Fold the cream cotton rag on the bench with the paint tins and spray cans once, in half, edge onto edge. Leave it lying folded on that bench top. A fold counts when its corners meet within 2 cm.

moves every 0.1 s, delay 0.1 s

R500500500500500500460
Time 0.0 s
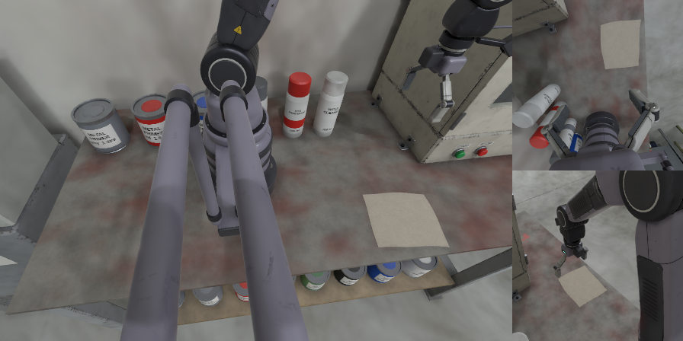C552 R579571351501600500514500401092

R503506495500494500460
R507516488500485500460
R511529480500476500463
R515540474500467500500
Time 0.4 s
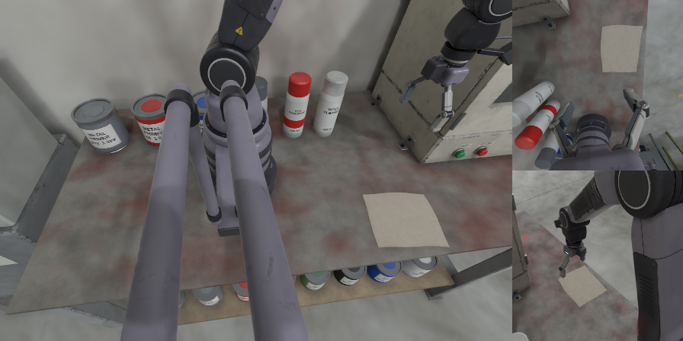C552 R581576348501600500529500404075

R517546472500462500500
R517548473500460500500
R515549476500461499500
R515552478500461499500
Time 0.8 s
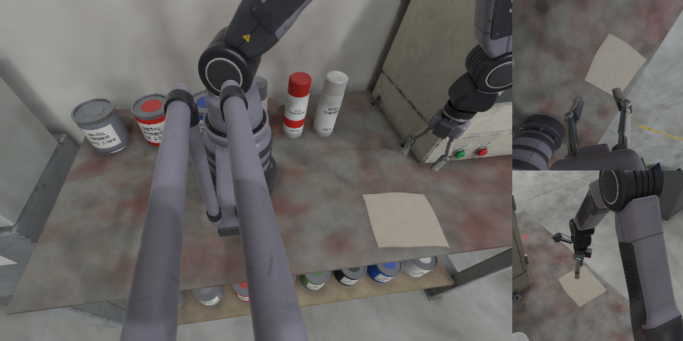C552 R588597336500600500576500435050

R514553482499463500500
R512554485499465500500
R510548490500472499500
R508541494500479499500
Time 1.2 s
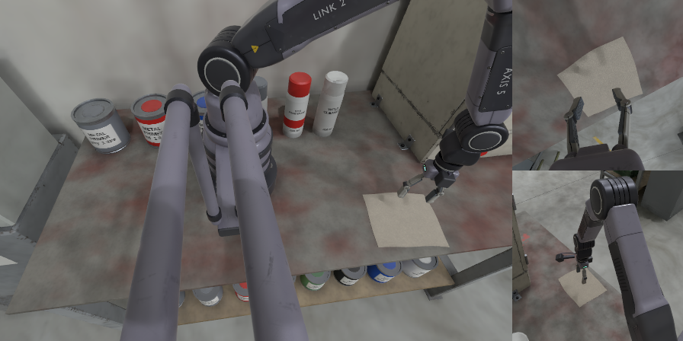C552 R594620328500600500599500483050

R505530496500487500500
R503520498500494500500
R502512500
hold
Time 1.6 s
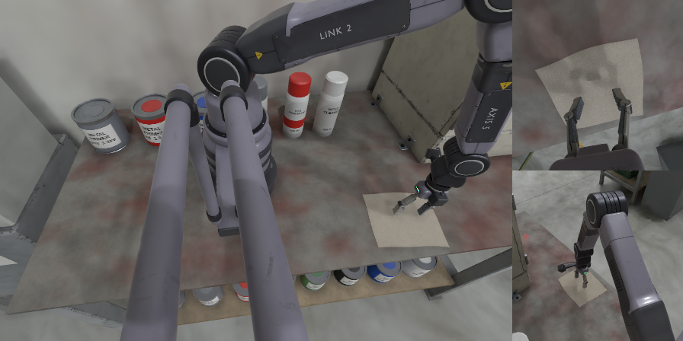C552 R596632327500600500600500500050

hold
hold
R500500500500499500500
hold
R498501499500500500500
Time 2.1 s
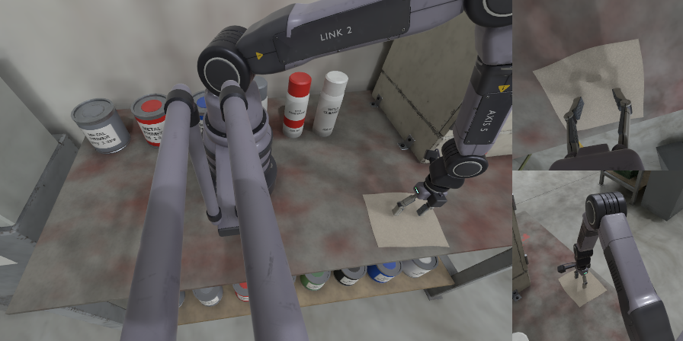C552 R596633327501600500600499500050

R497501499
R497502499
R498502498
R497502498
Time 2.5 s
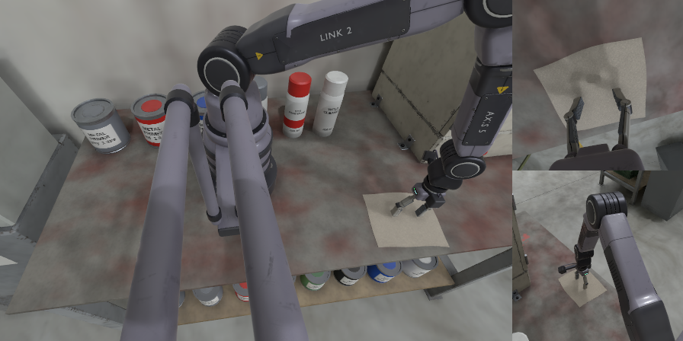C552 R595633327501600500600499500050

R497503499
R499504499
R500505500
R500506500
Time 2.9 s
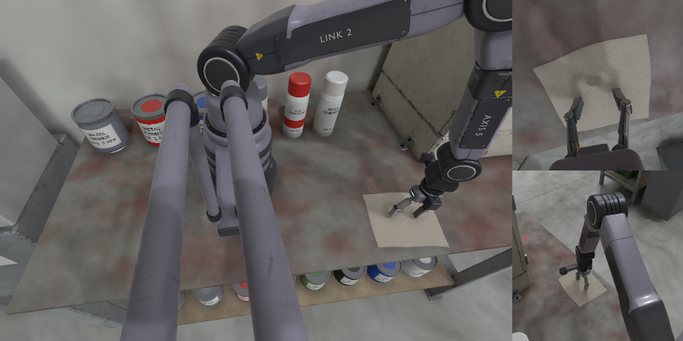C552 R594634326501600500600499500050

R500506500
R500506500
R500500500
hold
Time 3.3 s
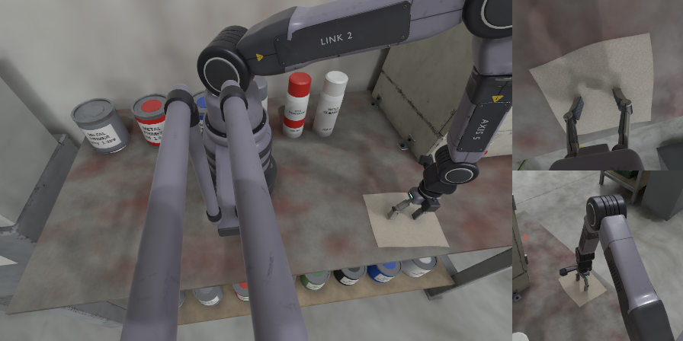C552 R594636326500600500600500500051

hold
hold
hold
hold
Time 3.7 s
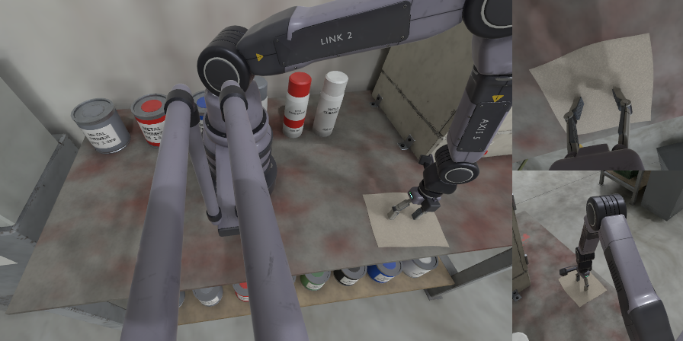C552 R594636326501600500600499500050

R500502500
R500503500500500500490
R500502500500500500490
R500501500500500500490
R499502500500500500490
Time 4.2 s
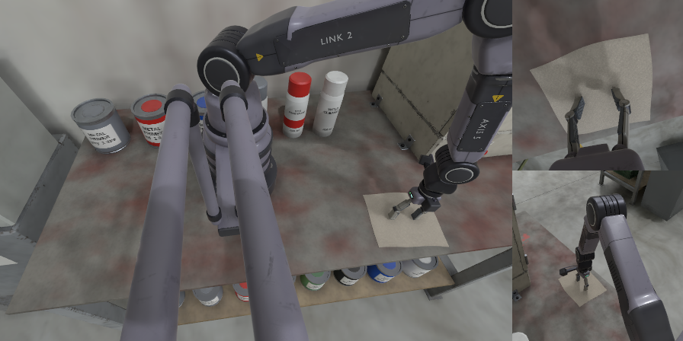C552 R594636326501600500600499500041

R499502500500500500490
R499502500500500500490
R499502500500500500490
R500503500500500500490
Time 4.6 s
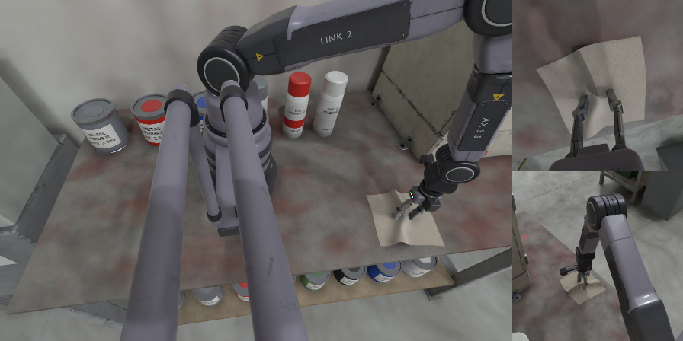C552 R594635326501600500600499500026

R500503500500500500490
R499503501500500500491
R499503501500500500492
R499503500500500500495
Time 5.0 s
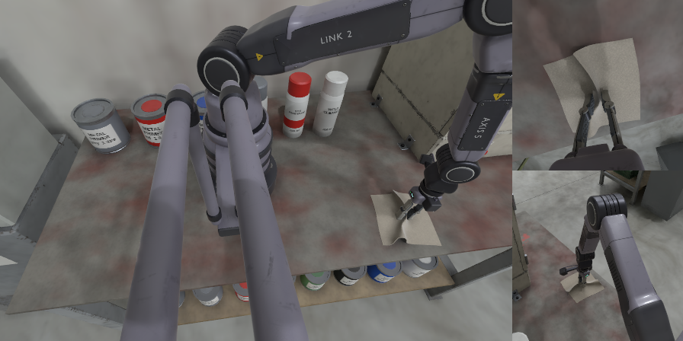C552 R594635326501600500600499500010

hold
hold
hold
hold
R500500500
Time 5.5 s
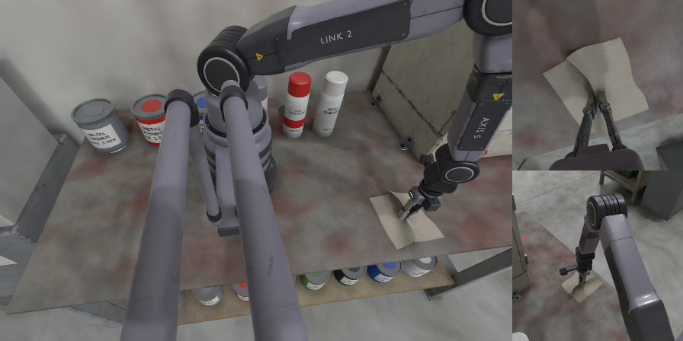C552 R594635326501600500600499500003

hold
hold
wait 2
R500501500500500500515
hold
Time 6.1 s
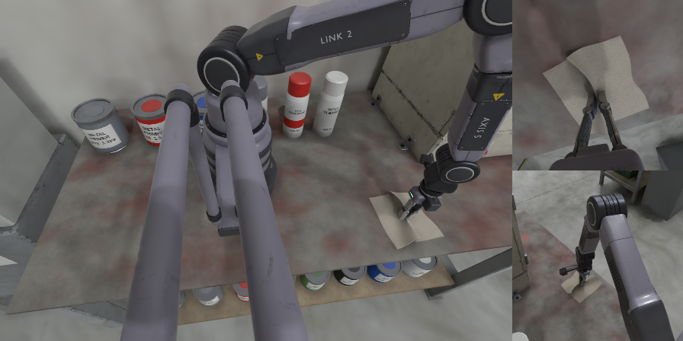C552 R594635326501600500600499500003

R499502500
hold
hold
hold
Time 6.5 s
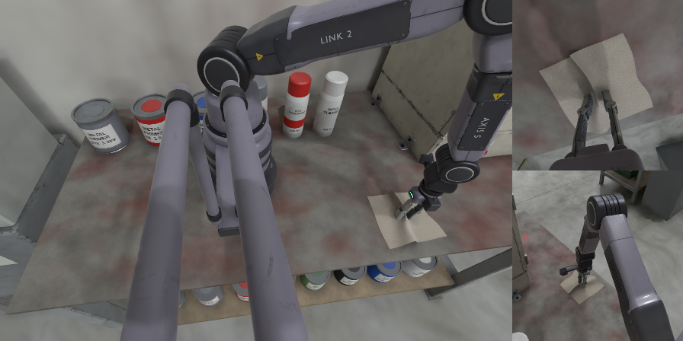C552 R594635326501600500600499500018

R500502500500500501518
R500503500
R499504501500500500534
R499504501
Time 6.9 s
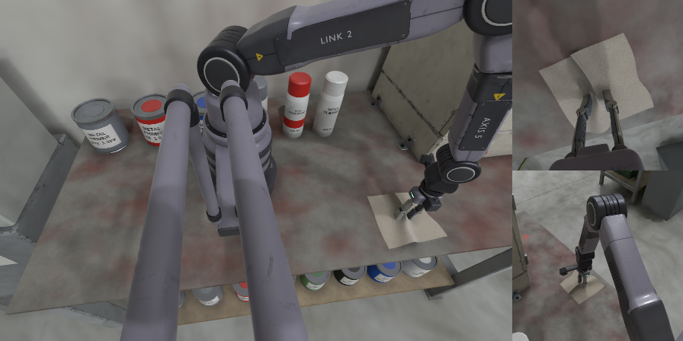C552 R595635326500600500600500500023

R499505500500500500535
R500506500
hold
hold
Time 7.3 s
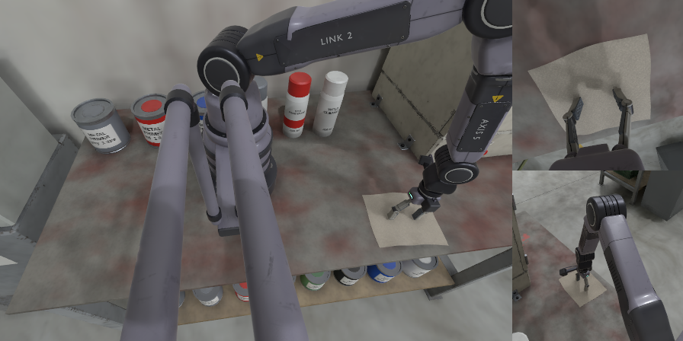C552 R594637326501600500600499500061

R500498500
R500493500
R500490500
hold
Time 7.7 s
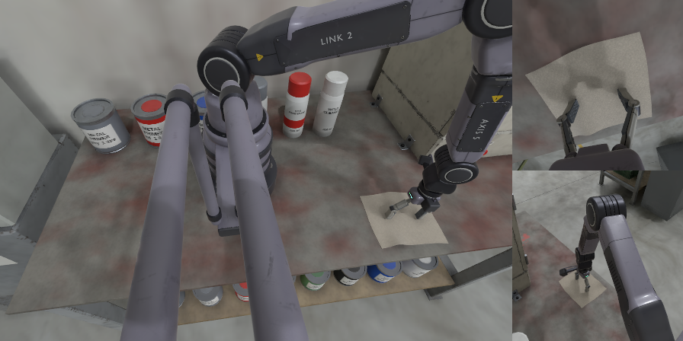C552 R594635326501600500600499500066

hold
hold
R500500500500499500484
R499499501500496500500
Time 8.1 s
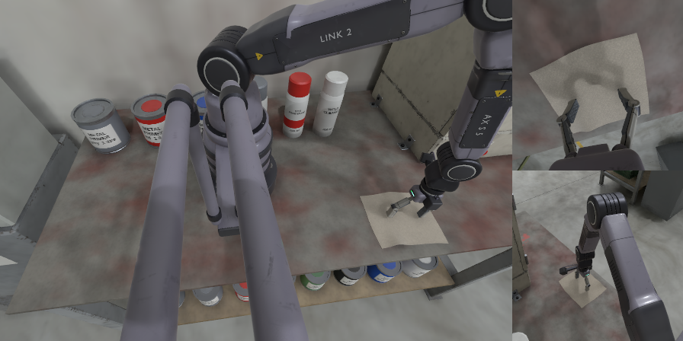C552 R594634326501600500600499501064

R499499501500494500500
R500500500500495500500
R500502500500497500500
R500504500
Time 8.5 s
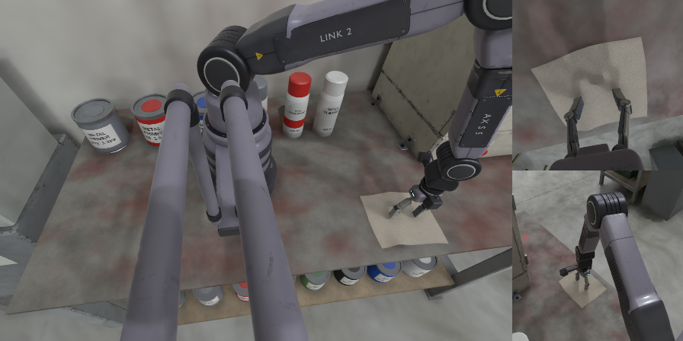C552 R594634326501600500600499508050

R500505500
R500506500
R500506500
R500506500
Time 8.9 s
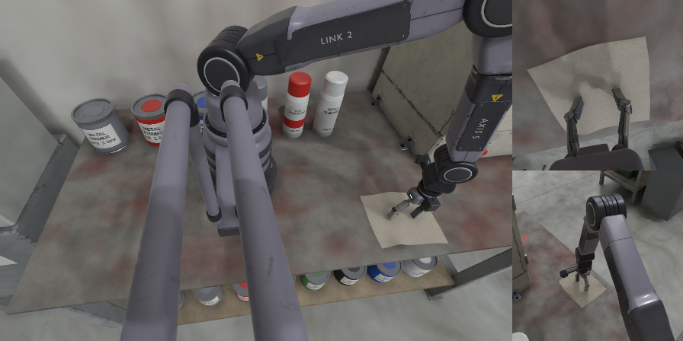C552 R594636326501600500600499508050

R500500500
hold
hold
hold
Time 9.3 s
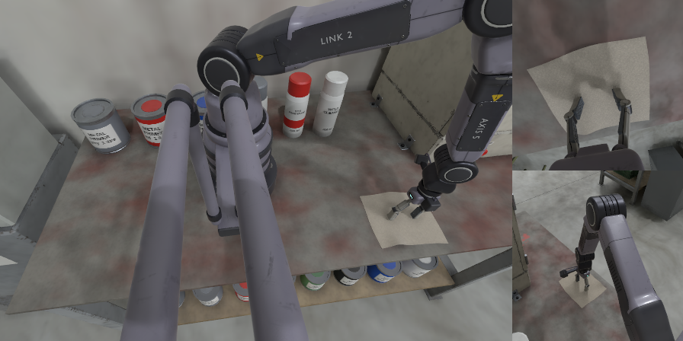C552 R594636326501600500600499508050

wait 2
R500502500
R500503500500500500490
R500502500500500500490
R500501500500500500490
R500501500500500500490
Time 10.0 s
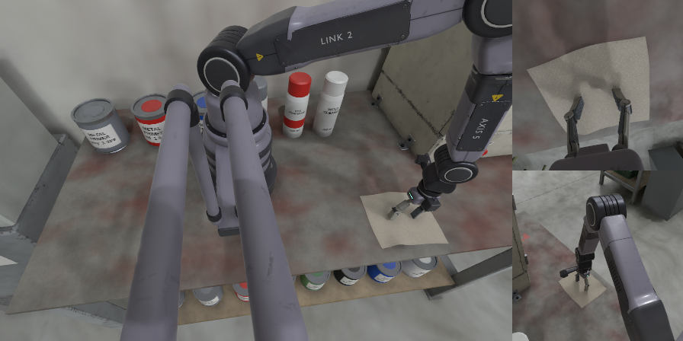C552 R594636326501600500600499508044

R499501500500500500490
R499501500500500500490
R500502500500500500490
R500502500500500500490
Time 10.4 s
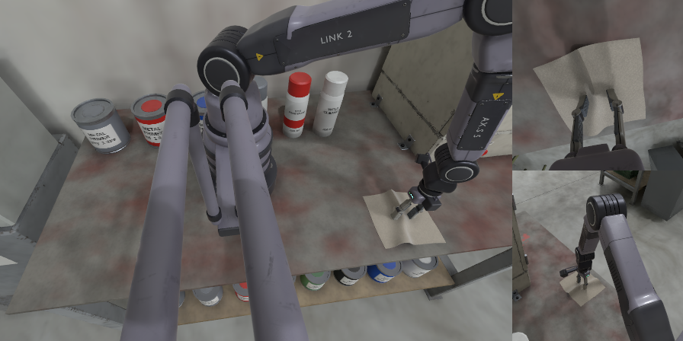C552 R594635326501600500600499508031

R500503501500499500490
R499503501500499500490
R499503500500500500491
R499503500501500500493
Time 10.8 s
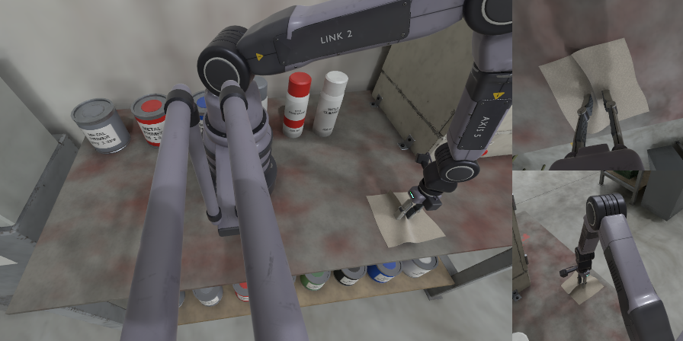C552 R594635326501600499600499509014

R500503500501500500495
hold
hold
hold
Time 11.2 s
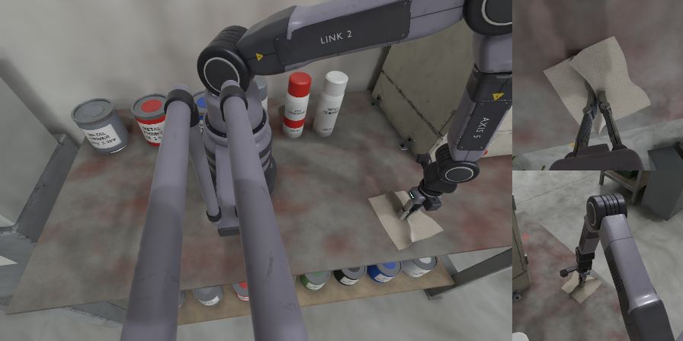C552 R594635326501600500600499508003

R499502500500500500515
R499501500500500500533
hold
R500503500500500501540
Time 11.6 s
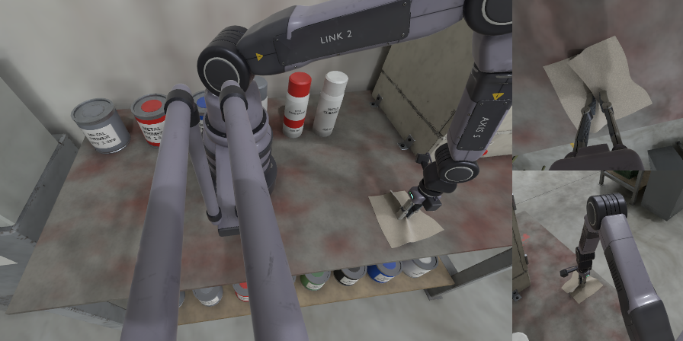C552 R594635326501600500600499508010

R500504500500500501533
R499504501500500500539
R499505501
R500505500
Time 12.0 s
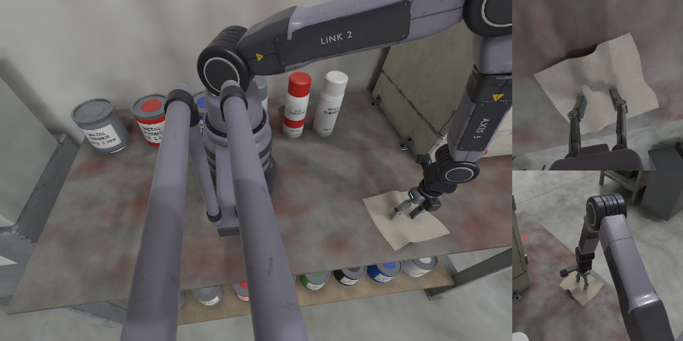C552 R594636326501600500600499508050

R500503500
R500499500
R500493500
R500490500
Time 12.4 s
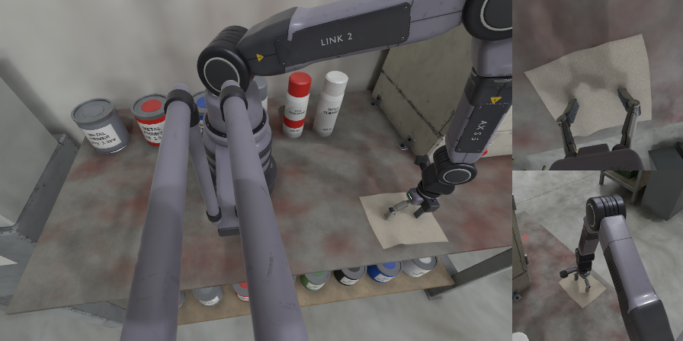C552 R594636326501600500600499508066

R500493500
hold
hold
R501498486500498500484
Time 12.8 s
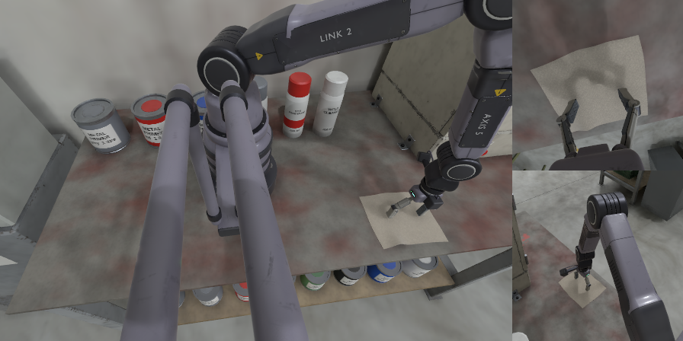C552 R594634326501600500600499508066

R503497473500496500500
R503499472500497500500
R502502478
R501502487
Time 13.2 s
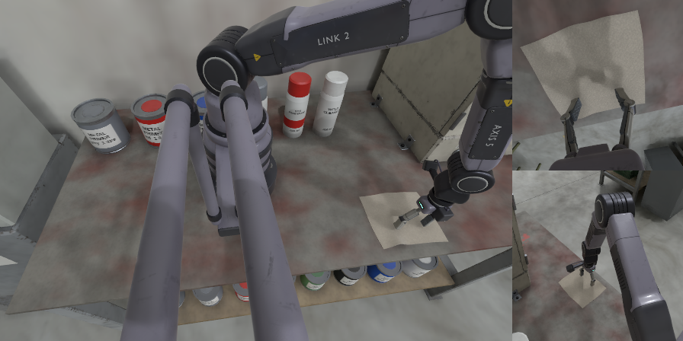C552 R595633318501600500599499512053

R501500496
hold
hold
hold
R500501500
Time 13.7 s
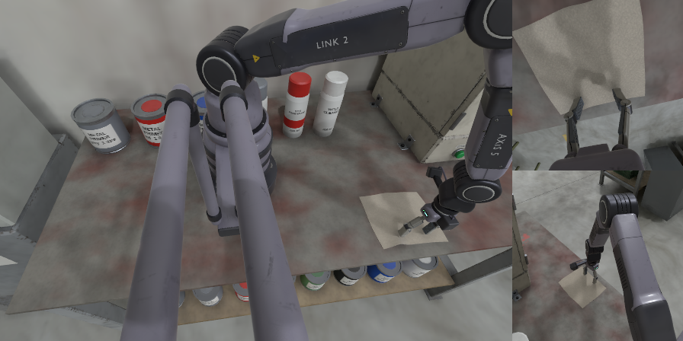C552 R595633315501600500599499512050

R500502500
R500504500
R500505500
R500506500
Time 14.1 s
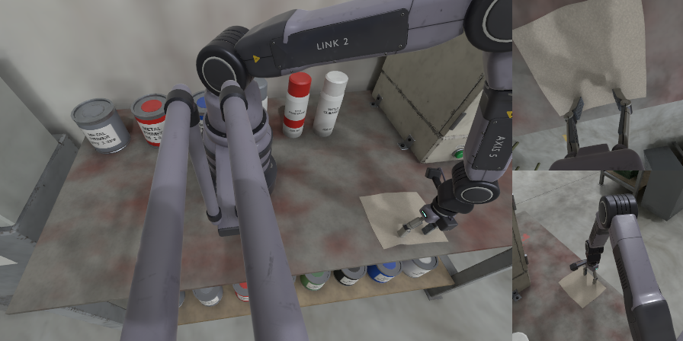C552 R595635315501600500599499512050

R500506500
R500506500
R500500500
hold
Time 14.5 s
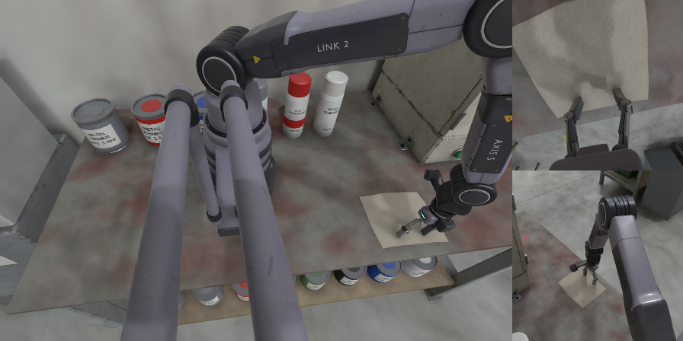C552 R596636314500600500599500512051

hold
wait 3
R500502500
R500503500500499500490
hold
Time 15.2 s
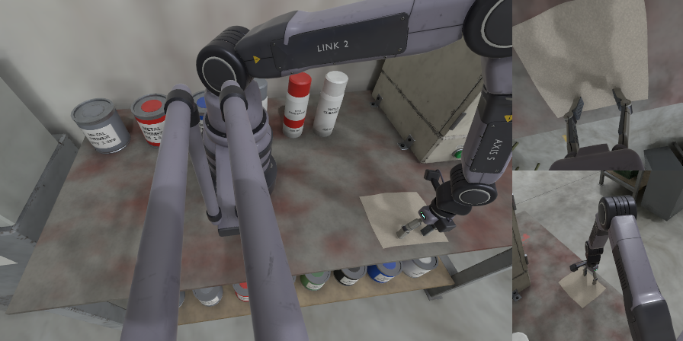C552 R596636314501600500599499512050

R499501500500500500490
R499501500500500500490
R500501500500500500490
R500501501500500500490
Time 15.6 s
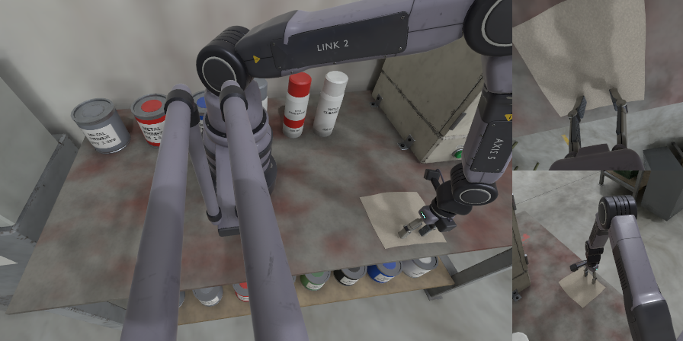C552 R596635314501600500599499513035

hold
R499502500500500500497
hold
hold
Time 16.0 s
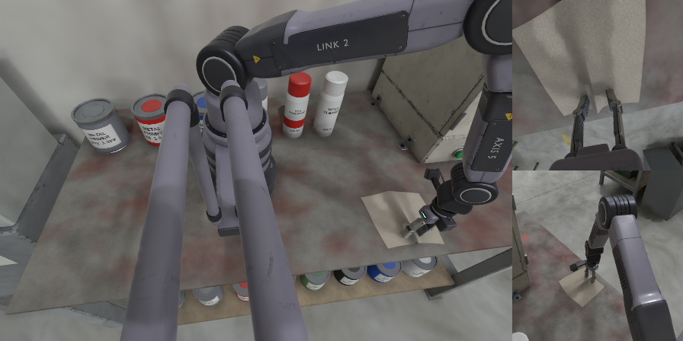C552 R596635314501600500599499513029

hold
R500499500
R499496502500501500511
R498494513
R497495524500502500500
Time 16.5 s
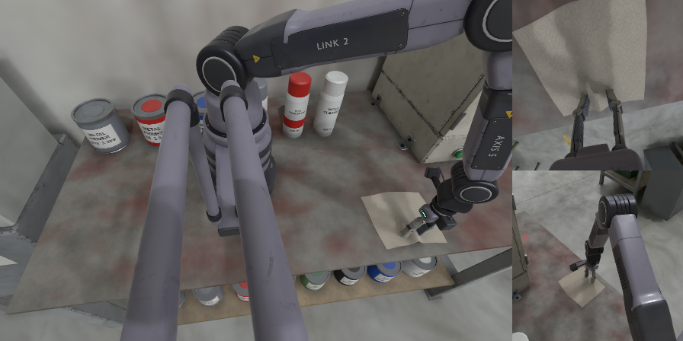C552 R595634315501600500599499512031

R497498527500502500500
R497501524500502500500
R498501514
hold
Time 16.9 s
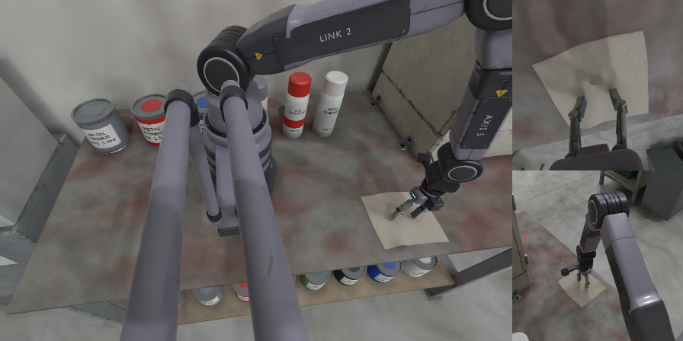C552 R594634326501600500600499509040

hold
hold
R501500499500500500510
R502501498500499500500
R502501497500498500500
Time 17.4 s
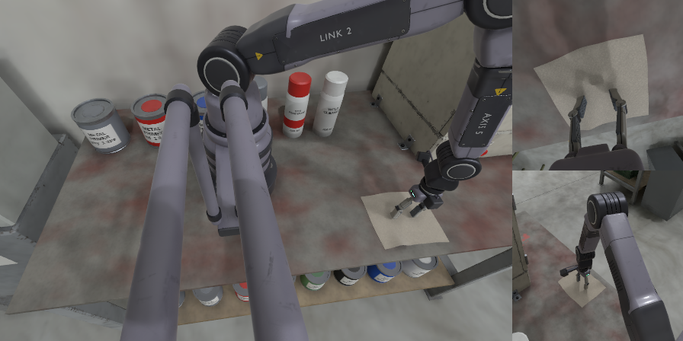C552 R594634326501600500600499510041

R501501496500497500500
R501501496
R501502496500498500500
R501503497500498500500
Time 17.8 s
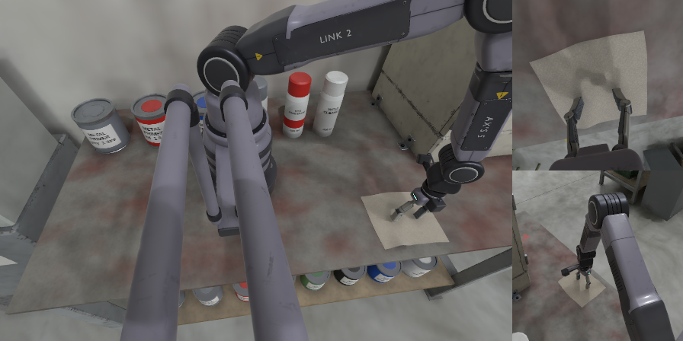C552 R595634325501600500599499513050

R501504499
R500505500
R500505500
R500505500
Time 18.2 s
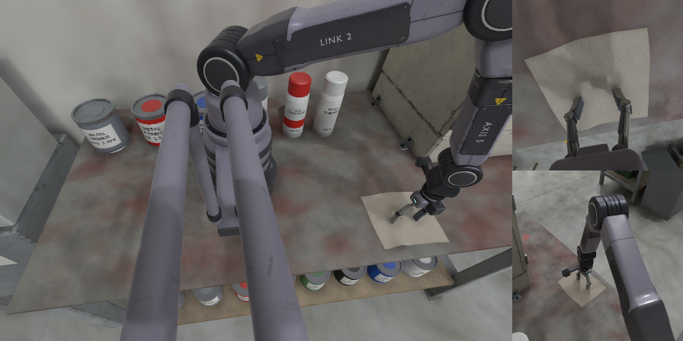C552 R595636324501600500599499514050

R500500500
hold
hold
hold
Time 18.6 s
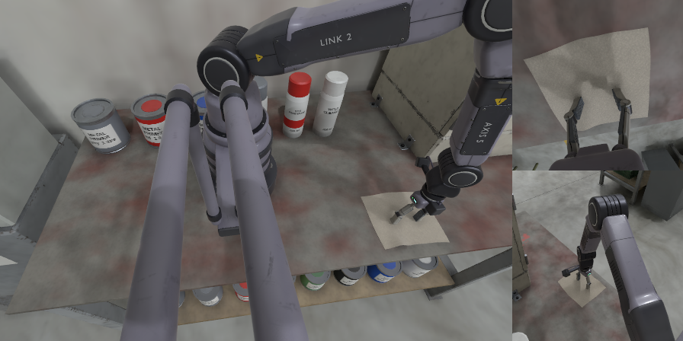C552 R595636324501600500599499514050

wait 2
R500502500
R500503500500500500490
R500502500
R500501500500500500490
R499501501500500500490
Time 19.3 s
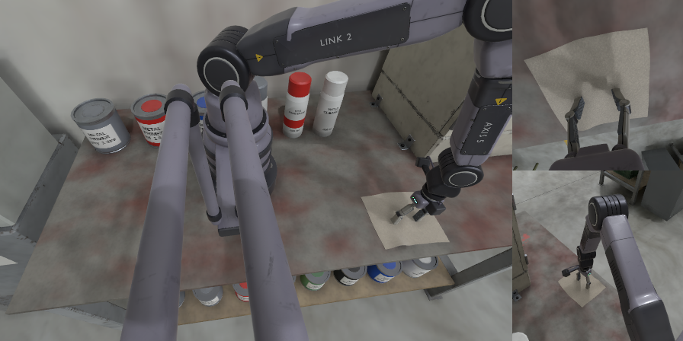C552 R595636324501600499599499514045

R499501501501500500490
R500501500501500500490
R500502500500500500490
hold
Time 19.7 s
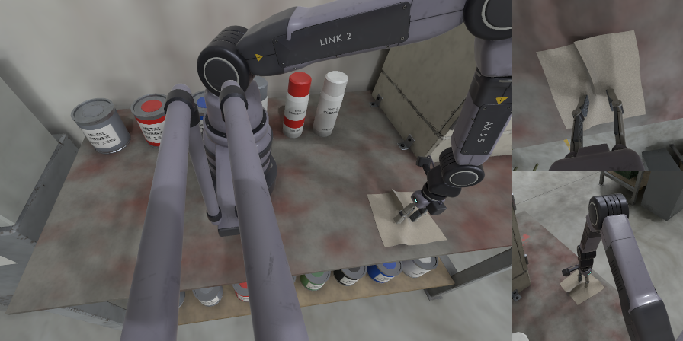C552 R595635324501600500599499514027

hold
hold
hold
R500503500500500500490
R500503500500500500490
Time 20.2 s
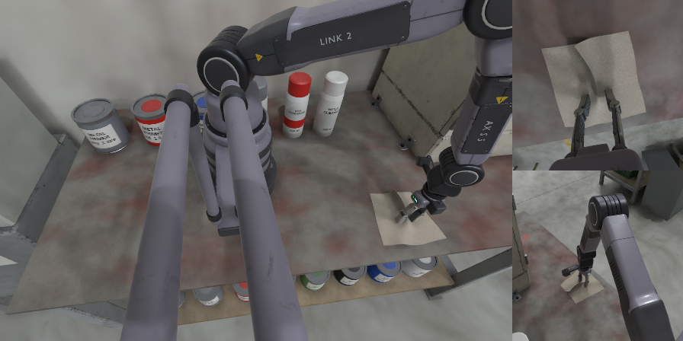C552 R595635324501600500599499514025

R499503501500500500490
R499503501501500500492
R499503500501500500492
R499503500500500500494
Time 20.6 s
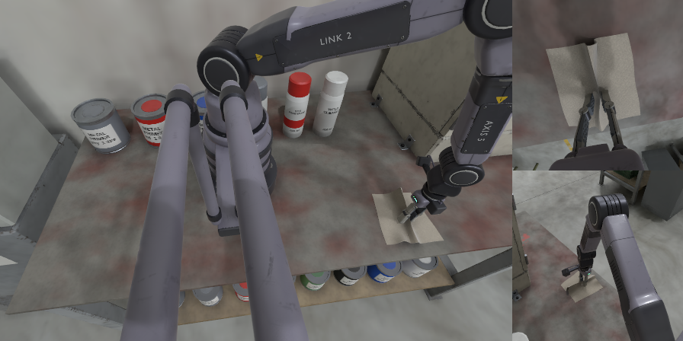C552 R595635324501600500599499514009

hold
hold
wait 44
R516488504500506500500
R532475507500512500500
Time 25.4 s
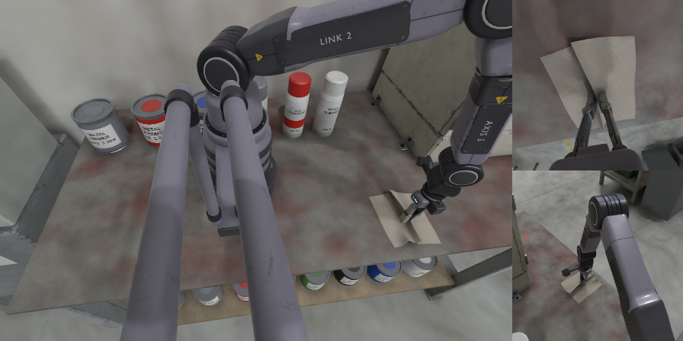C552 R595635324501600499599499514004

R535473506500512500495
R529479504501509500500
R527482503501508500500
R528482503500508500500
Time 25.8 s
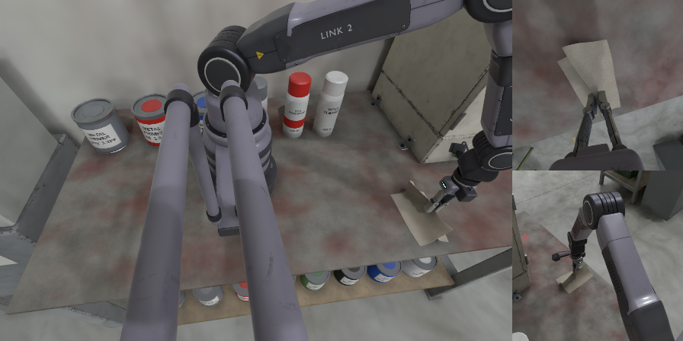C552 R610624327501600500600499497002

R533482505500511500500
R536483507500513500500
R523489505500508500500
R508496502500503500500
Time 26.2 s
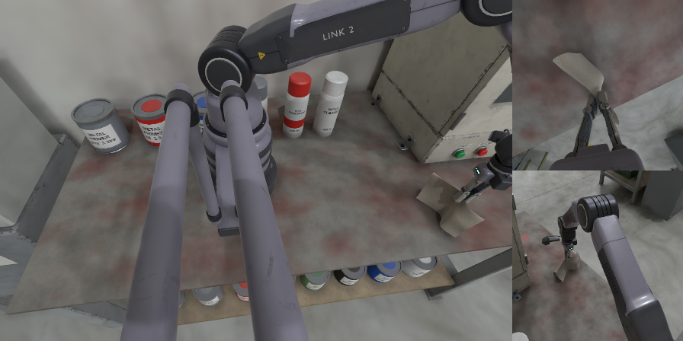C552 R624617329500600500598499481002

hold
hold
hold
hold
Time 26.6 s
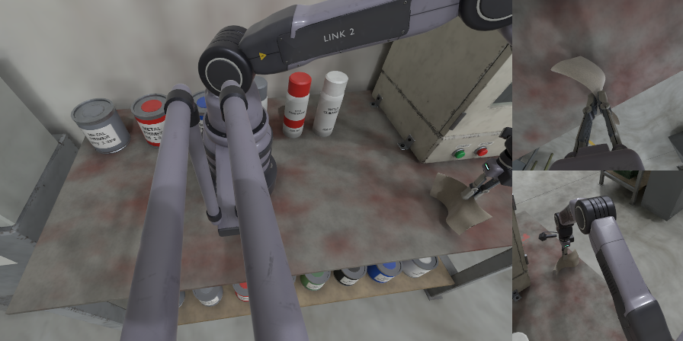C552 R624616329500600500598500480002

hold
hold
hold
hold
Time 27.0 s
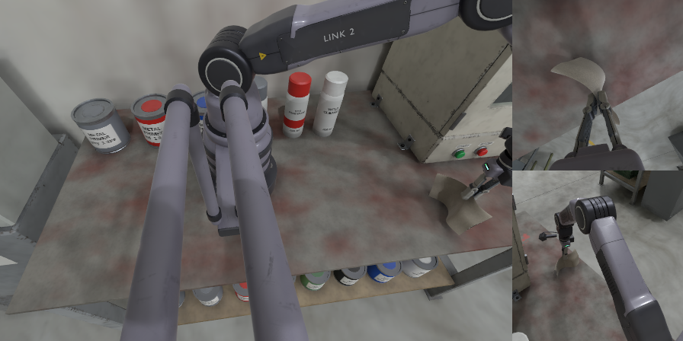C552 R624616329500600500598500480002

hold
hold
hold
hold
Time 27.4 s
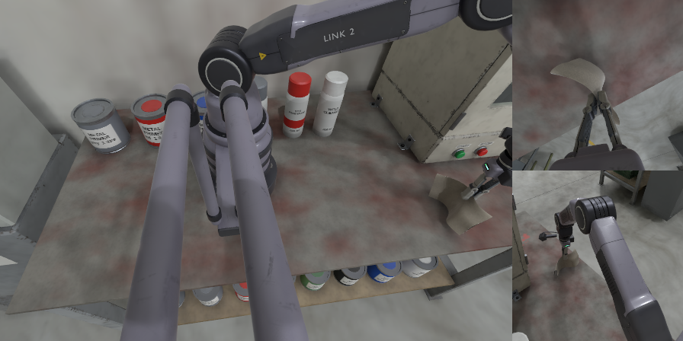C552 R624616329500600500598499480002

hold
hold
hold
hold
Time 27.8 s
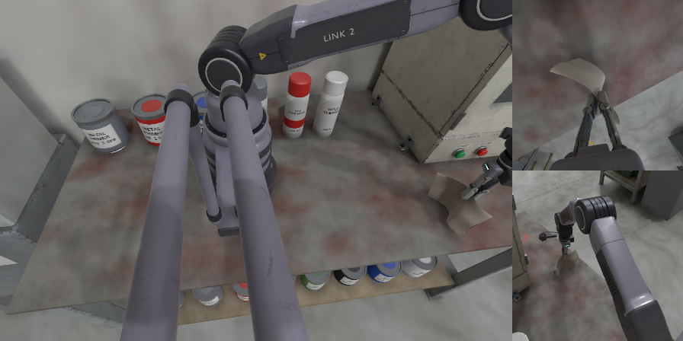C552 R624616329500600500598499480002

R498501500500500499500
R488505502498500492500
R476510505497500486500
R468513507496500483500
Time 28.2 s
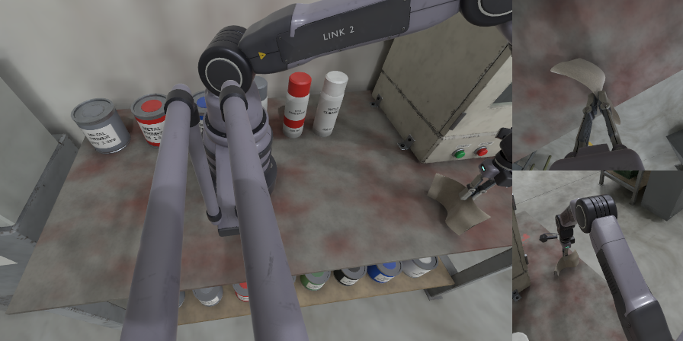C552 R621618330509600498598491480002

R464515507496500482500
R464515508496500482500
R465514507496500482500
R469515507496500482500
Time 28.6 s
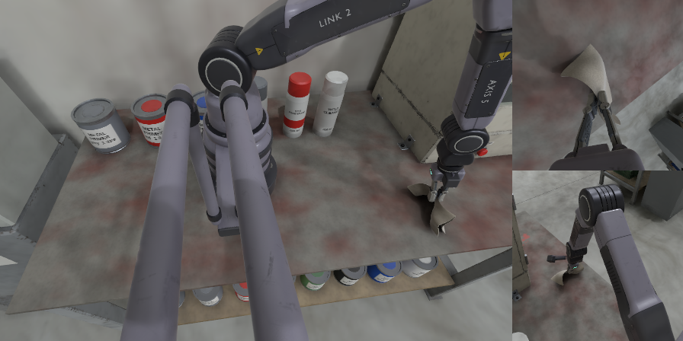C552 R605624333534594493592465481002

R472516506496500482500
R477515505496500483500
R483513503497500485500
R489510502498500488500
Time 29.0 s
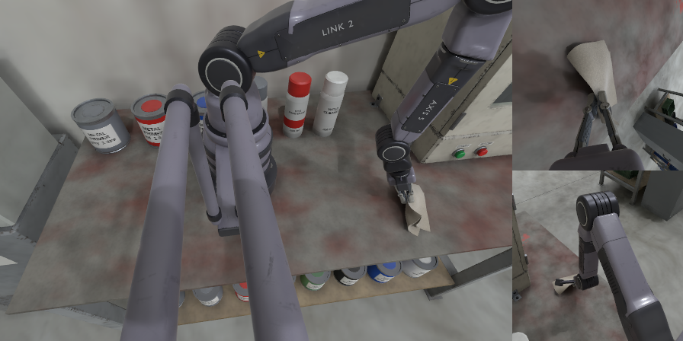C552 R594631336557581488580442484002

R493507501498500491500
R497503501499500494500
hold
hold
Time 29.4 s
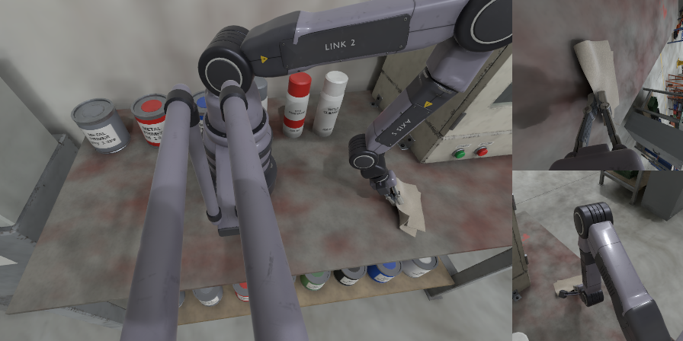C552 R591633336566574487573433485002

R498500499500506500500
R497500499500511500500
R496501499500513500500
R496501499500514500500
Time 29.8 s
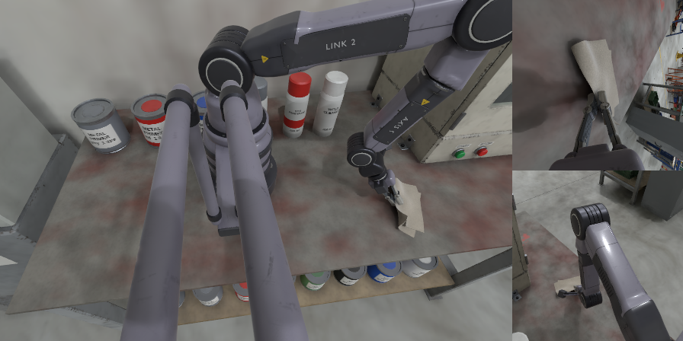C552 R590633336564574480570433477002

R496500499500513500500
R497500499500510500500
R499500499500506500500
hold
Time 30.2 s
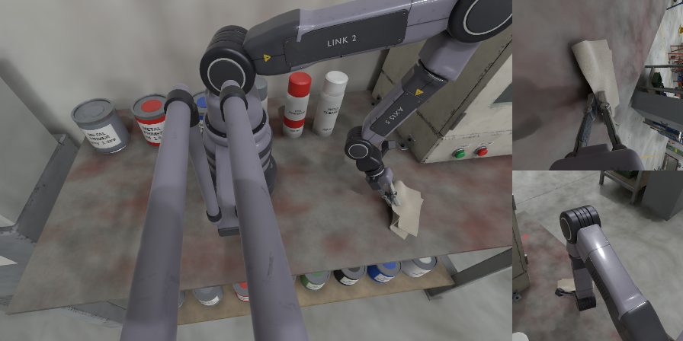C552 R589633335560574470566433466002

hold
R498497502500499500511
R495495503500500500524
R492496504
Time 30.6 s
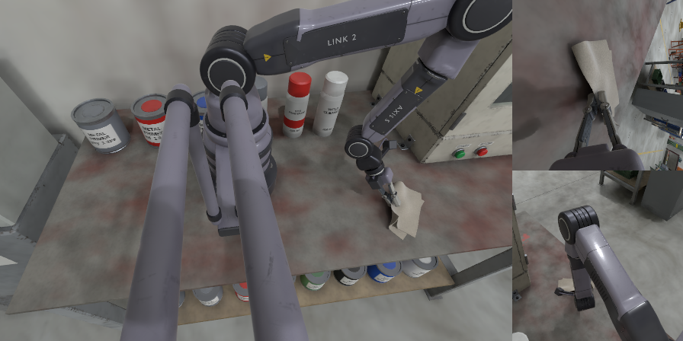C552 R588633336560574469565433465005

R489495506
R484491508
R481485510500500501507
R481478510501500504500
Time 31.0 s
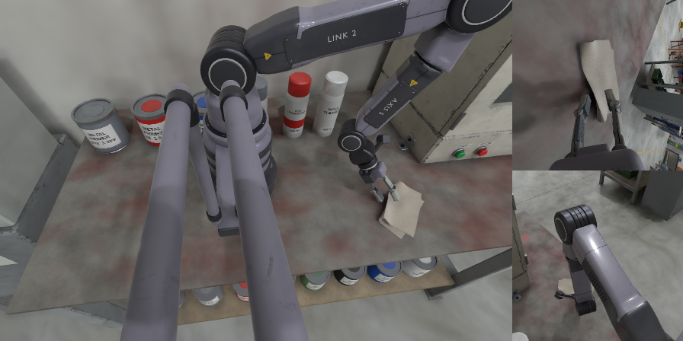C552 R582629339560574469565433465027

R484471509503500507531
R490465506505500509500
R495462502506500511540
R499466500506500511540
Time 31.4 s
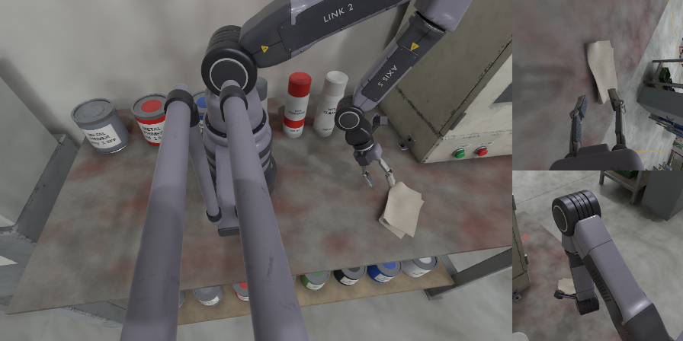C552 R576616342551582473572442462044

R501473500505500509540
R501485500503500505535
R500495500
hold
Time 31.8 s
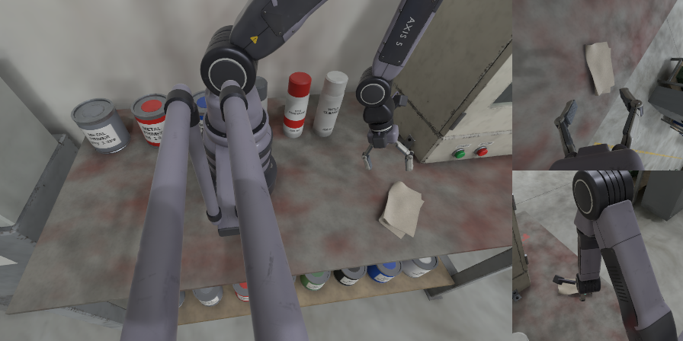C552 R576606342542588478578453459079

hold
R504503498506501505460
R508507496512502511460
R514513492514501516460
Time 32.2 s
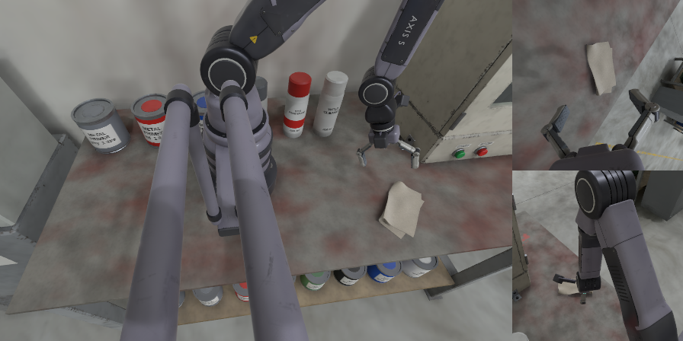C552 R577607341539590481579457457092

R519520490513500518462
R522526486509500518500
R523531484505500517500
R523533485502500513500
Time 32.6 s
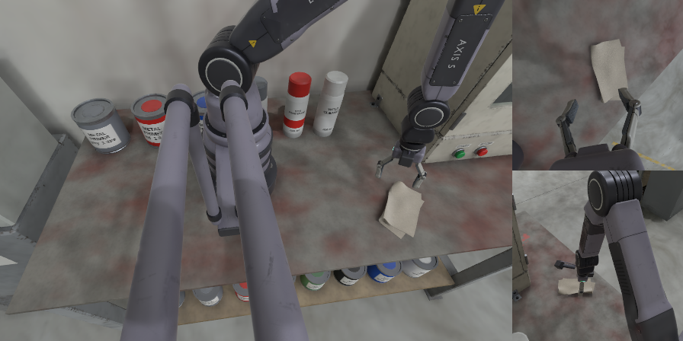C552 R585615337514599497586486451063

R521532487501500508500
R516526491501500504500
R510519494
R505510497
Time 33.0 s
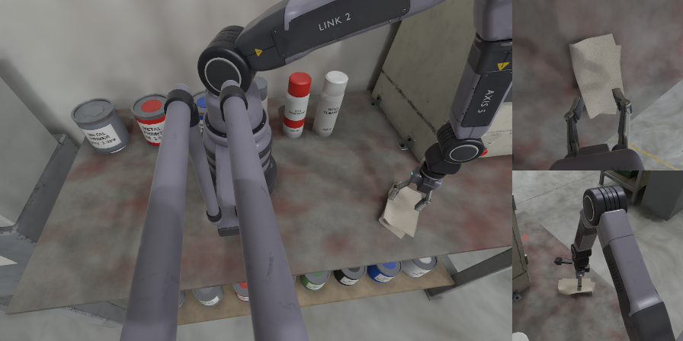C552 R594629331500600500587500451050

hold
hold
hold
R500501500
R500503500
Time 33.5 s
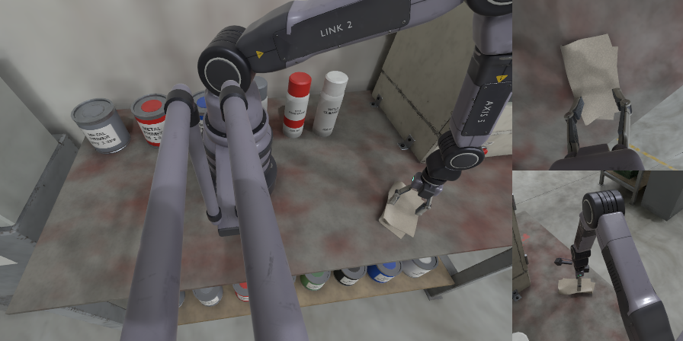C552 R595631331500600500587500451050

R500505500
R500505500
R500505500
R500505500
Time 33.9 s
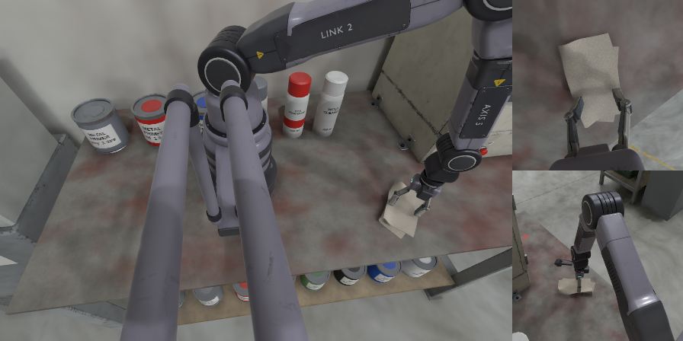C552 R595633330500600500587500451049

R500505500
R500505500
R500505500
R500506500
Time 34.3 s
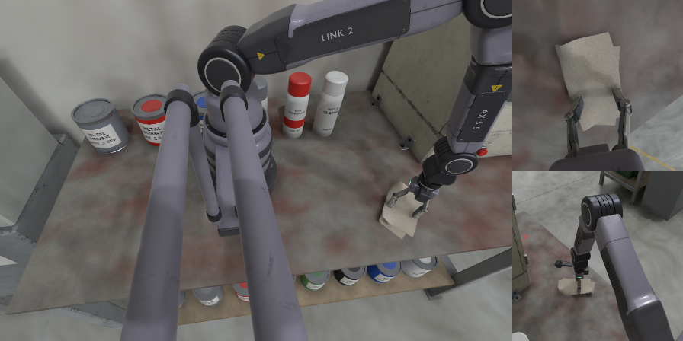C552 R595635330500600500587500451050

R500506500
R500500500
hold
hold
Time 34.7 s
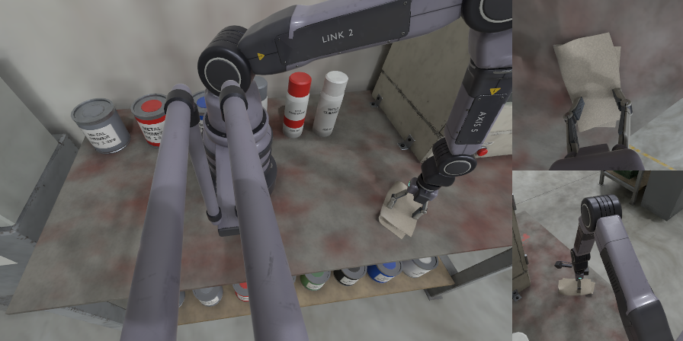C552 R595636330500600500587500451050

hold
hold
hold
R500502501
R500503501500500500490
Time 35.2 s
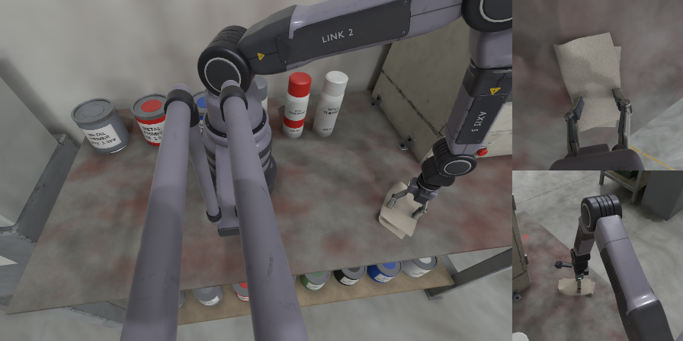C552 R595636330500600500587500451049

R500502500500500500490
R499501500500499500490
R499501500500499500490
R499501500500500500490
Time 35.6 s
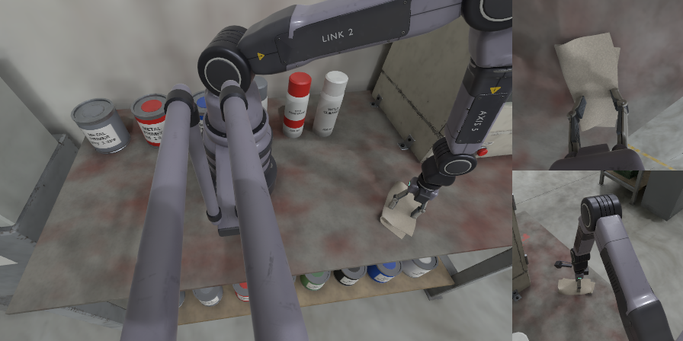C552 R595635330501600499587499451041

R499501500501500500490
R499502500501500501490
R499502500500500501500
hold
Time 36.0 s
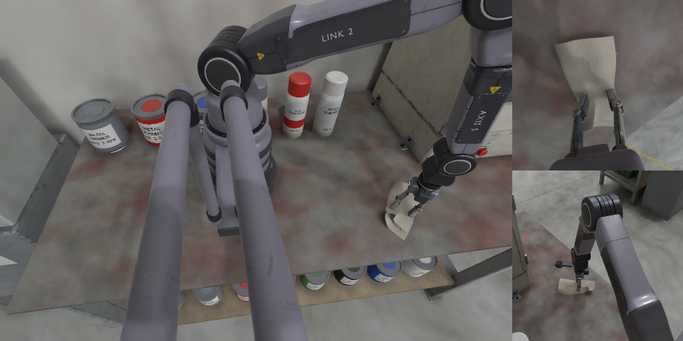C552 R595635330501600500587499451029

hold
hold
hold
hold
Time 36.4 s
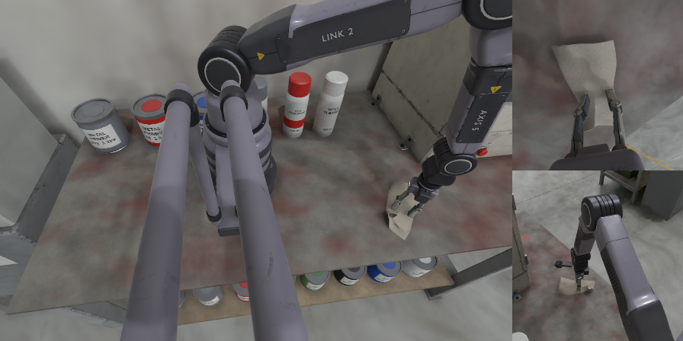C552 R595635330501600500587499451028

hold
R500500500500500500500
hold
hold
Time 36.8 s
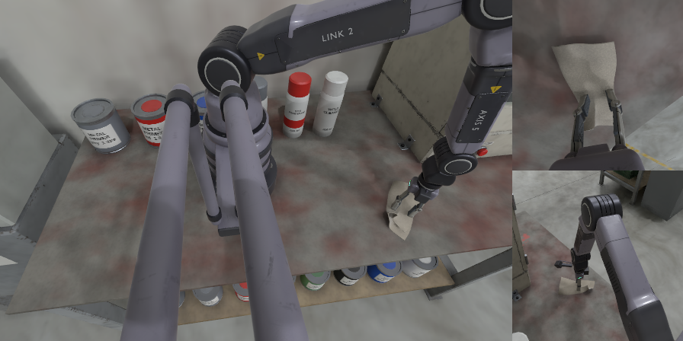C552 R595635330501600500587499451027

hold
R500501500500500500508
R500502500
R499503501
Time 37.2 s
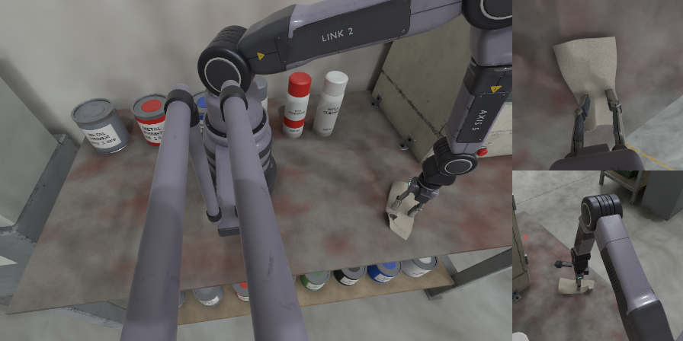C552 R595635330501600500587499451031

hold
R499503500500500500516
R500504500
hold
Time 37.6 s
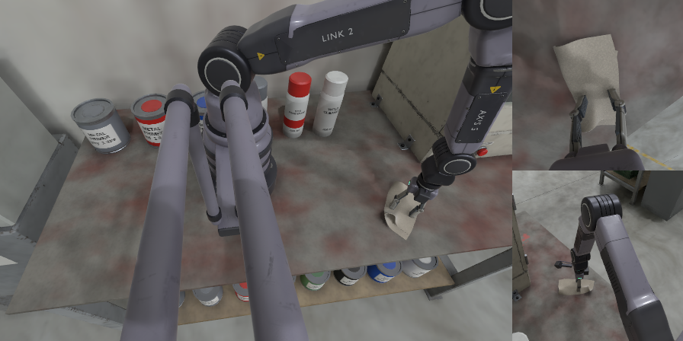C552 R595635330501600499587499451042

R499501501
R499497500
R500492500
R500491500
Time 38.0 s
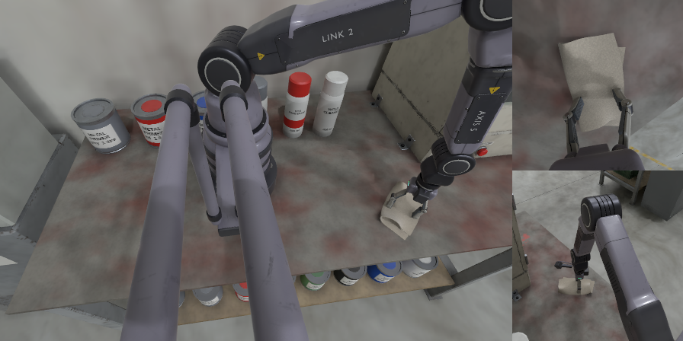C552 R595635331501600500587499451051

R500495500
R500498500
hold
hold
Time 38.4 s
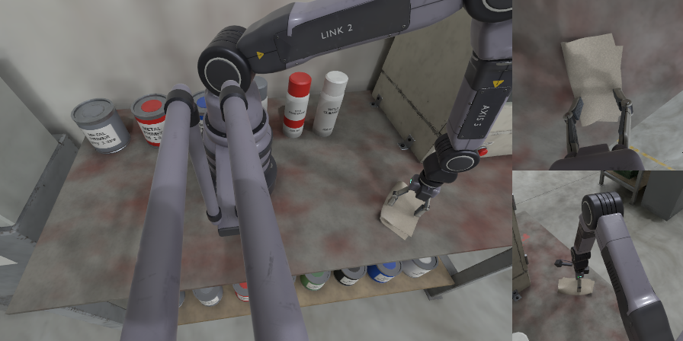C552 R595633331501600500587499451052

R500496501500509500540
R499492503500521500500
R496494506500535500500
R495497507501547500500
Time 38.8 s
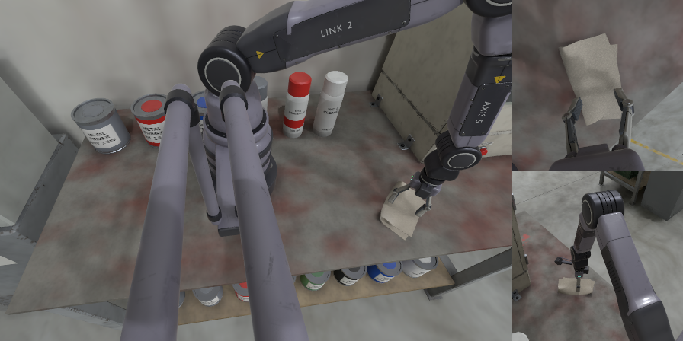C552 R595631331501600499579499438057

R495500508501555500500
R495502508500557500500
R494505508500556501500
R495506508500553500500
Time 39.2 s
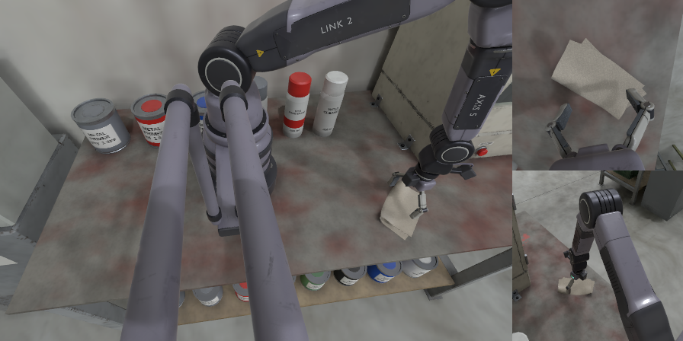C552 R592631335501600500513500401090

R496506506500544500500
R497505504500532500500
R498503502500517500500
hold
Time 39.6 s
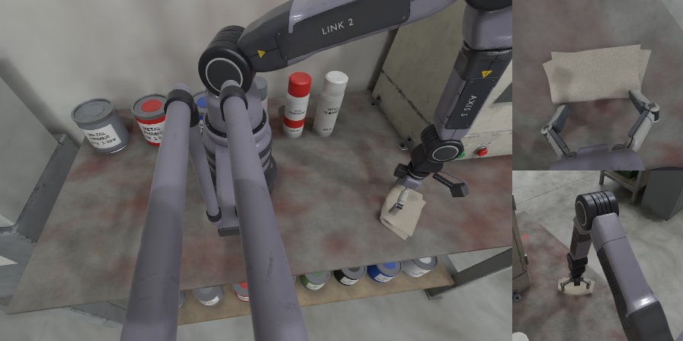C552 R591633337501600500449500414092

hold
hold
R500501501500500500500
R499504501500501500500
R499505501500502500500
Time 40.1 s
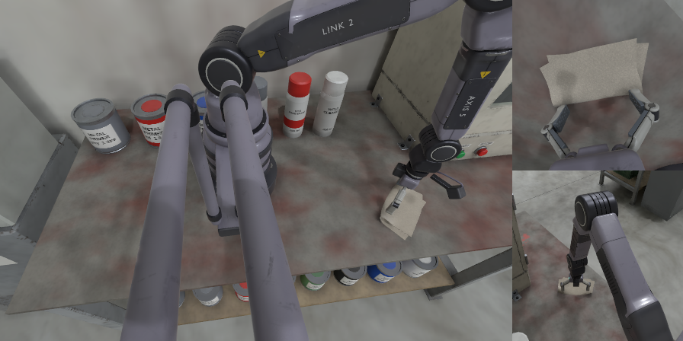C552 R590634338501600500445500417092

R499505500500503500500
R500505500500504500500
R500506500500506500500
R500505500500507500500
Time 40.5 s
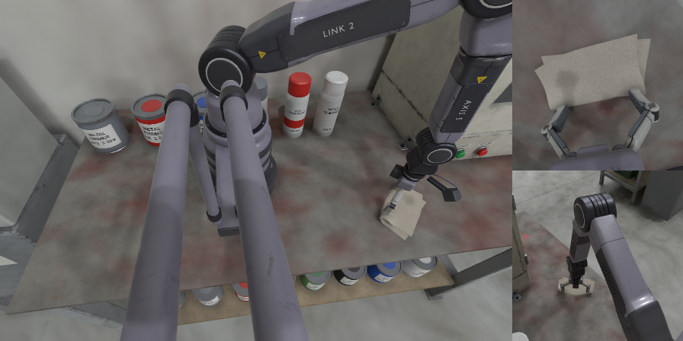C552 R590636338500600500441500419092

R500505500500507500500
R500505500500507500500
R500504500500506500500
R500504500500504500500
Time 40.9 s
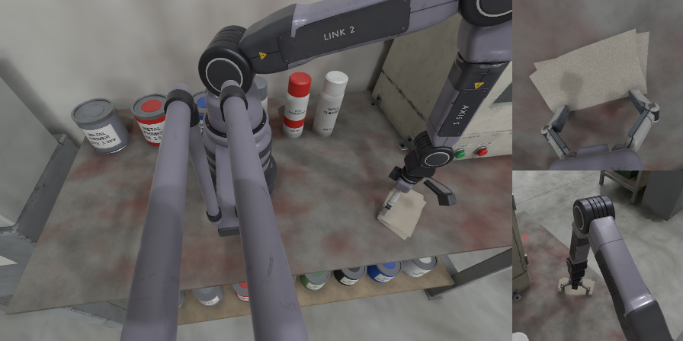C552 R590638338500600500433500426092

R500504500
R500504500
R500500500
hold
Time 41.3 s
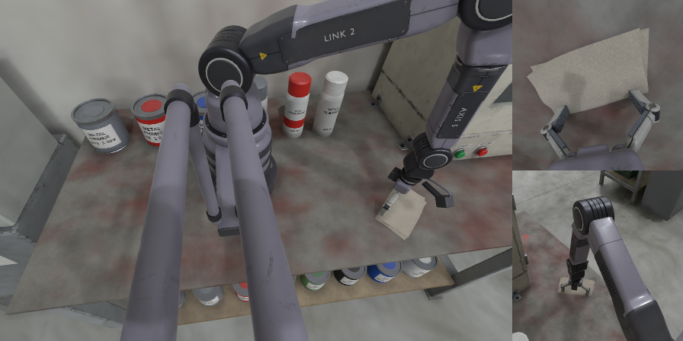C552 R590639338501600500430500428092

hold
hold
hold
hold
R500498500
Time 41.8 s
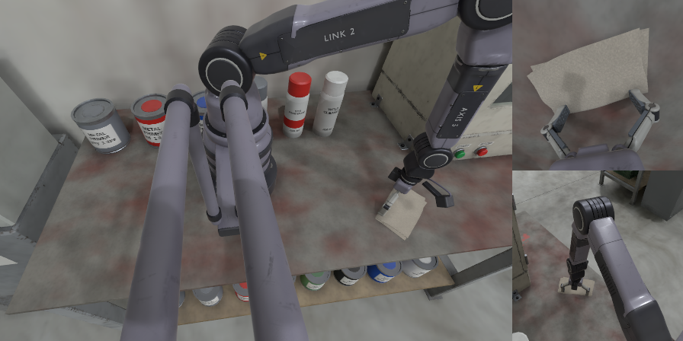C552 R590639338501600500431500428092

R500495500
R500493500
R500491500
R500487500
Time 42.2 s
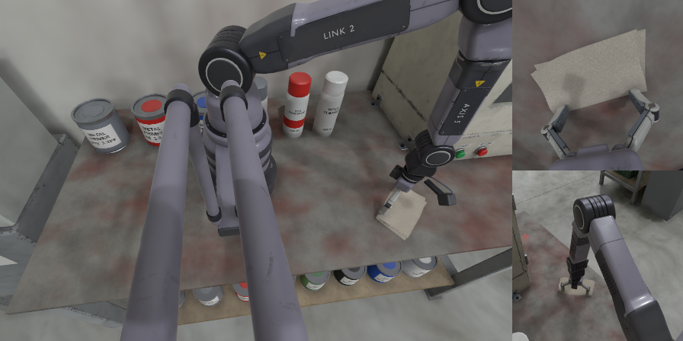C552 R590637338500600500430500428092

R500482500
R500474500
R500469500
R499468500
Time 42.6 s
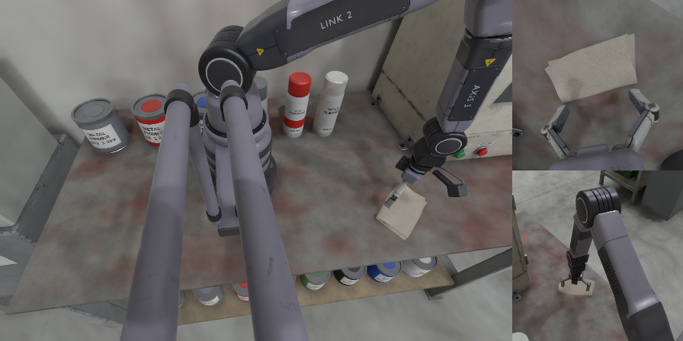C552 R590627338500600500431500428092

R500469500
R500476500
R500484500
R500492500
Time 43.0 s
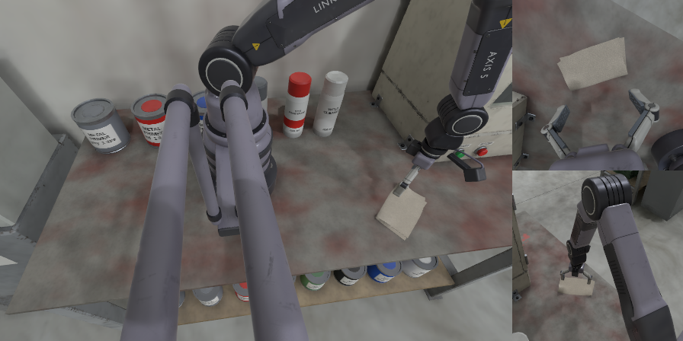C552 R590616338500600500431500428092

hold
hold
hold
hold
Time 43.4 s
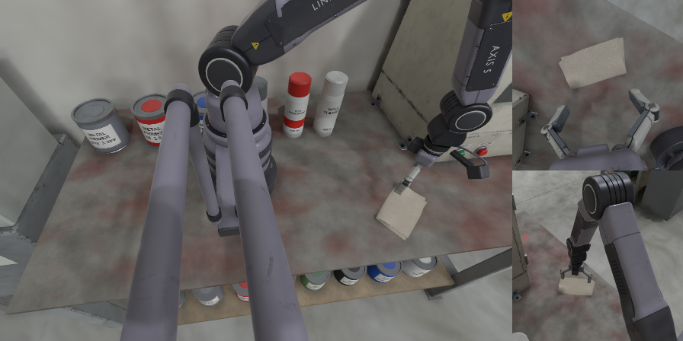C552 R590614338500600500431500428092

hold
hold
hold
hold
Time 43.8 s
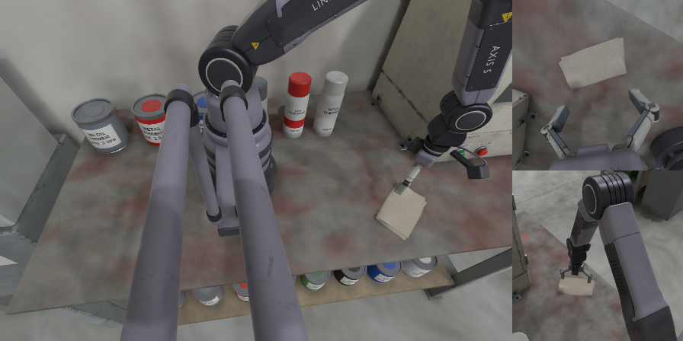C552 R590614338500600500431500428092

hold
hold
hold
hold
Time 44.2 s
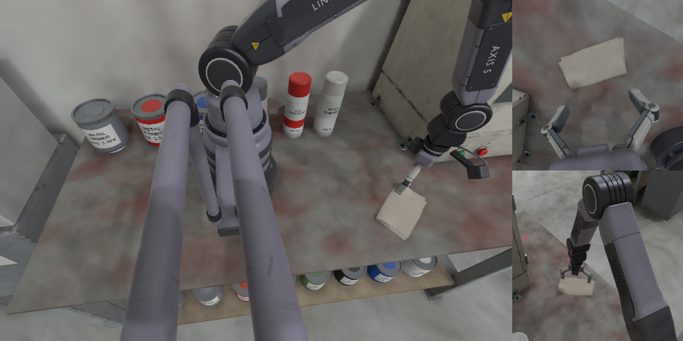C552 R590614338500600500431500428092

done
